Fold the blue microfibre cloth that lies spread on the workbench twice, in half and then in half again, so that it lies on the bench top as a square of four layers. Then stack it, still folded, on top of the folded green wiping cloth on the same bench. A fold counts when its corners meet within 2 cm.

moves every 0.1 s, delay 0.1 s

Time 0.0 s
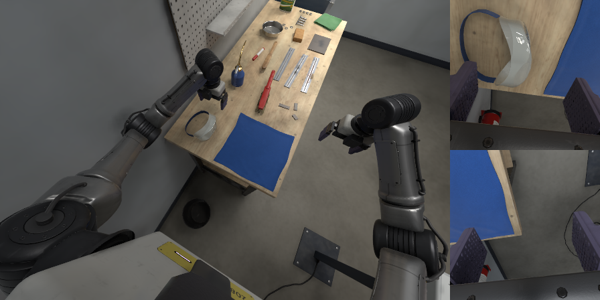C569 R599622303501600499589499454094e610607227 L487637358497600500588503453094e427621312

hold
R500498500 L500498500
R500493500e500493500 L500493500e500493500
R500486500e500486500 L500487500e500486500
R500480501e500480500 L500480501e500480500
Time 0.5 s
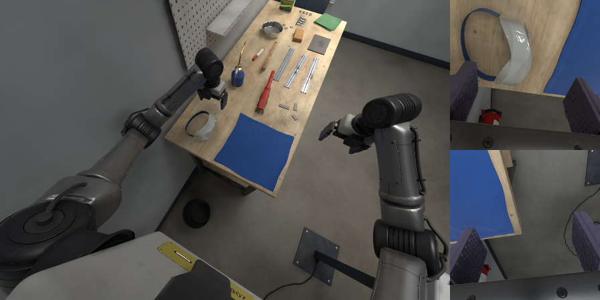C569 R599621302501600499589499454094e611608228 L487636358497600500588503453094e428622312

R500476500e500478501 L500476500e501478501
R500474500e500477501 L500474500e501477501
R500475500e500477501 L500475500e501477501
R500477500e500477500 L500477500e500478500
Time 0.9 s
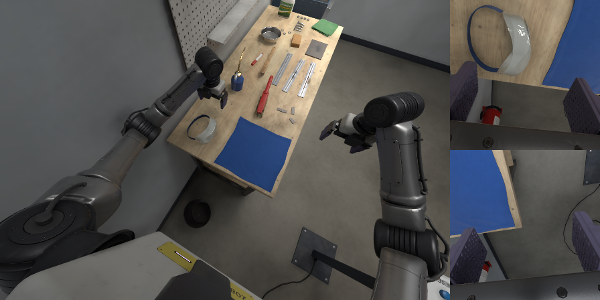C569 R599620303501600499589499454094e611608228 L487635358497600501588503453094e428622312

R500479500e500478500 L500478500e500478500
R500479500e500478500 L500479500e500478500
R500479500e500479500 L500479500e500478500
R500478500e500478500 L500478500e500478500
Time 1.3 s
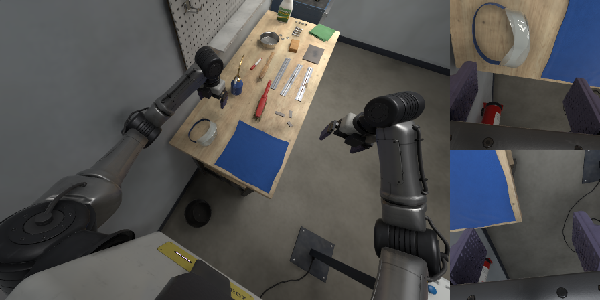C569 R599620303501600499589499454094e611608228 L487635358497600501588503453094e428621312

R500479500e500478500 L500479500e500478500
R500478500e500478500 L500478500e500478500
R500479500e500479500 L500479500e500479500
R500479500e500479500 L500479500e500479500
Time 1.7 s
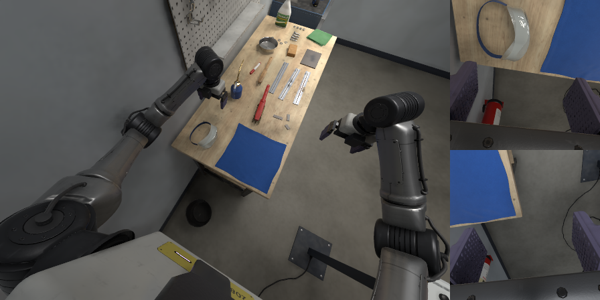C569 R599620303501600499589499454094e611608228 L487635358497600501588503453094e428621312

R500482500e500480499 L500482500e499480499
R500487500e499483498 L500487500e499483498
Le499491499
R500499500 L500499499
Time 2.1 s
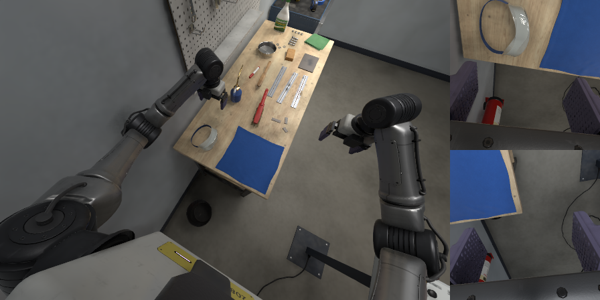C569 R599622303501600499589499454094e610608227 L487637358497600501588503453094e427621312

hold
R500498500
hold
hold
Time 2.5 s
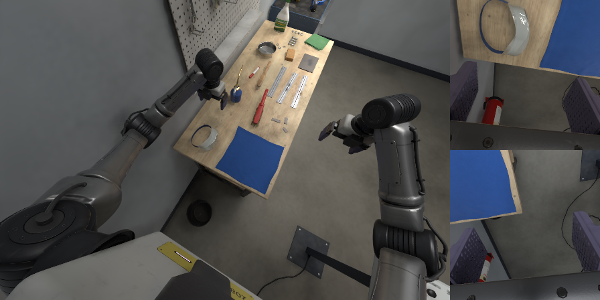C569 R599621303501600499589499454094e610607227 L487636358497600501588503453094e427621312

B506500500
B519500500
L501499502 B536500500
B549500500
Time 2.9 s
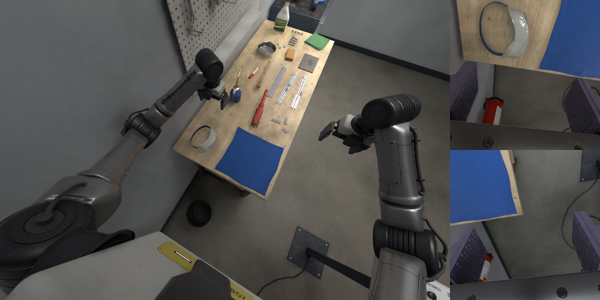C569 R599622302501600499589499454094e610607226 L487637358497600500588503453094e427621311

B556500501
B558499501
B555499500
B546500500
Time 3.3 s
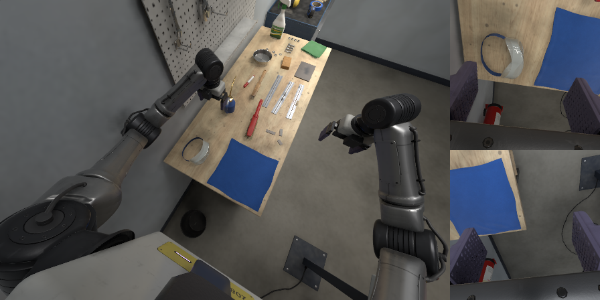C569 R599621303501600499589499454094e609607225 L487636358497600501588503453094e426621309

B532500500
B516500500
hold
hold
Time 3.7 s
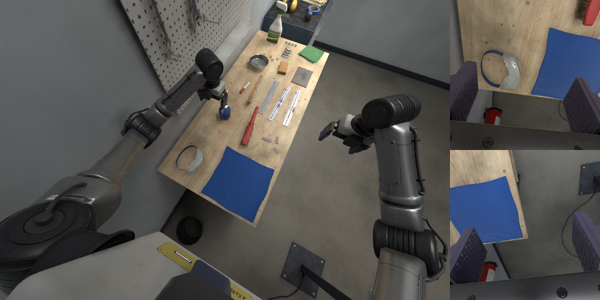C569 R599621303501600499589499454094e610607227 L488636358497600501588503453094e427621312

hold
hold
hold
hold
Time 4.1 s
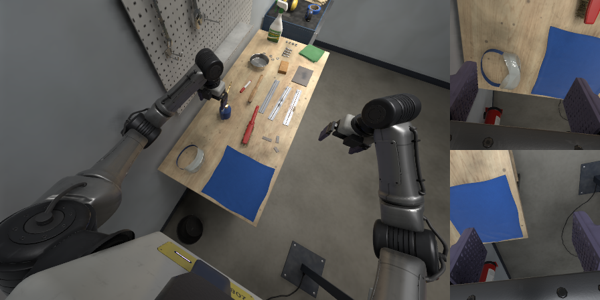C569 R599621303501600499589499454094e610607227 L487636358497600501588503453094e427621312

R494515500500493500492e504499495 L511510492500507500492e499498501
R488531500500485500484e507497492 L522521484500515500484e498495503
R485541498500482500500e508497490 L526530478500518500500e497492505
R484543498500482500479e503503492 L524532479500518500480e498491506
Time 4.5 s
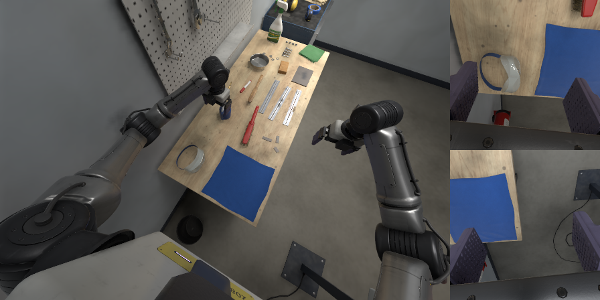C569 R595630302501600499594498466094e612607226 L493642354497600501581503442089e427620313

R484542498500481500500 L517532484500519500500e500497502
R484540499500480501482 L511530488499520500493e502504498
R485537500500480501500 L508529490499520499500e502507496
R486536499500481500494 L507528491500519499494
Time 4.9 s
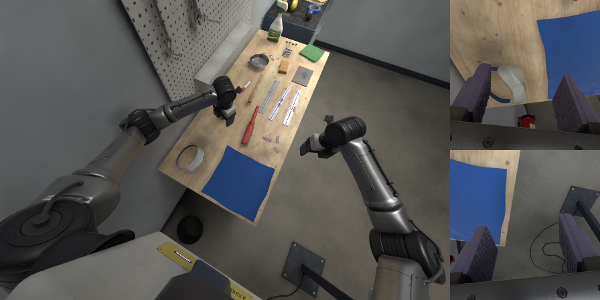C569 R589647302501600499600499494068e611610224 L500655348497600501562503421068e427618314

R486534499500481500500 L505528492501519500500
R486534500500480500495 L503528491500519500495
R486534500500480500500 L502529490500519500500
R486533499500481500495 L502528490500519500495
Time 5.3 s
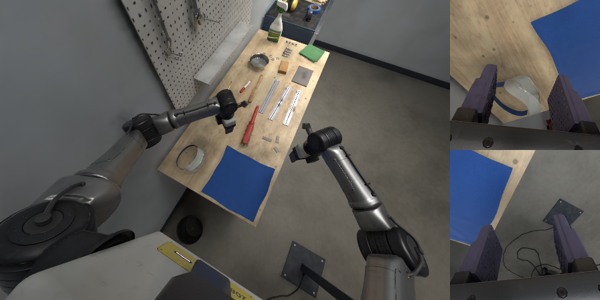C569 R583662302501600499597499523057e608615224 L503667344498600502538502407057e428622312

R487532499501481500500 L502528491500520500500
R488532499501481500495 L502527493500520500495
R488532498500480500500 L502527494500519500500
R488531499500480500495 L503526494500519499495
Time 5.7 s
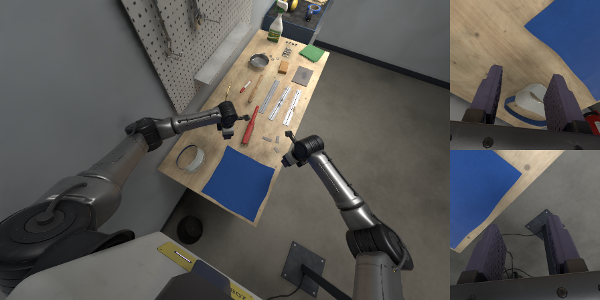C569 R577676301501600500587499549047e604620224 L504679341498600502509503400047e428624309

R488530500500480500500 L503527494500519499500
R490531500500481500500 L503528493500519500500
R492533500500483500500 L505530492500517500500
R493534500500486500500 L506532492500515500500
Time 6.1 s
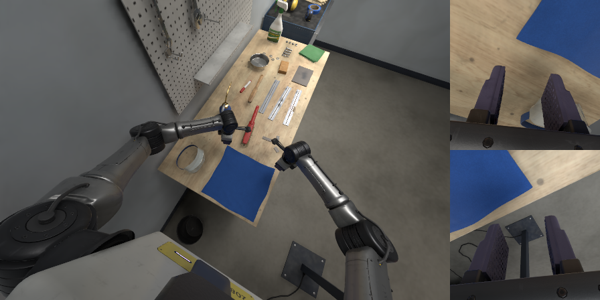C569 R573689301501600500570499572042e600624226 L506691338499600502482502402042e431627308

R493535499500486500500 L505533493500514500500
R493534498501486500500 L504531494500513500500
R494530499501487500500e488506505 L504526495500513500500
R495524499500488500500 L504521495500512500500
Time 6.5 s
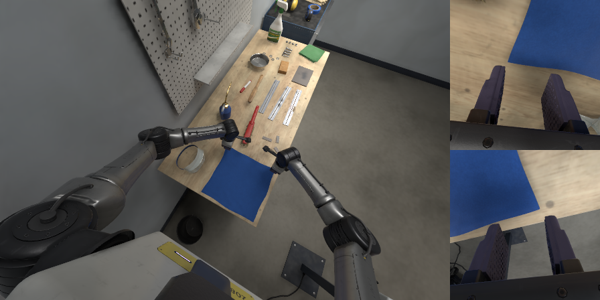C569 R570704300501600500554499584042e594628228 L508704335500600502462502407042e436631305

R498513500500492500500 L502512498501508500500
hold
R500500500
hold
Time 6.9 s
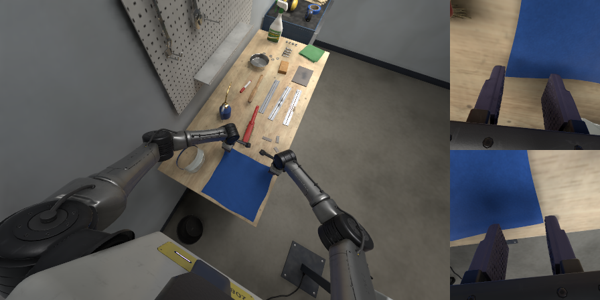C569 R569709300501600500545499589042e591629229 L509709334500600503454503411042e439632303

hold
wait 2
L501500500e500510490
Le501518482
Le502519479
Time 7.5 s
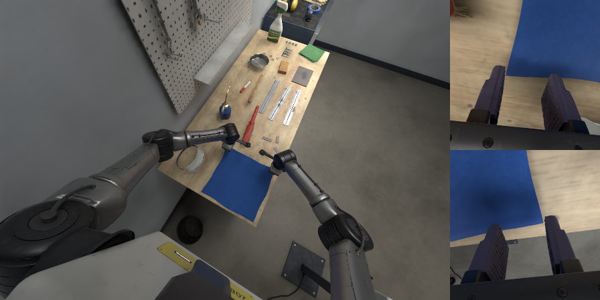C569 R569709300501600501545499589042e591629229 L509709334500600503454503411042e439634302

Le504517480
L500500501500500500500e505516480
Le507516479
Le509515478
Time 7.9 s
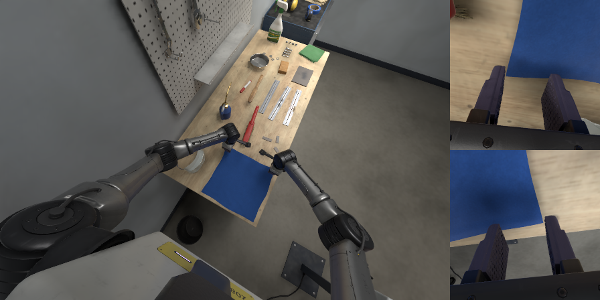C569 R569708300501600501545499589042e591629229 L509709334500600502454502411042e441641293

Le510513478
Le512512478
Le513512479
Le510508485
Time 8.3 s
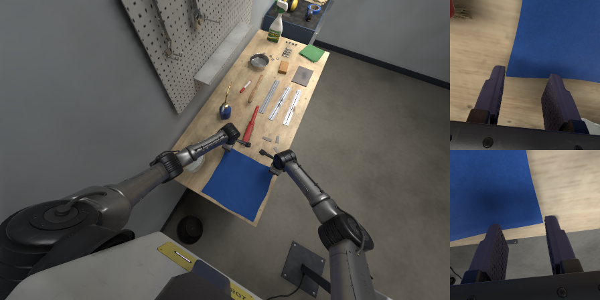C569 R569709300501600501545499589042e591629229 L509709334500600502454502411042e445647284

L500500500
hold
hold
hold
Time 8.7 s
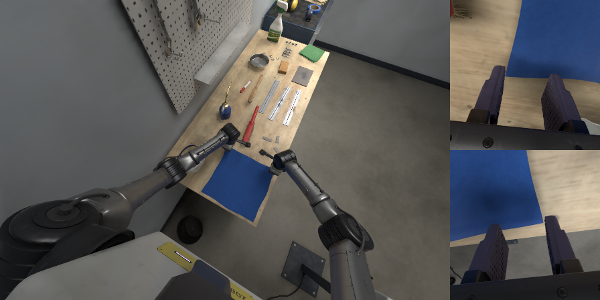C569 R569708300501600501545499589042e591629229 L509709334500600502454502411042e447649281

R500509502499500500500 L499509501499500500500
R500518503499500501500 L499518502
R500523503498500501500 L498522502498500501500
R502523502 L499521500
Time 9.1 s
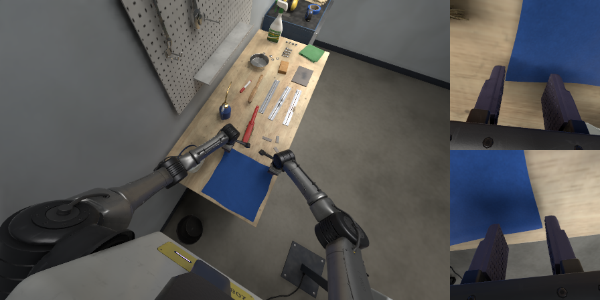C569 R569711301501600500545500589042e588630231 L509711335500600502454501411042e449649281

R501519502499500500500 L499517501499500501500
R499514500500500500491 L499513501500500500491
R499507498 L499507499500500500500
R498505496500500500482 L497505496500500500490
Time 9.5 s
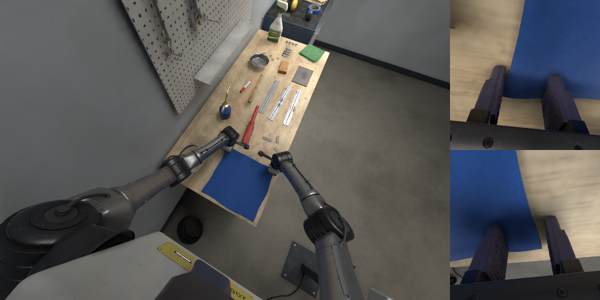C569 R569719302500600498545502589043e581632234 L508720335499600500454499411042e452647282

R498505494 L496505494
R498505494501500500490 L495504492499500500490
R497505493501500500490 L495504492499500500490
R497504492501500499490 L495504492500500501490
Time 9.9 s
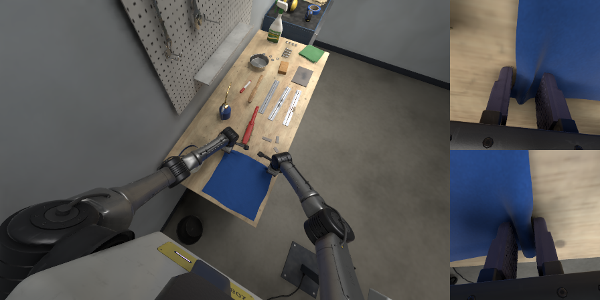C569 R569719301499600497545503589019e582633233 L508719334499600500454500411026e451648281

R497505492 L495504492500500501490
R497505493500500500495 L495505492500500500492
R497505492499500500495 L495505493499500500494
R497505492 L495505493
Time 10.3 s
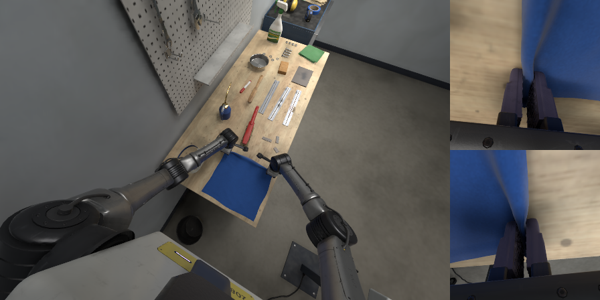C569 R568719299500600498545502589006e583633231 L507719332499600500453500412009e449649279

R497505492 L496505494
R497505492 L496505493
L496505494
R497504494500500500500 L496505494500500500490
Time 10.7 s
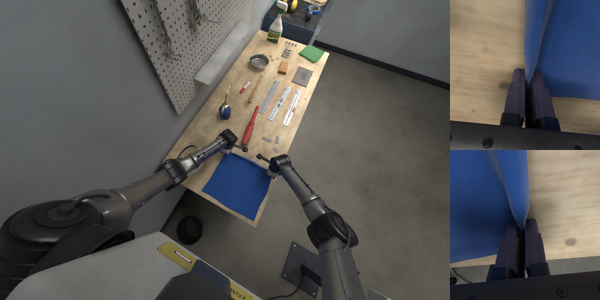C569 R567719298500600498545502589006e584634230 L506719331499600500453500412006e448650279

R497500494501500500500 L496500494501500500500
R497493493502500499500 L496493493502500500500
R496480491 L495480491502500499500
R495468489 L495468489
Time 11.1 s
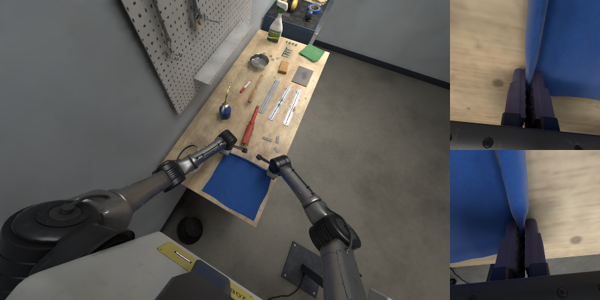C569 R566718296501600500545500589006e586634228 L505718330500600502453501412005e446651277

R494464487e525488487 L492464485
R493468486e522488488 L492467484
R496480491 L494480489
R498493496
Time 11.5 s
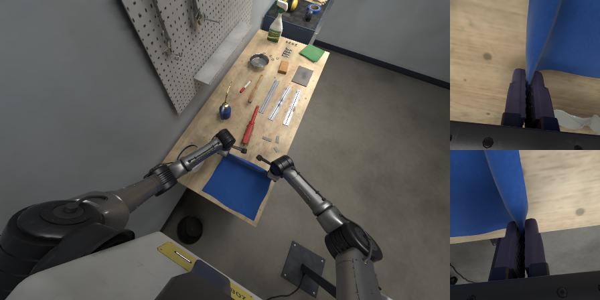C569 R564705291501600501545499589006e596630222 L503704324501600503453503412005e437653274

R500499499 L499499500
hold
hold
hold
R493489489502500499500 L494489489502500499500
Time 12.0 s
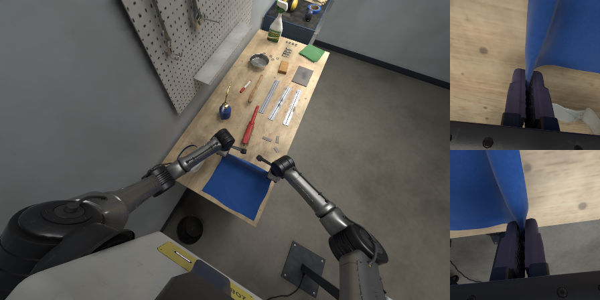C569 R563703290501600500545499589006e597629222 L502703323501600502453502412005e436653273

R487479477504500498500 L488479477504500498500
R481477466505500498500 L482477466504500498500e471508475
R479481462504500498500 L479481463504500498500
R477490459505500497500 L478491460505500497500
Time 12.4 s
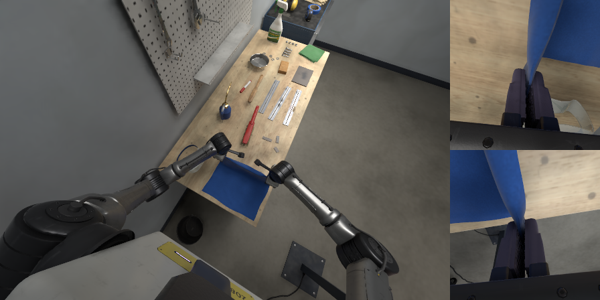C569 R559696282503600505545494589006e602628215 L498696315503600507453507412005e428655267

R475502456505500497500 L476503457506500497500
R475512454505500497490 L475512456506500497500
R476516457506501497500 L476516459506500497500
R477521461506500497500 L479521464506500497500e468495463
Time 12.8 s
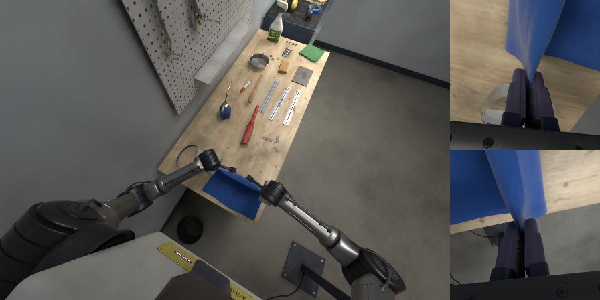C569 R549695264508599513545485588005e604632204 L488695297507599515454516413005e412657253

R478527464505500498500 L481526467505500497500e474495465
R482532469504500498500 L484531472505500497500
R487532476504500498500 L487531477505500498500
R493520487 L493520487
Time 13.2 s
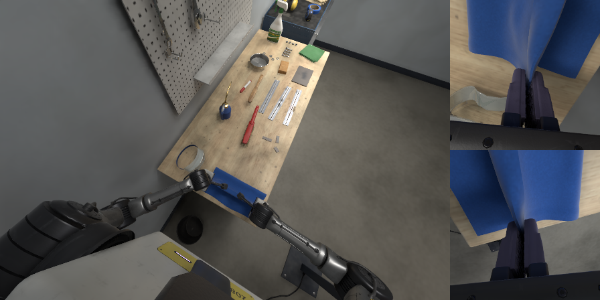C569 R540706249511597520544477587005e599639194 L480705283511597522455524414005e401654239

R499507495 L498507496501500499500
R501500501
L500500501
hold
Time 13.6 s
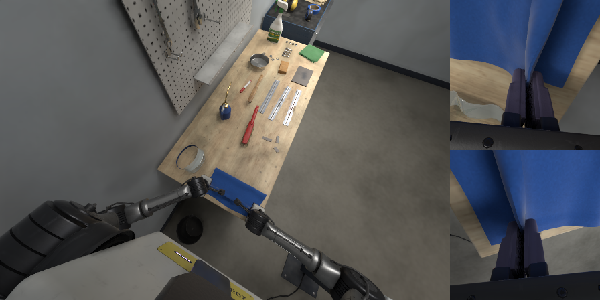C569 R539711245512597522544475586005e597641191 L478711280512596524455527415005e398654236

hold
hold
R498509498 L497509497
R496516495500500500531 L495518495500500500531
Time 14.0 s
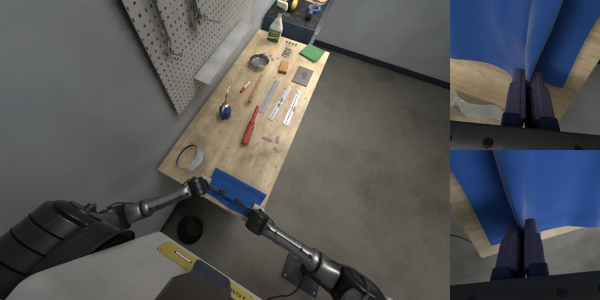C569 R538711245512597522544475586005e597641191 L478711280512596524455527415005e399654236

R495512495 L495514495
L498503498
hold
hold
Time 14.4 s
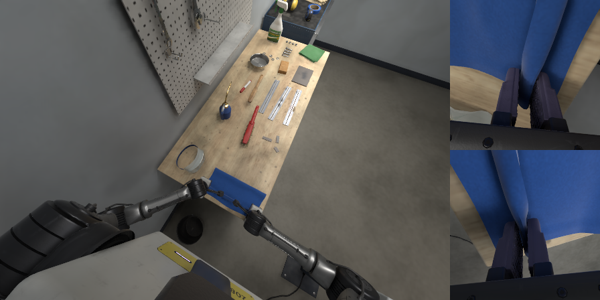C569 R537715244512597522544475586014e595643190 L476715278512596524455527415021e398653235

hold
hold
hold
hold
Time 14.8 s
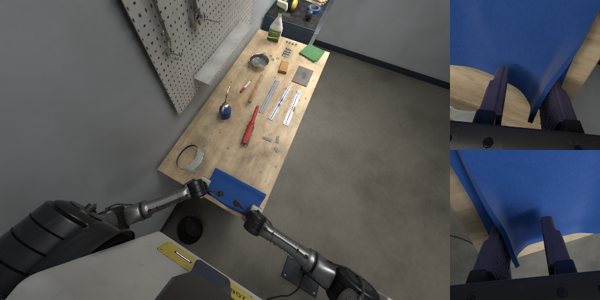C569 R537715244512597522544475586036e595643190 L476715278512596524455527415036e398653235

hold
hold
R498489495e504496500 L498489496500498500500
R498478491e508494497 L496478492500496499500
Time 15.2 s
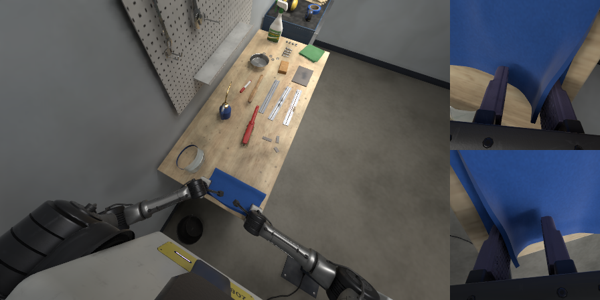C569 R537715244512597522544475586036e595643190 L476715278512596524455527415036e398653235

R503472491e512491495 L498471492499491498500
R510471493e516488493 L503469496498487497500
R518472493e519484491 L509470498498485497500
R523475491500500500505 L512476496498484497504
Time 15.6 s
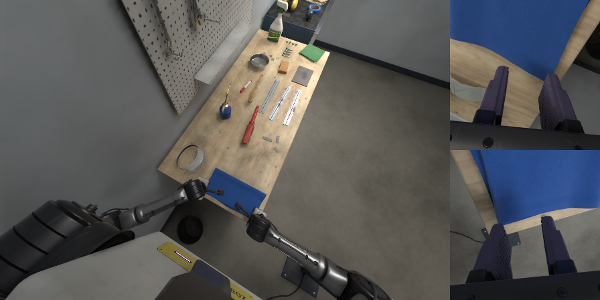C569 R539703240512597522544475586036e600639188 L476702276512596524469527409036e397653230

R525478488499500500500 L516485493497483498500
R526481487498500501504 L520493492496482499500
R529482487497500501500 L527498492496481499500
R531483485496500502503 L532499490497481500500
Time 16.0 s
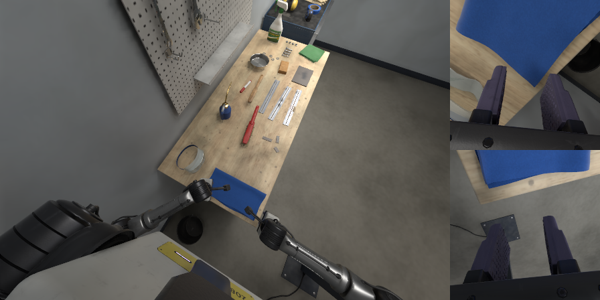C569 R550694235511597520544477587041e609631182 L483697273508597522494523403040e406656224

R533484484496500502500 L537499487497482500500
R534485485497501502504 L540499486496482500500
R532487485497500502500 L541499487496481500500
R528491487497500501500 L538498488497482500500
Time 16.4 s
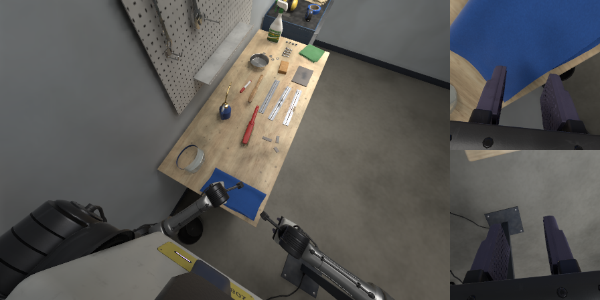C569 R564687229509598516545482587043e618618173 L499697268503598518521517404040e426659216

R517495492498500501500 L525498493499489500500e526500498
Le502503512
R499500500 L499501501500499501505e491504519
R505500497499500500500 L510500497499494500500e506502510
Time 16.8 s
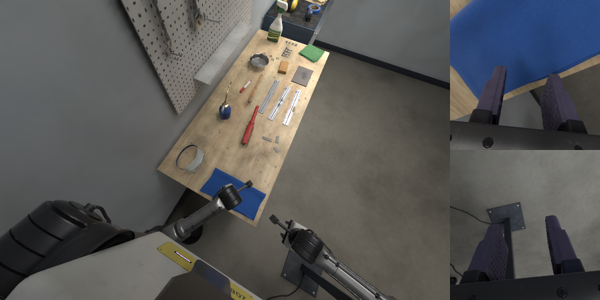C569 R570685226507599513545485588044e622611168 L507696266500599517534516407040e437659216

R514498493497500501504 L527500491498487500503e528498497
R517498492497500501500 L536501488498483500500e538496492
R514498495497500502500 L534503488498483501500e532497502
R507500497 L521503493499489501500e514502517
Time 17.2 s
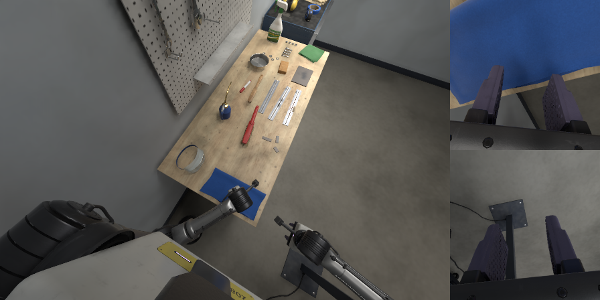C569 R574685224506599510545488588044e623607166 L516697263497599515548514413045e445659217

R502500500 Le497505527
L500500500e488505532
L499500500499500499500e488504533
R503500498499500500500 L510504497499495500500e503501520
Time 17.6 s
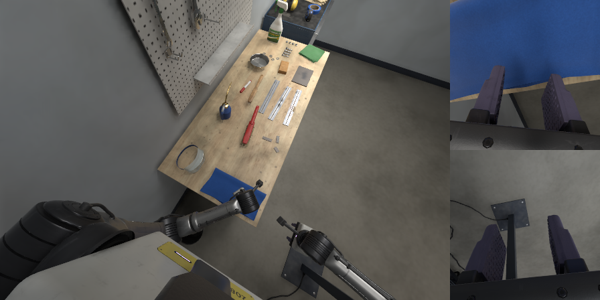C569 R576685223505600509545490589048e624606165 L521697261495599514556514419043e447661226

R506500497498500501500 L523508492499489501500e523497502
R508500496498501501504 L525507490499490500504e523497500
Le508499511
R499500501500500500503 L500501501500499500500e497501519
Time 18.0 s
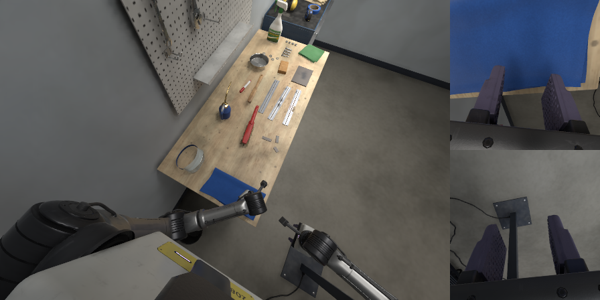C569 R578685222504600506546492588048e624604164 L529700258493599512565513425043e452660231

R500500500 L507505498499495501500e507499511
R505500498498500501500 L523510491498489501500e524495498
R506500497 L524509490499490500500e522495502
L511504496500495500500e507498517
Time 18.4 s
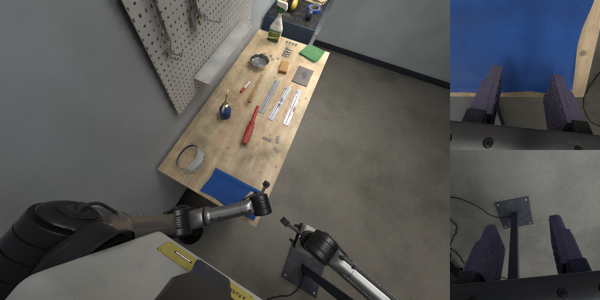C569 R579685222503600505546494589051e625604164 L534702256491599510572513432047e456659235

Le497500528
R499500500500500500505 Le496499531
R502500499499500500500 L507503498499496500500e505496525
R504500498498500501500 L516508495499490501500e518494508
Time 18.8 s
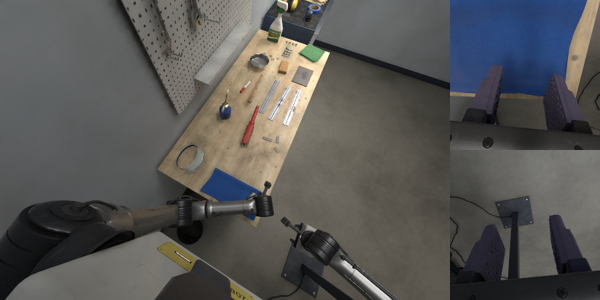C569 R579685222503600505546494589051e625603164 L536703256491599510574514434047e458659244

R504500498 L518508494499490501500e520494503
R503500498499500500505 L511504495499495500500e511495513
R500500500499500500497 Le502495524
Le500494527
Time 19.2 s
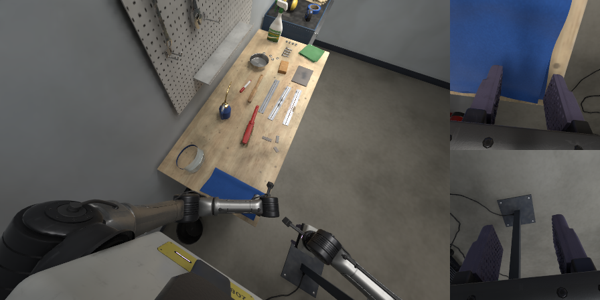C569 R580685221502600503546497589056e625603163 L541706254489599508581514443047e464656249

L502501499500497500500e504493524
R502500499499500501500 L508503497500491501500e512493511
R502501499498500501500 L511505496499489501500e515495499
R502500499499500501500 L509503497499493501500
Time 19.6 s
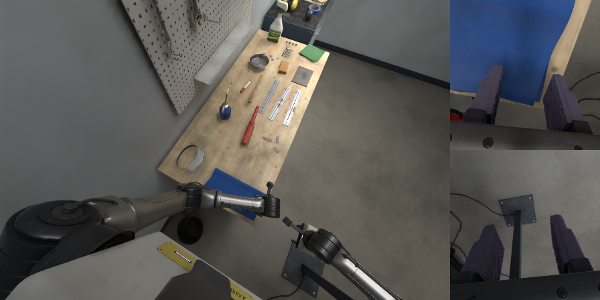C569 R581685221502600501546498589053e625602163 L543707253487599507585515449047e467654257

hold
hold
hold
R500500500500500500504
hold
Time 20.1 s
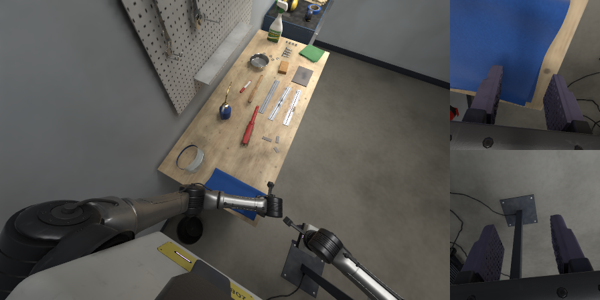C569 R581685221501600501546499589053e625602163 L544707253486599506587515453047e469653256

hold
L500510500
R500500500500500500497 L501521500
L500526499
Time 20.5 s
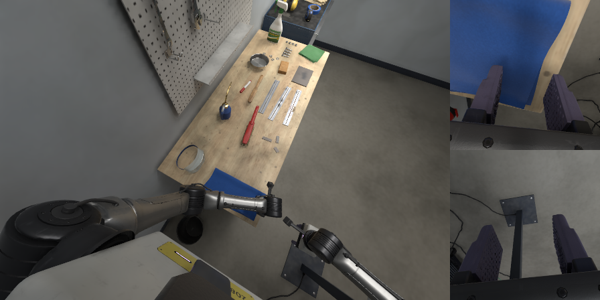C569 R581685221501600501546499589057e625602163 L544710253486599506587515453047e469653256

L500524499e505498501
L500519500e504498505
L500513501500500499491e503498505
L498507501e499499503
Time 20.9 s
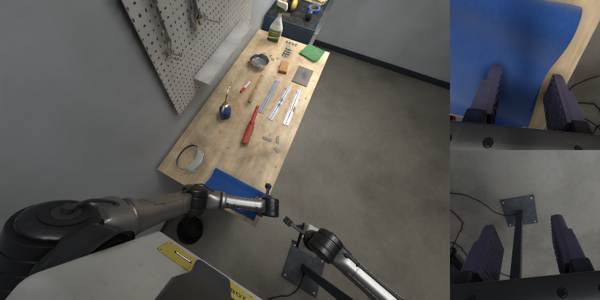C569 R581685221501600501546499589054e625602163 L544719253486599506587515452046e472652256

R501500499 L496505502500500500482
L493505503
L490505504500500501490
L491505504500500500490
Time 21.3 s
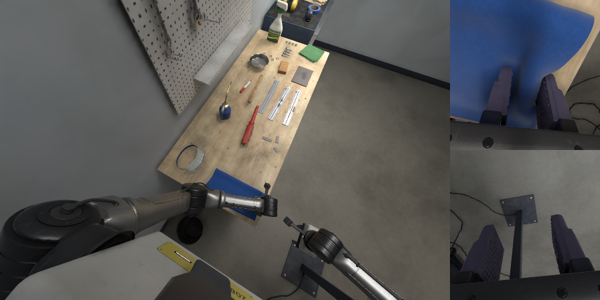C569 R581685221501600501546499589054e625602163 L543719253487599506587514452027e471652257

L490505504500500500490
L491505504500500500490
L490506504500499501491
L491506504500499500494
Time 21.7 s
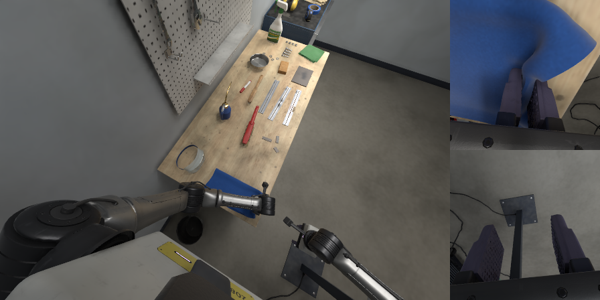C569 R581685221501600501546499589054e625602163 L541719255487599506587514452011e468653258

L490506504500500501495
L490506504500500501495
L492506503500500501495
L493506502500500500495
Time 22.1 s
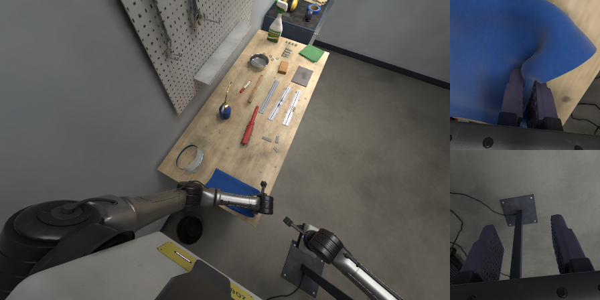C569 R581685221501600501546499589054e625602163 L539719255487599506587514453009e466653259

L494505502
L493500502499500500500
L493493502499500499500
L489479503498500497500
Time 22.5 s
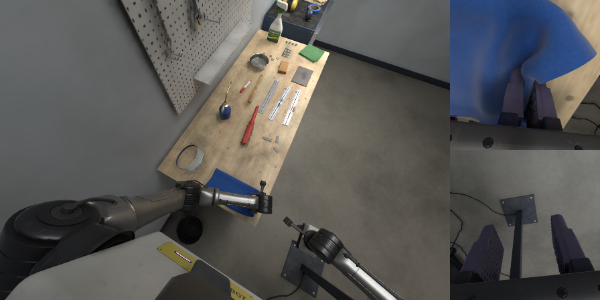C569 R581685221501600501546499589054e625602163 L538718256488599506587513452008e465654260

L487466505498499496500
L484462508497499496500e474501517
L485465509498500497500
L490478506499500498500
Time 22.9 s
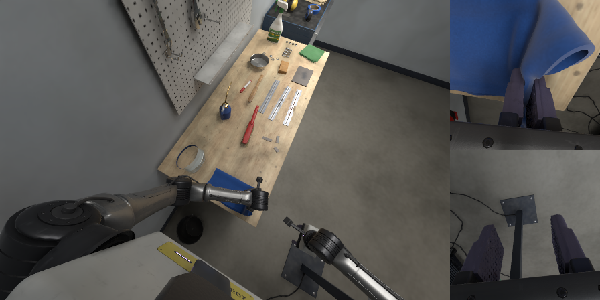C569 R581685221501600501546499589054e625602163 L532705258493600503588507452008e455655264

L497492502499500499500
hold
hold
L500499500
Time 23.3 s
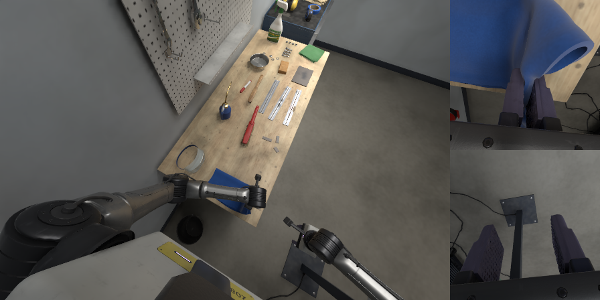C569 R581685221501600501546499589054e625602163 L531701259495600502588506452008e452655267

hold
Le499504488
Le498508476
Le499509470
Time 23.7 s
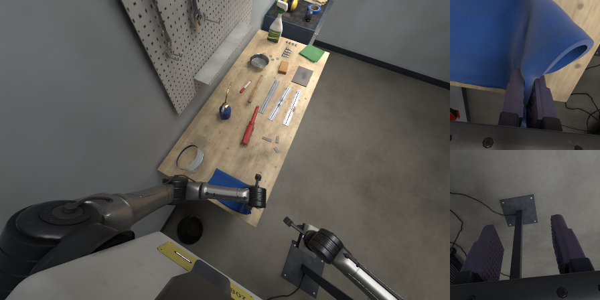C569 R581685221501600501546499589054e625602163 L531701259495600502588505452008e452655265

Le500508470
hold
hold
L500500501e500501497
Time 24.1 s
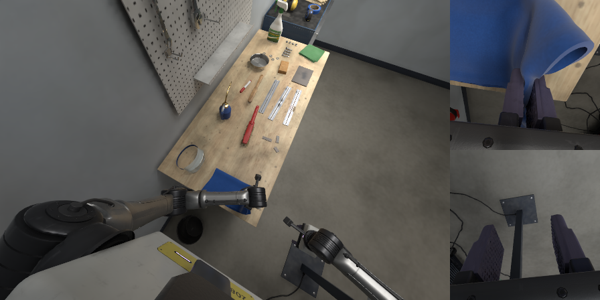C569 R581685221501600501546499589054e625602163 L531701259495600502588506452008e451658254

hold
hold
hold
hold
hold
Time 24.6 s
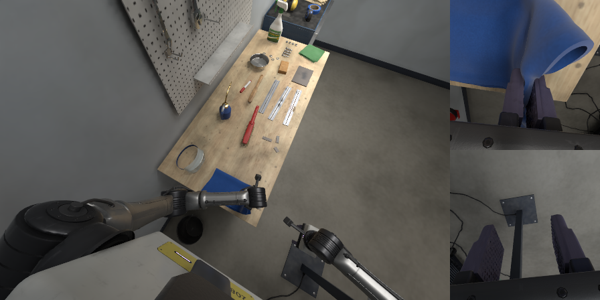C569 R581685221501600501546499589054e625602163 L531701259495600502588506452008e452658254

R498500502500508500500 L488490506498501497500
R497500504500515500500 L476480513496502493500
R494501507500519500500 L464476519495502492500
R494501507500519500500 L460479520495502492500
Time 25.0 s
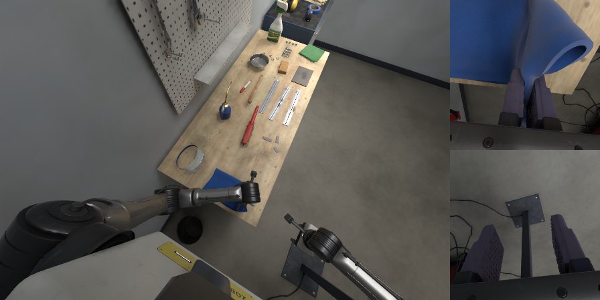C569 R580685222501600501558499581054e625603164 L524696263501600499587498451008e445659255

R494500508500519500500 L458490522495501492500
R492500509500519500500e498507509 L456503523495500492500
R492500509500519500500 L456512524495500492500
R493500509500519500500 L458516524496500491500
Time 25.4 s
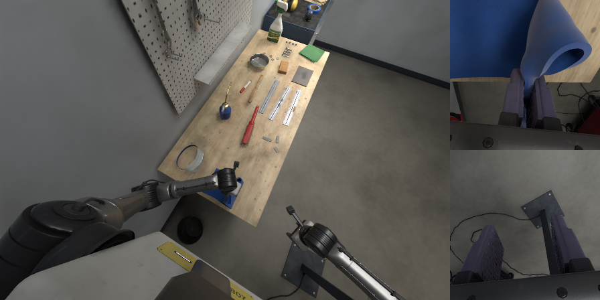C569 R577685226501600500579499562054e624607166 L507694272512599492585485450008e424658259

R493500508499519500500 L463521521496500492500
R492500509500519500500 L468526517496500493500
R494500508500519500500 L474529515497500493500
R495500507500519500500 L478530514497500494500
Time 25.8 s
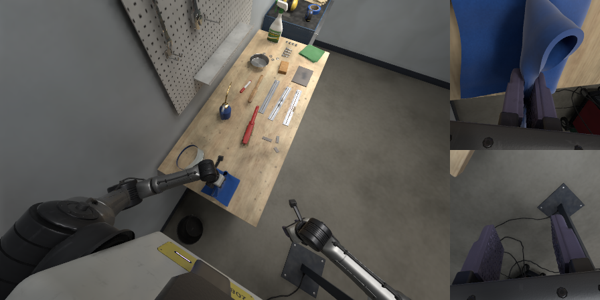C569 R574685229501600500593499538054e622611169 L492703281523596486583473451008e405653260

R495500505500519500500 L484527510
R496500504500517500500 L490521507499500499531
R498500502500511500500 L495511502
L498502500
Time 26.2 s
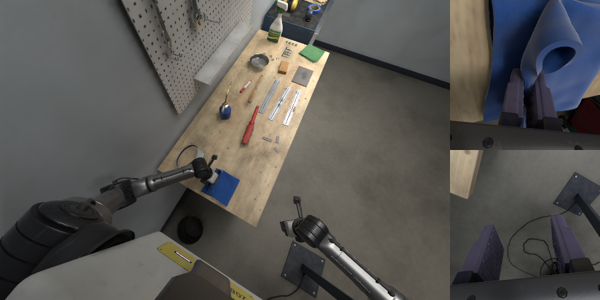C569 R572685231501600499599499513054e621614170 L486714284527595483582468452008e400651259

hold
hold
hold
hold
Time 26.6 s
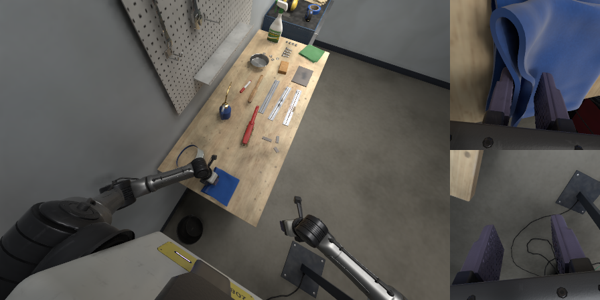C569 R572685232501600499599499511054e621614170 L485713284527595484582468452030e400651259

hold
hold
R493500505500507500500 L497489501503500505500
R485500510500513501500 L495478503507500510500
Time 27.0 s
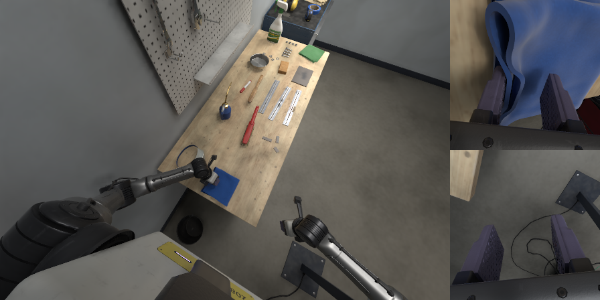C569 R572685232501600499599499510054e621614170 L485713284526595484582469452039e400651259

R476501516501516502500 L496470508511499510500
R470501520501517503500 L500469511513499508500
R464502523501517503500 L504468514515499507500
R460504524501516503500e479528527 L506469518515499505500
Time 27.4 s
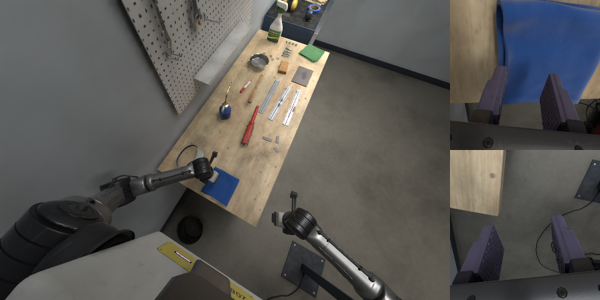C569 R561686239498600500599502486054e616622176 L484700287514599500585488449039e400650262

R459505525501513503500 L508472521516499500500
R460506525501509503500 L509476524517499495500e499497509
R458506525502508503500 L510478527518499492500
R458507526502508503500 L512479530518499491503
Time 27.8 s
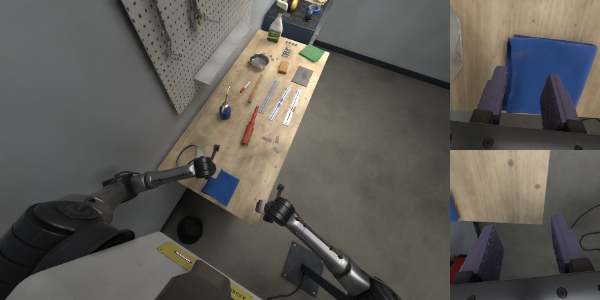C569 R544688249494600502595507469054e606634187 L488689296515596524586499450039e402650265

R459508527501508504500 L513479531518499491500
R463510526501508504500 L514480532517500491500
R467510523501508504500 L514480532517500491500
R471510520501507503500e475511517 L513480532518499491495
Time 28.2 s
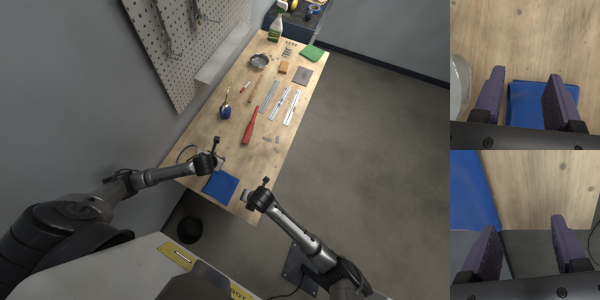C569 R528691260489599505590512458054e592644198 L493680310526584547587501450042e402649268

R476510517501505502500e479508515 L512480530517499491500
R479512514501502502500e481507513 L512480528515499492500
R481514512 L511479528514499492500
R482514511501500501500 L511479529514499492500
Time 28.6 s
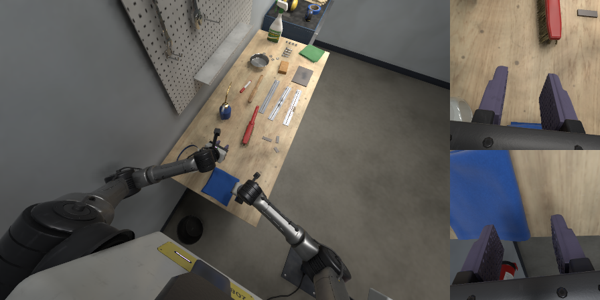C569 R518696267486599507587515453054e582648204 L498671322534567566588502452037e404649269

R484513510501500502500 L510479528514499492500e506500506
R486513509 L509481525514499492500e505500504
R489511506501500501500 L507485521514499492503
R491508504501500501500 L505488516513499492500
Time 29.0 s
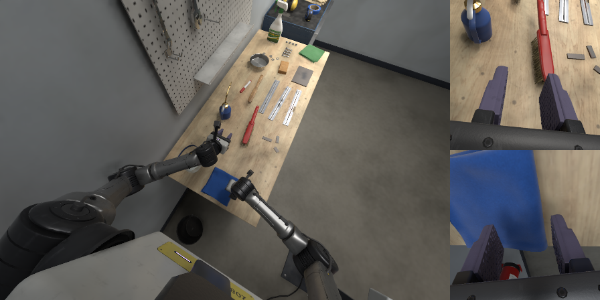C569 R512701271484598507587517453054e576650207 L502664332539550577589502454037e406649272

R495505501 L503494509509500495500
L501498503503500498497
hold
L500500499500500500500
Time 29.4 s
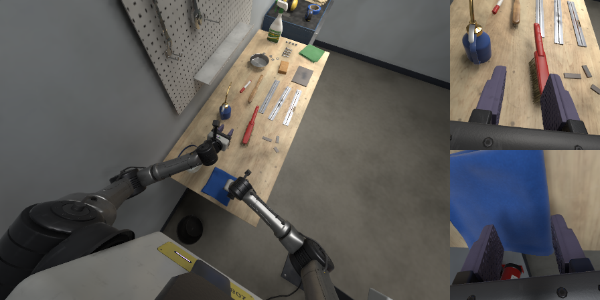C569 R509704272483598508587518453054e573651208 L503661337542537583589501454039e408650270

hold
hold
hold
R501513500
R502526500
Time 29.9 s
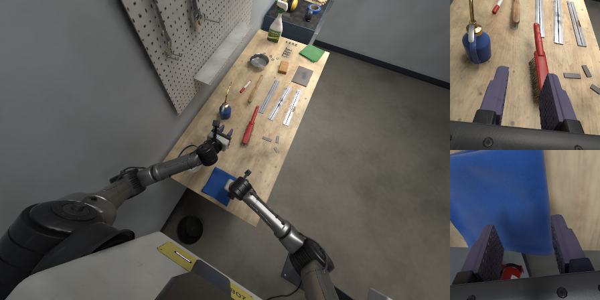C569 R509704272483598508587518453054e573651208 L503661337542537583589501454036e408650270

R501533499
R501530500
R500524500
R500515500500500500490
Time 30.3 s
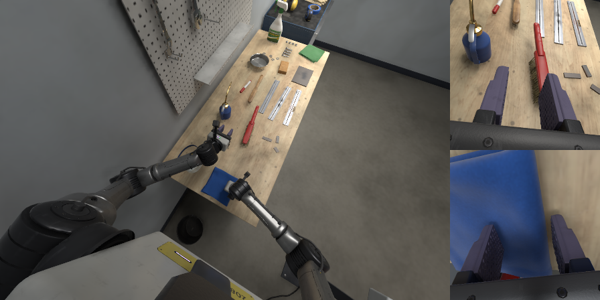C569 R510716272483598508587518453054e570652207 L503661337542537583589501454036e408650270

R498507501
R496507502500500500479
R494506503
R492505503500499501490
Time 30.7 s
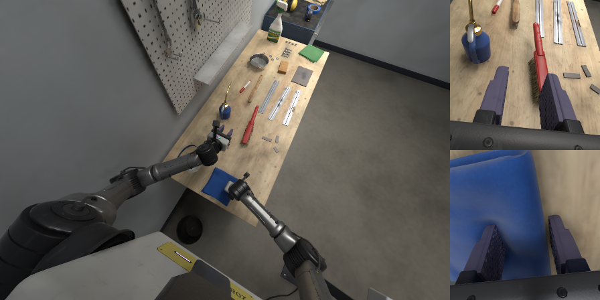C569 R510719272484598508587518453043e568653207 L503661337542537583589501454036e408650270

R493506502500500501490
R494505502500500500490
R492505502500500499490e494500507
R491505503500500499490
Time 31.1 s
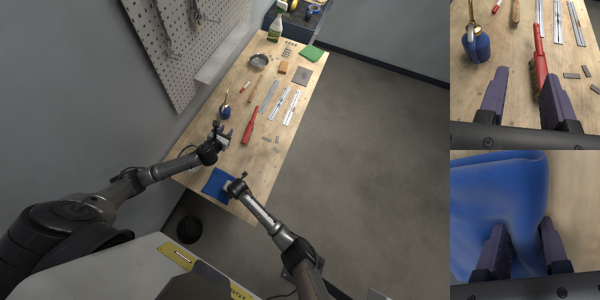C569 R507718273483598509586519454033e566653208 L503661337542537583589501454036e408650270

R493506502499500499490
R493506502499500500490
R494506501499500500490
R496506500499500499491
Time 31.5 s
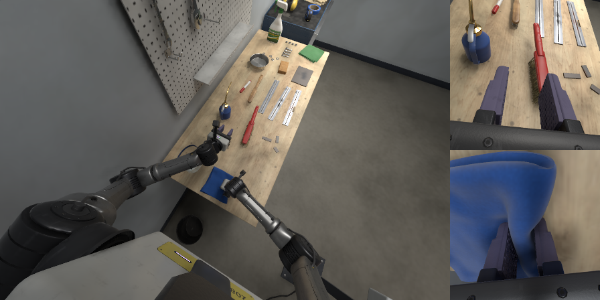C569 R504718275483598509587519454018e565653211 L503661337542537583589501454036e408650270

R497507500499500499492
R497506499500500500493
R498500499500500501493
R499493499501500502493 L499499500
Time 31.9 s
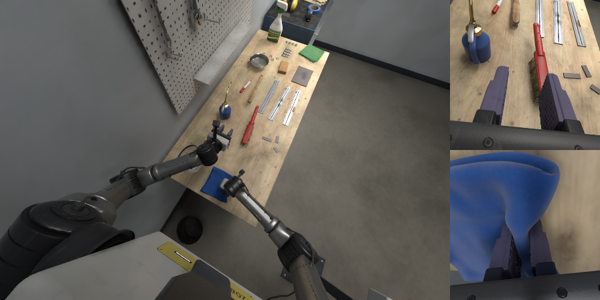C569 R504718276483598509587519454013e564653211 L503661337542537583589501454036e408650270

R501481499502500504500 L500492500502500499500
R505469500503500506500 L501484500503500498500
R509458502504500507500 L503474500503500498500
R509452504504500507500e525491496 L503465501504500498500
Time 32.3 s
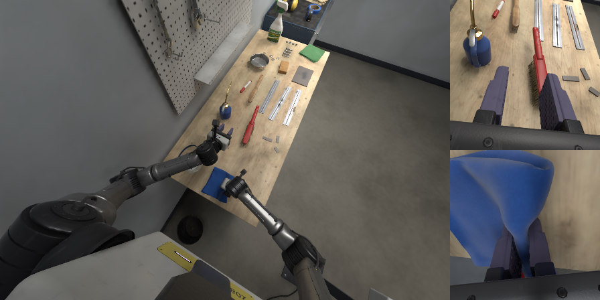C569 R504712275479597511586524454012e568652209 L503659337543535583589501454036e408650270

R510452506504500508500e525490498 L503461501504500498500
R512455508504501508500e522491499 L504461501504500498500
R515461513503503506500e517492501 L507464500504499498500
R517465520503506504500e513491506 L509466498505499498500
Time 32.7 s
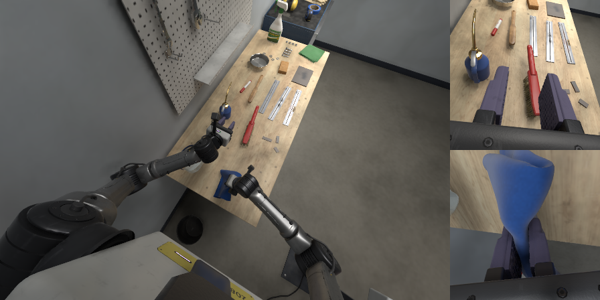C569 R508693277469594516583535456012e578649208 L504644337544530585589501454036e409649274

R521467528503507504500 L513466497505500497500
R525468533503507504500 L514466496505500497500e518499511
R528469538503508504500 L516466495505500497500e520499511
R529472540503508504500 L516466495505500497500e522500510
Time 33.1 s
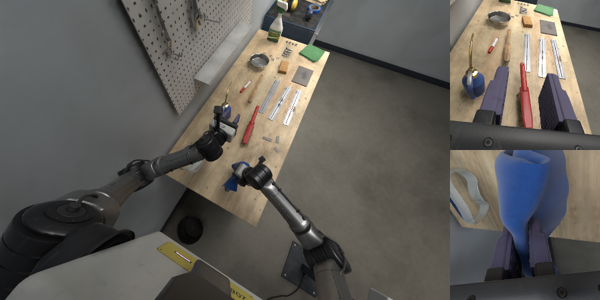C569 R518677288465591523576542451012e583644212 L509628336544522587589501455036e415649278

R528476539503508504500 L516469494505500497500e523500508
R526480536503508504500 L515473494505500497500
R521484531503508504500 L512478495505500497500
R515487524502507504500 L509482497505500497500
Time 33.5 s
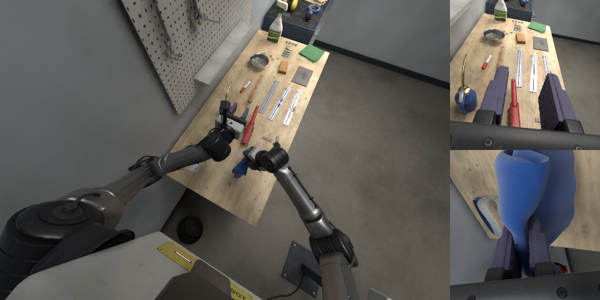C569 R529666304463588530568548444012e586639219 L516615333545513588589500455036e425649281

R508492513 L505490498
R503497504501502501500
L500500500
hold
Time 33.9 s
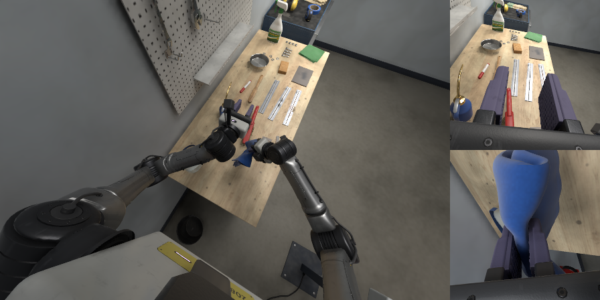C569 R534662311462586534563551442012e586637222 L519610332545508589589500455036e429649282

hold
R500500501500501501500
hold
R500500500
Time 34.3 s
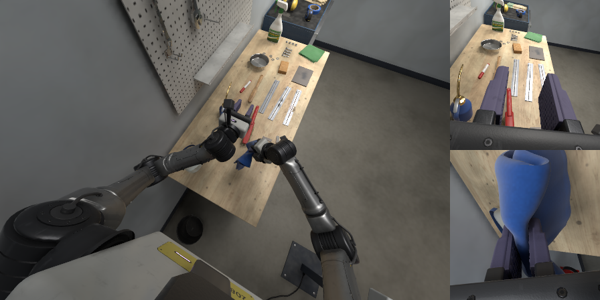C569 R534663311463586535563551441012e586638222 L519610332545508589589500455036e429649282

hold
hold
hold
Le503504494
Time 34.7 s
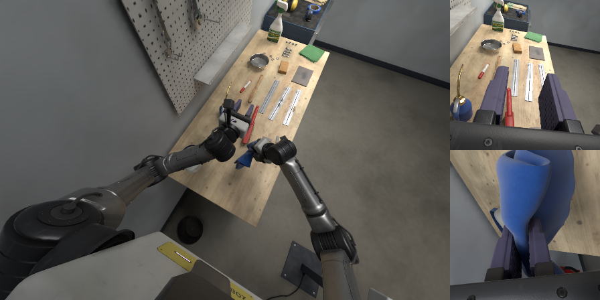C569 R534663311462586535563551441012e586638222 L519610332545508589589500455036e428649282

Le509510483
Le515515474
Le518515469
Le518513471
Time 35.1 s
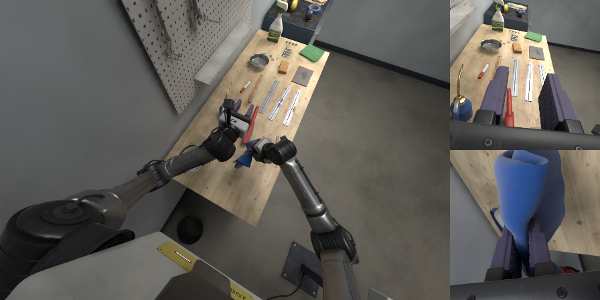C569 R534663311462586535563551441012e586638222 L519610332545508589589500455036e432652276

hold
hold
hold
hold
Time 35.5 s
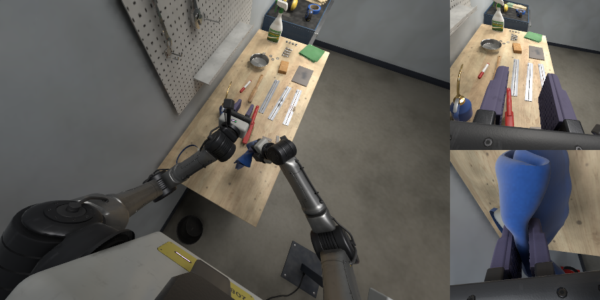C569 R534663311462586535563551441012e586638222 L518610332545508589589500455036e436655269

hold
hold
B502500500
B506500500
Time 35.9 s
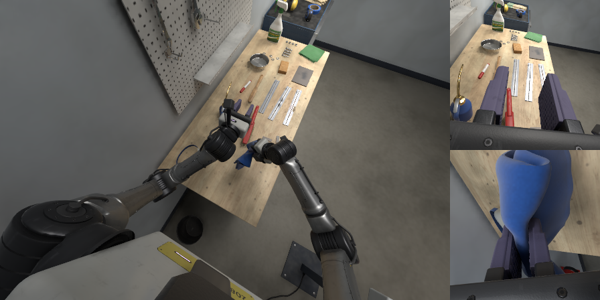C569 R534663311462586535563551441012e586638222 L518610332545508589589500455036e436655269

B511500500
B516500500
B520500500
B525500500
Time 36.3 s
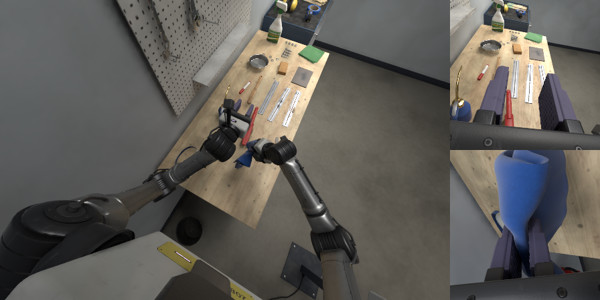C569 R534663310462586535563551441012e586638222 L518610332545508589589500455036e436655269

B530499500
B534499500
B538500500
B542500500
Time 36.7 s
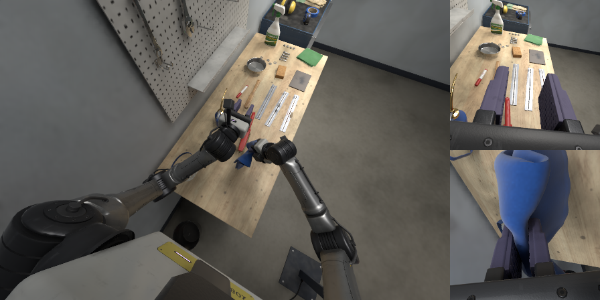C569 R534663310463586535563551441012e586638222 L519610332545508589589500455036e436655269

B546500500
B550500499
B554500499
B557499500
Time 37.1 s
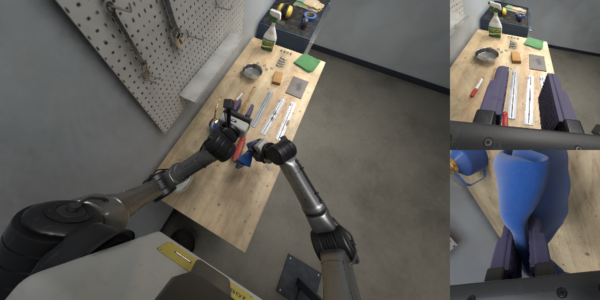C569 R534663310462586535563551441012e587638222 L518610332545508589589500455036e436655269

B560499500
B563500500
B565500500
B568500500
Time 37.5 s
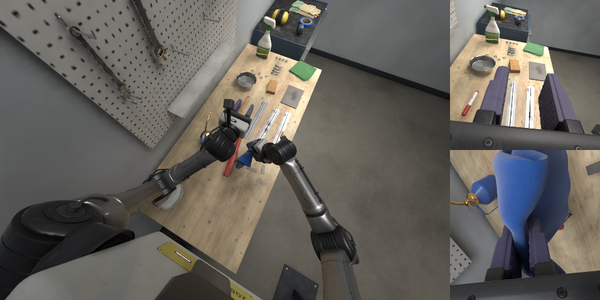C569 R534663311462586535563551441012e586638222 L519610332545508589589500455036e436655269

B570500499
B572499499
B574499500
B575500500
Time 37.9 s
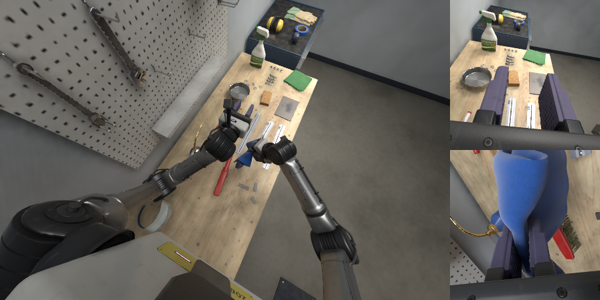C569 R534663311462586535563551441012e587638222 L518610332545508589589500455036e437655269

B576500500
B577500500
B578500500
B578500500
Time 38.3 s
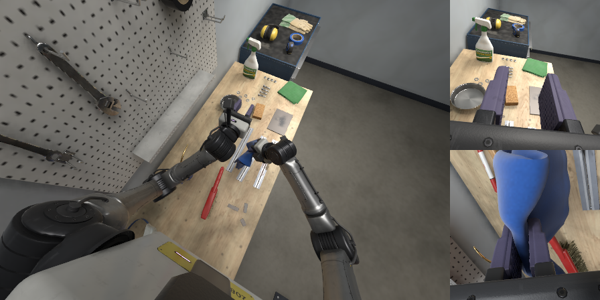C569 R534663310462586535563551441012e586638222 L519610332545508589589500455036e436655269

B578500499
B577500499
B577499500
B576499500
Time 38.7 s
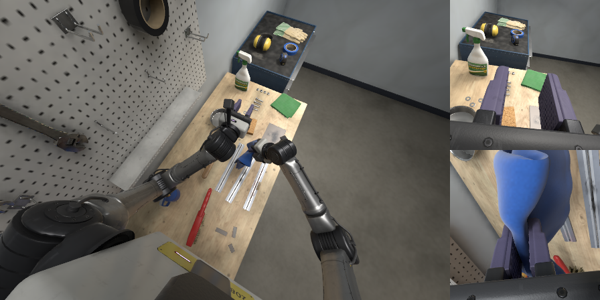C569 R534663311462586535563551441012e588638225 L518610332545508589589500455036e438655272

B575500500
B574501500
B572500500
B569499499
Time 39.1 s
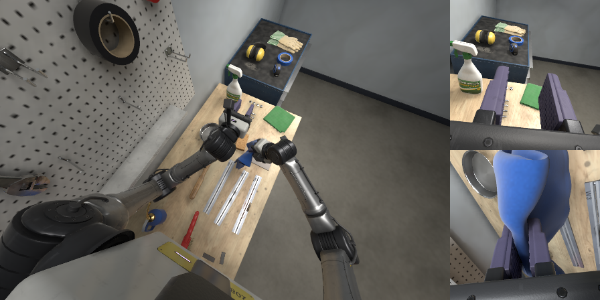C569 R534663311462586535563551441012e586638222 L518610332545508589589500455036e436655269

B567500499
B565501500
B563500500
B559499500
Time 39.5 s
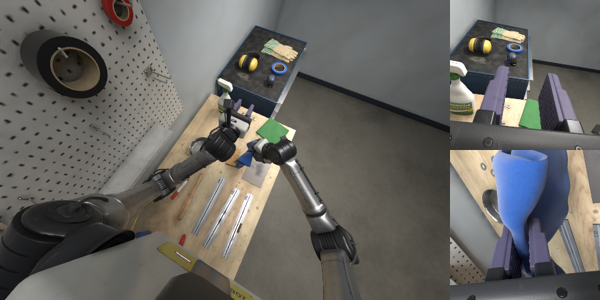C569 R534663311462586535563551441012e588638225 L519610332545508589589500455036e438655272

B556500500
B552500500
B549500500
B545500500
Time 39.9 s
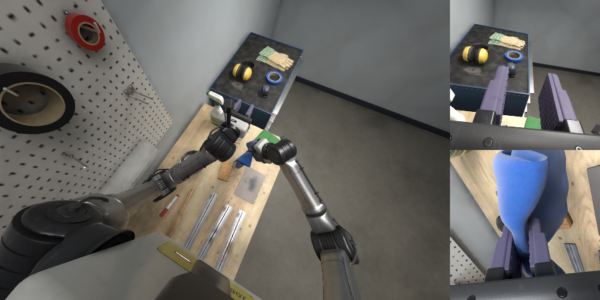C569 R534663311462586535563551441012e587638221 L518610332545508589589500455036e437655269

B542500500
B538500499
B533500499
B528500500
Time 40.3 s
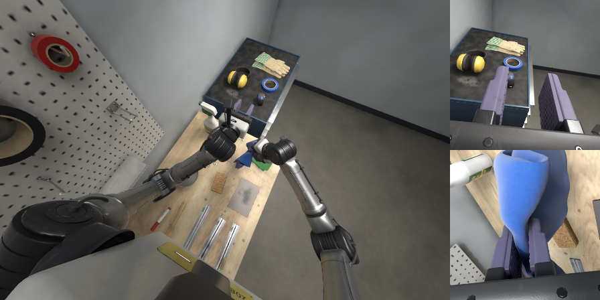C569 R534663311462586535563551441012e586638222 L519610332545508589589500455036e436655269

B523500500
B519500500
B515500500
B511500500
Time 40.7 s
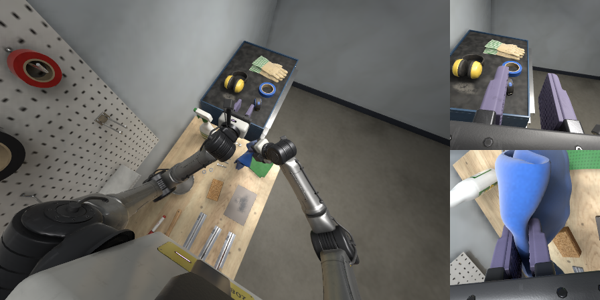C569 R534663311462586535563551441012e586638222 L519610332545508589589500455036e436655269

hold
hold
hold
hold
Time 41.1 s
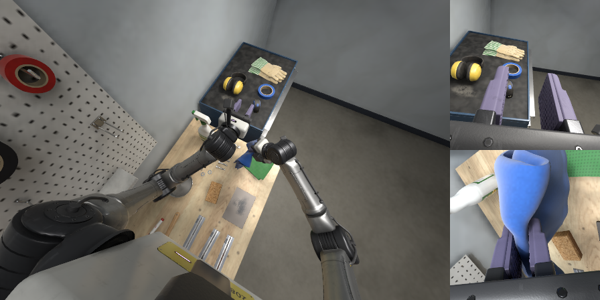C569 R534663311462586535563551441012e586638222 L519610332545508589589500455036e436655269

hold
hold
hold
hold
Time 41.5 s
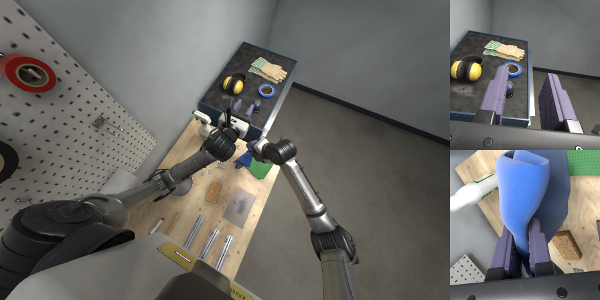C569 R534663311462586535563551441012e586638222 L518610332545508589589500455036e436655269

hold
hold
hold
hold
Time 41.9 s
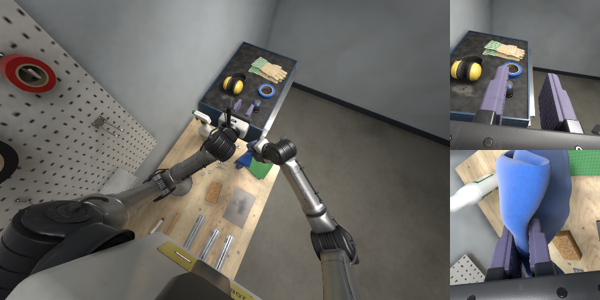C569 R534663311462586535563551441012e586638222 L518610332545508589589500455036e436655269

hold
hold
R506514515501500502500
R511528529502500502500
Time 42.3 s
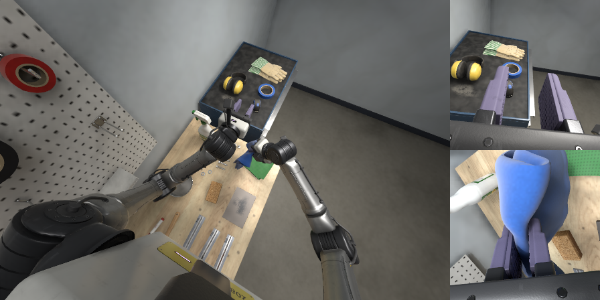C569 R534663311462586535563551441012e586638222 L519610332545508589589500455036e436655269

R513537534503500503500
R511538529503501503500
R510537514503501503500
R510534500504501503500
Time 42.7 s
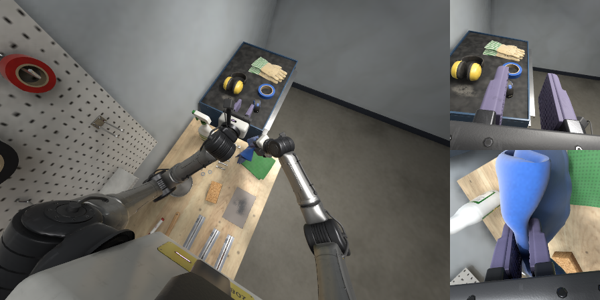C569 R538676323459584536561555443012e581638227 L519610332545508589589500455036e436655269

R512530490505501504500
R514527486505500505500
R515525485505500506500
R517524484506500506500
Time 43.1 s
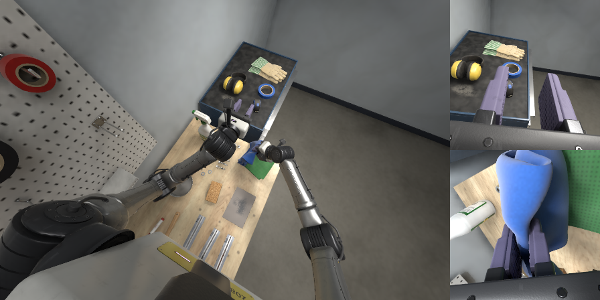C569 R543689320455579541558561446012e580642222 L518610332545508589589500455036e436655269

R519522483506500506500
R520520482505500505500
R519519482503500504500
R518519483502500503500
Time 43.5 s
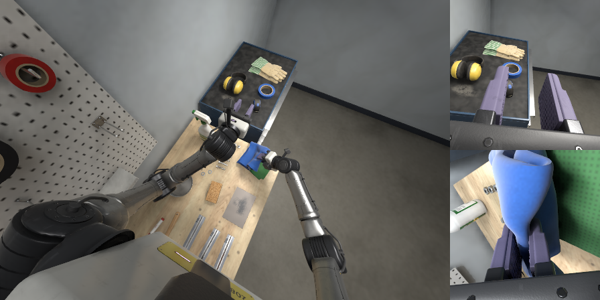C569 R551699313450573547554569451012e581645213 L518610332545508589589500455036e436655269

R516517486502500502500
R513514488
R509510491
R507508494500500500533
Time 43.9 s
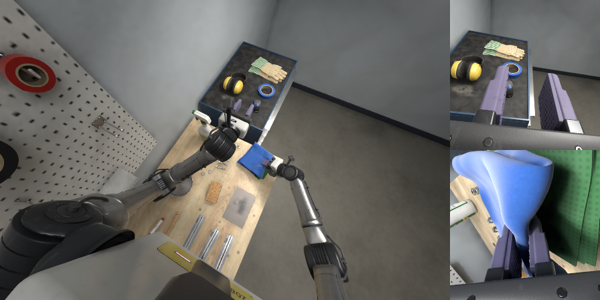C569 R558706307448570548552571453012e582647208 L518610332545508589589500455036e436655269

hold
R501500499
R500498500
hold
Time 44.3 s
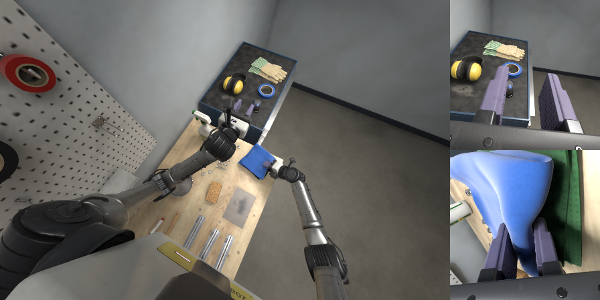C569 R560708306448571548552571452025e582647207 L518610332545508589589500455036e436655269

hold
hold
hold
hold
R504493496
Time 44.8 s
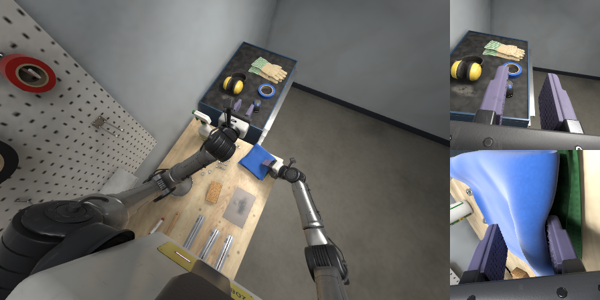C569 R560708306448570548552571452045e583647207 L519610332545508589589500455036e436655269

R509486491499500499511e516495488
R515480486498500498500e523491483
R518476483497500496521
R520473481496500496500
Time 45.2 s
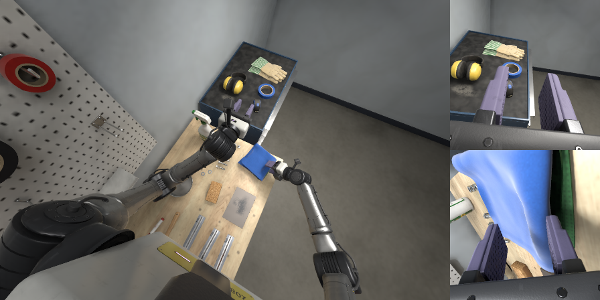C569 R564701301449572547554569451045e588645202 L519610332545508589589500455036e436655269

R521470480495500495528
R522467480493500494500
R521466480492500493519
R520465481492500492500
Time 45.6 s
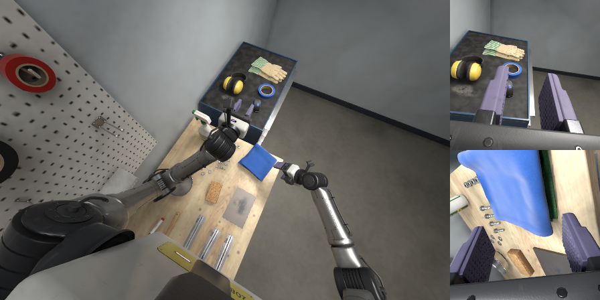C569 R573688293456580541559560445079e599639194 L518610332545508589589500455036e436655269

R519466482492499492511
R516469485492499492500
R513475489493500492500
R506486494495500495500
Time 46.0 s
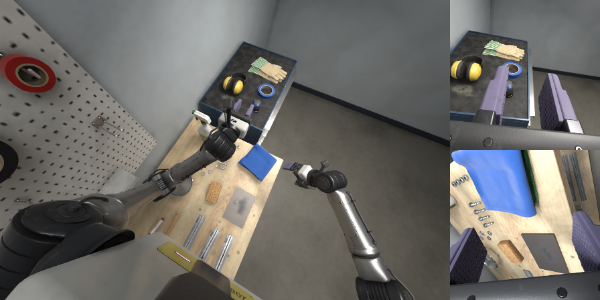C569 R580674286466589531566546440094e609630190 L519610332545508589589500455036e436655269

R502496498
hold
hold
R491508507499500499482
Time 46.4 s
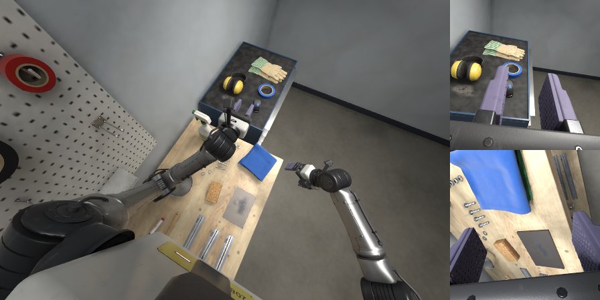C569 R582672285469591528567542438094e611628191 L518610332545508589589500455036e436655269

R481517515498500498463
R471525523498500498500
R469529526498500498460
R467531527498500498460
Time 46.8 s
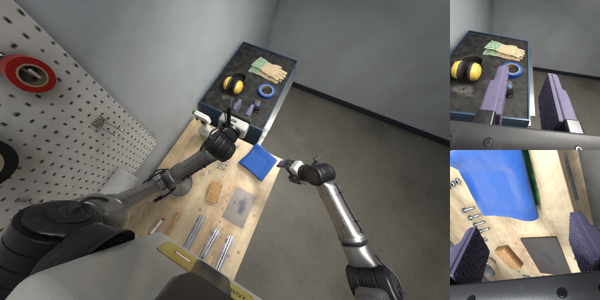C569 R573680292471592526568539437083e605632198 L519610332545508589589500455036e436655269

R465531526498500497460
R465530523498500497460
R467528520498500497460
R469526515498500497460
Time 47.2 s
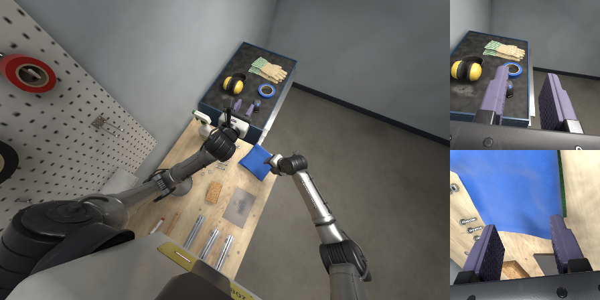C569 R559693302474594523569534436047e592639211 L518610332545508589589500455036e437655269

R470524511498500497460
R473521507498500498466
R478517505498500498500e483503513
R484511503e489501510
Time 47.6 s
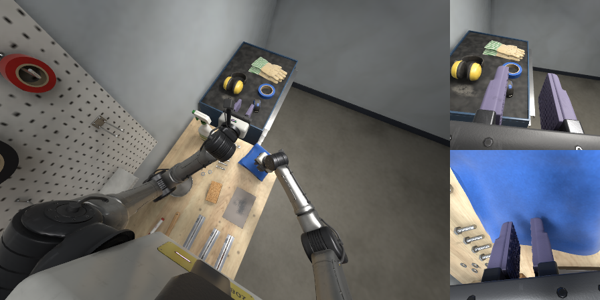C569 R548702306477595520570530436016e581642220 L518610332545508589589500455036e437655269

R490506503
R494504502
R495503501
R497501501
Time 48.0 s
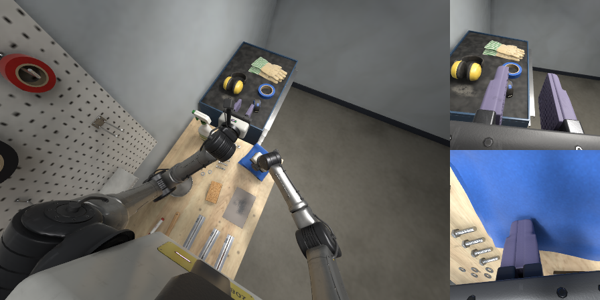C569 R543706308479596519571528435000e577642223 L519610332545508589589500455036e436655269

hold
hold
R499504501
R497509501
R494508501
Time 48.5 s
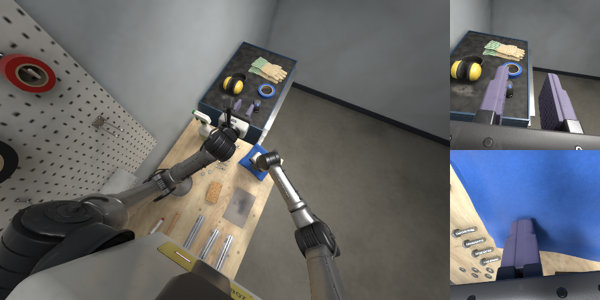C569 R542706308479596519571529435000e576643223 L519610332545508589589500455036e436655269

R493504501
R494501502
R495501501
hold
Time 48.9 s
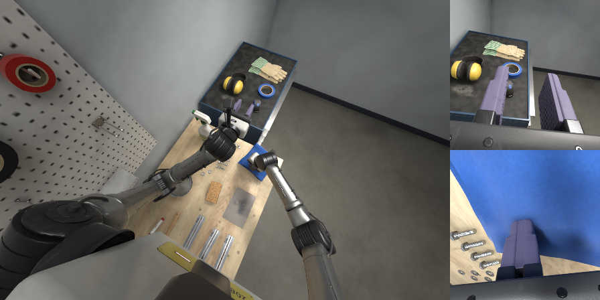C569 R539709309479596519571529435000e573643224 L518610332545508589589500455036e436655269

hold
hold
R499502501
R497503501
R496502501
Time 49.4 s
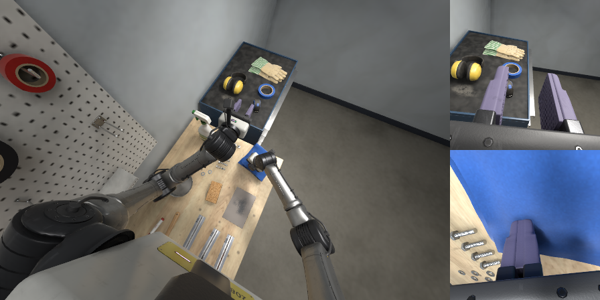C569 R538709309479596519571529435000e573643224 L519610332545508589589500455036e436655269

R495501501
R495501501
R495500501
hold
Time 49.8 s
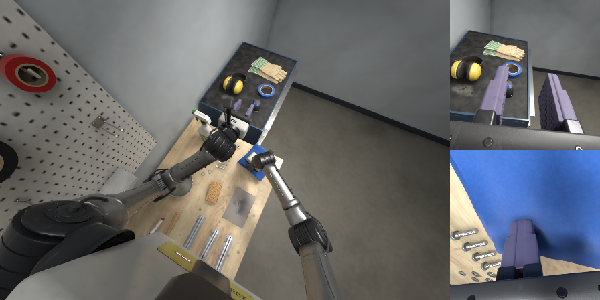C569 R537710309479596519571529435000e571644225 L519610332545508589589500455036e436655269

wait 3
R499500500
R498499500
R496498501
R496499502
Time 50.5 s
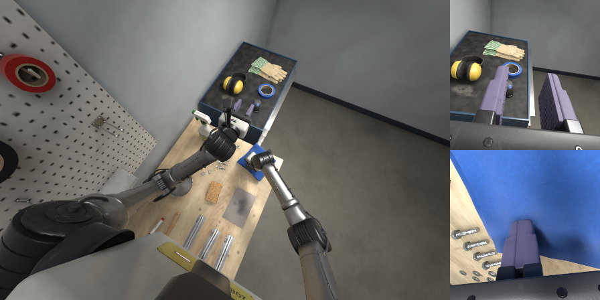C569 R536709309479596519571529435000e571644225 L519610332545508589589500455036e436655269

R495499502
R496498501
R496494500
R496491500
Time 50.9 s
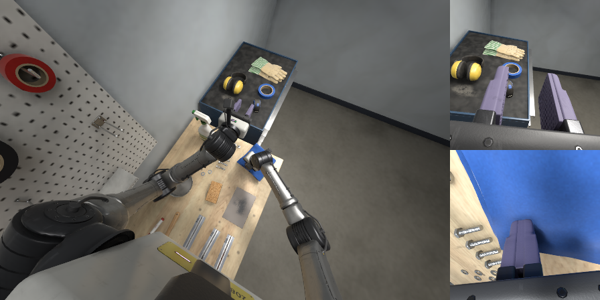C569 R534709310479596519571529435000e570644226 L518610332545508589589500455036e436655269

R498492500
hold
hold
hold
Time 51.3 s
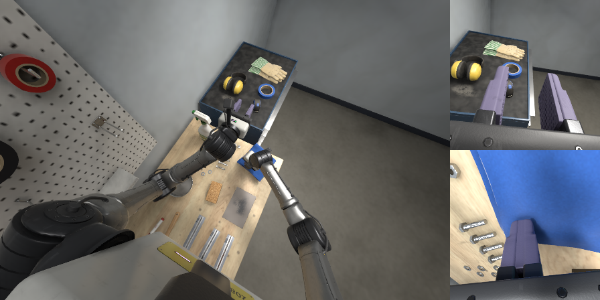C569 R533706310479596519571529435000e571644226 L519610332545508589589500455036e436655269

R504490496501500501516
R509479491502500502533
R514471487502500502500
R515470485502500502540
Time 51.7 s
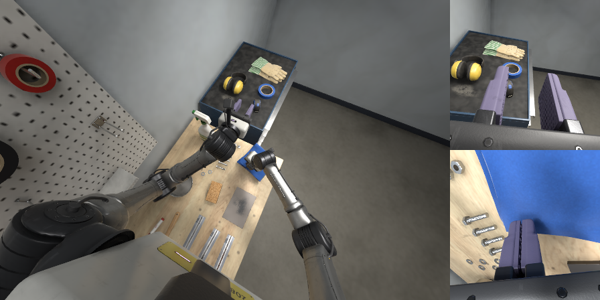C569 R536700307477595521570531436005e574644223 L519610332545508589589500455036e436655269

R518472482502500502536e528495479
R521476479502500502539e529494477
R525477477501500503500
R528478475501500503533
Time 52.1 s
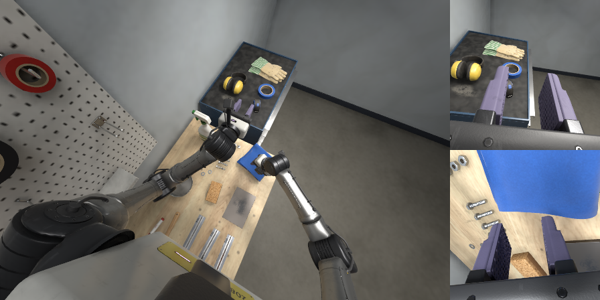C569 R543689300475594524569535437041e586642214 L519610332545508589589500455036e436655269

R530478474502500502500
R530479473502500502527
R527482474501500502500
R525484476501500502522
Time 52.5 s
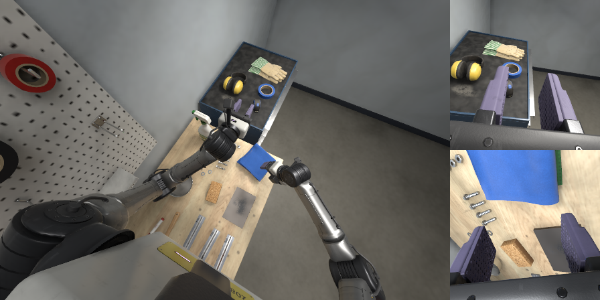C569 R556680288472592526568539438077e598638201 L518610332545508589589500455036e436655269

R521486481502500502500
R516489485502500502500
R509494492
R503498497
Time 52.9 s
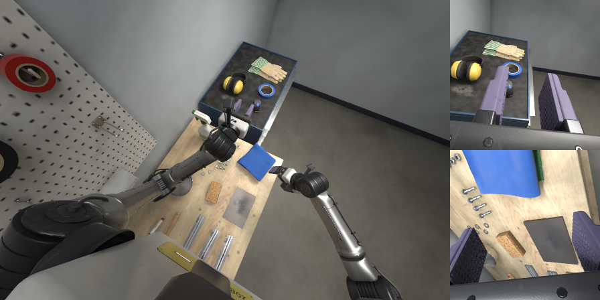C569 R564674281469591529567542438094e605634191 L519610332545508589589500455036e436655269

hold
hold
hold
hold
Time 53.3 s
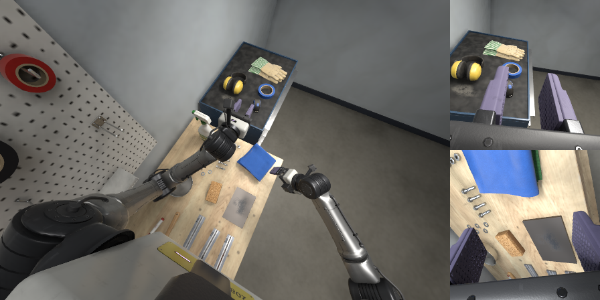C569 R564674281469591529567542438094e606634190 L519610332545508589589500455036e436655269

hold
hold
hold
hold
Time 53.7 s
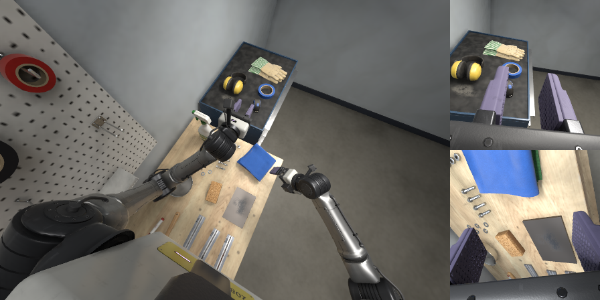C569 R564674281469591529567542438094e606634190 L519610332545508589589500455036e436655269

hold
hold
hold
hold
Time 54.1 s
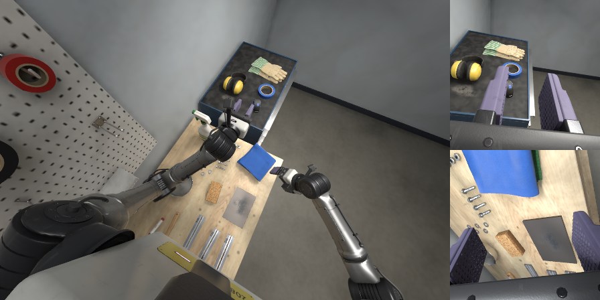C569 R564674281469591529567542438094e606634190 L518610332545508589589500455036e436655269

done
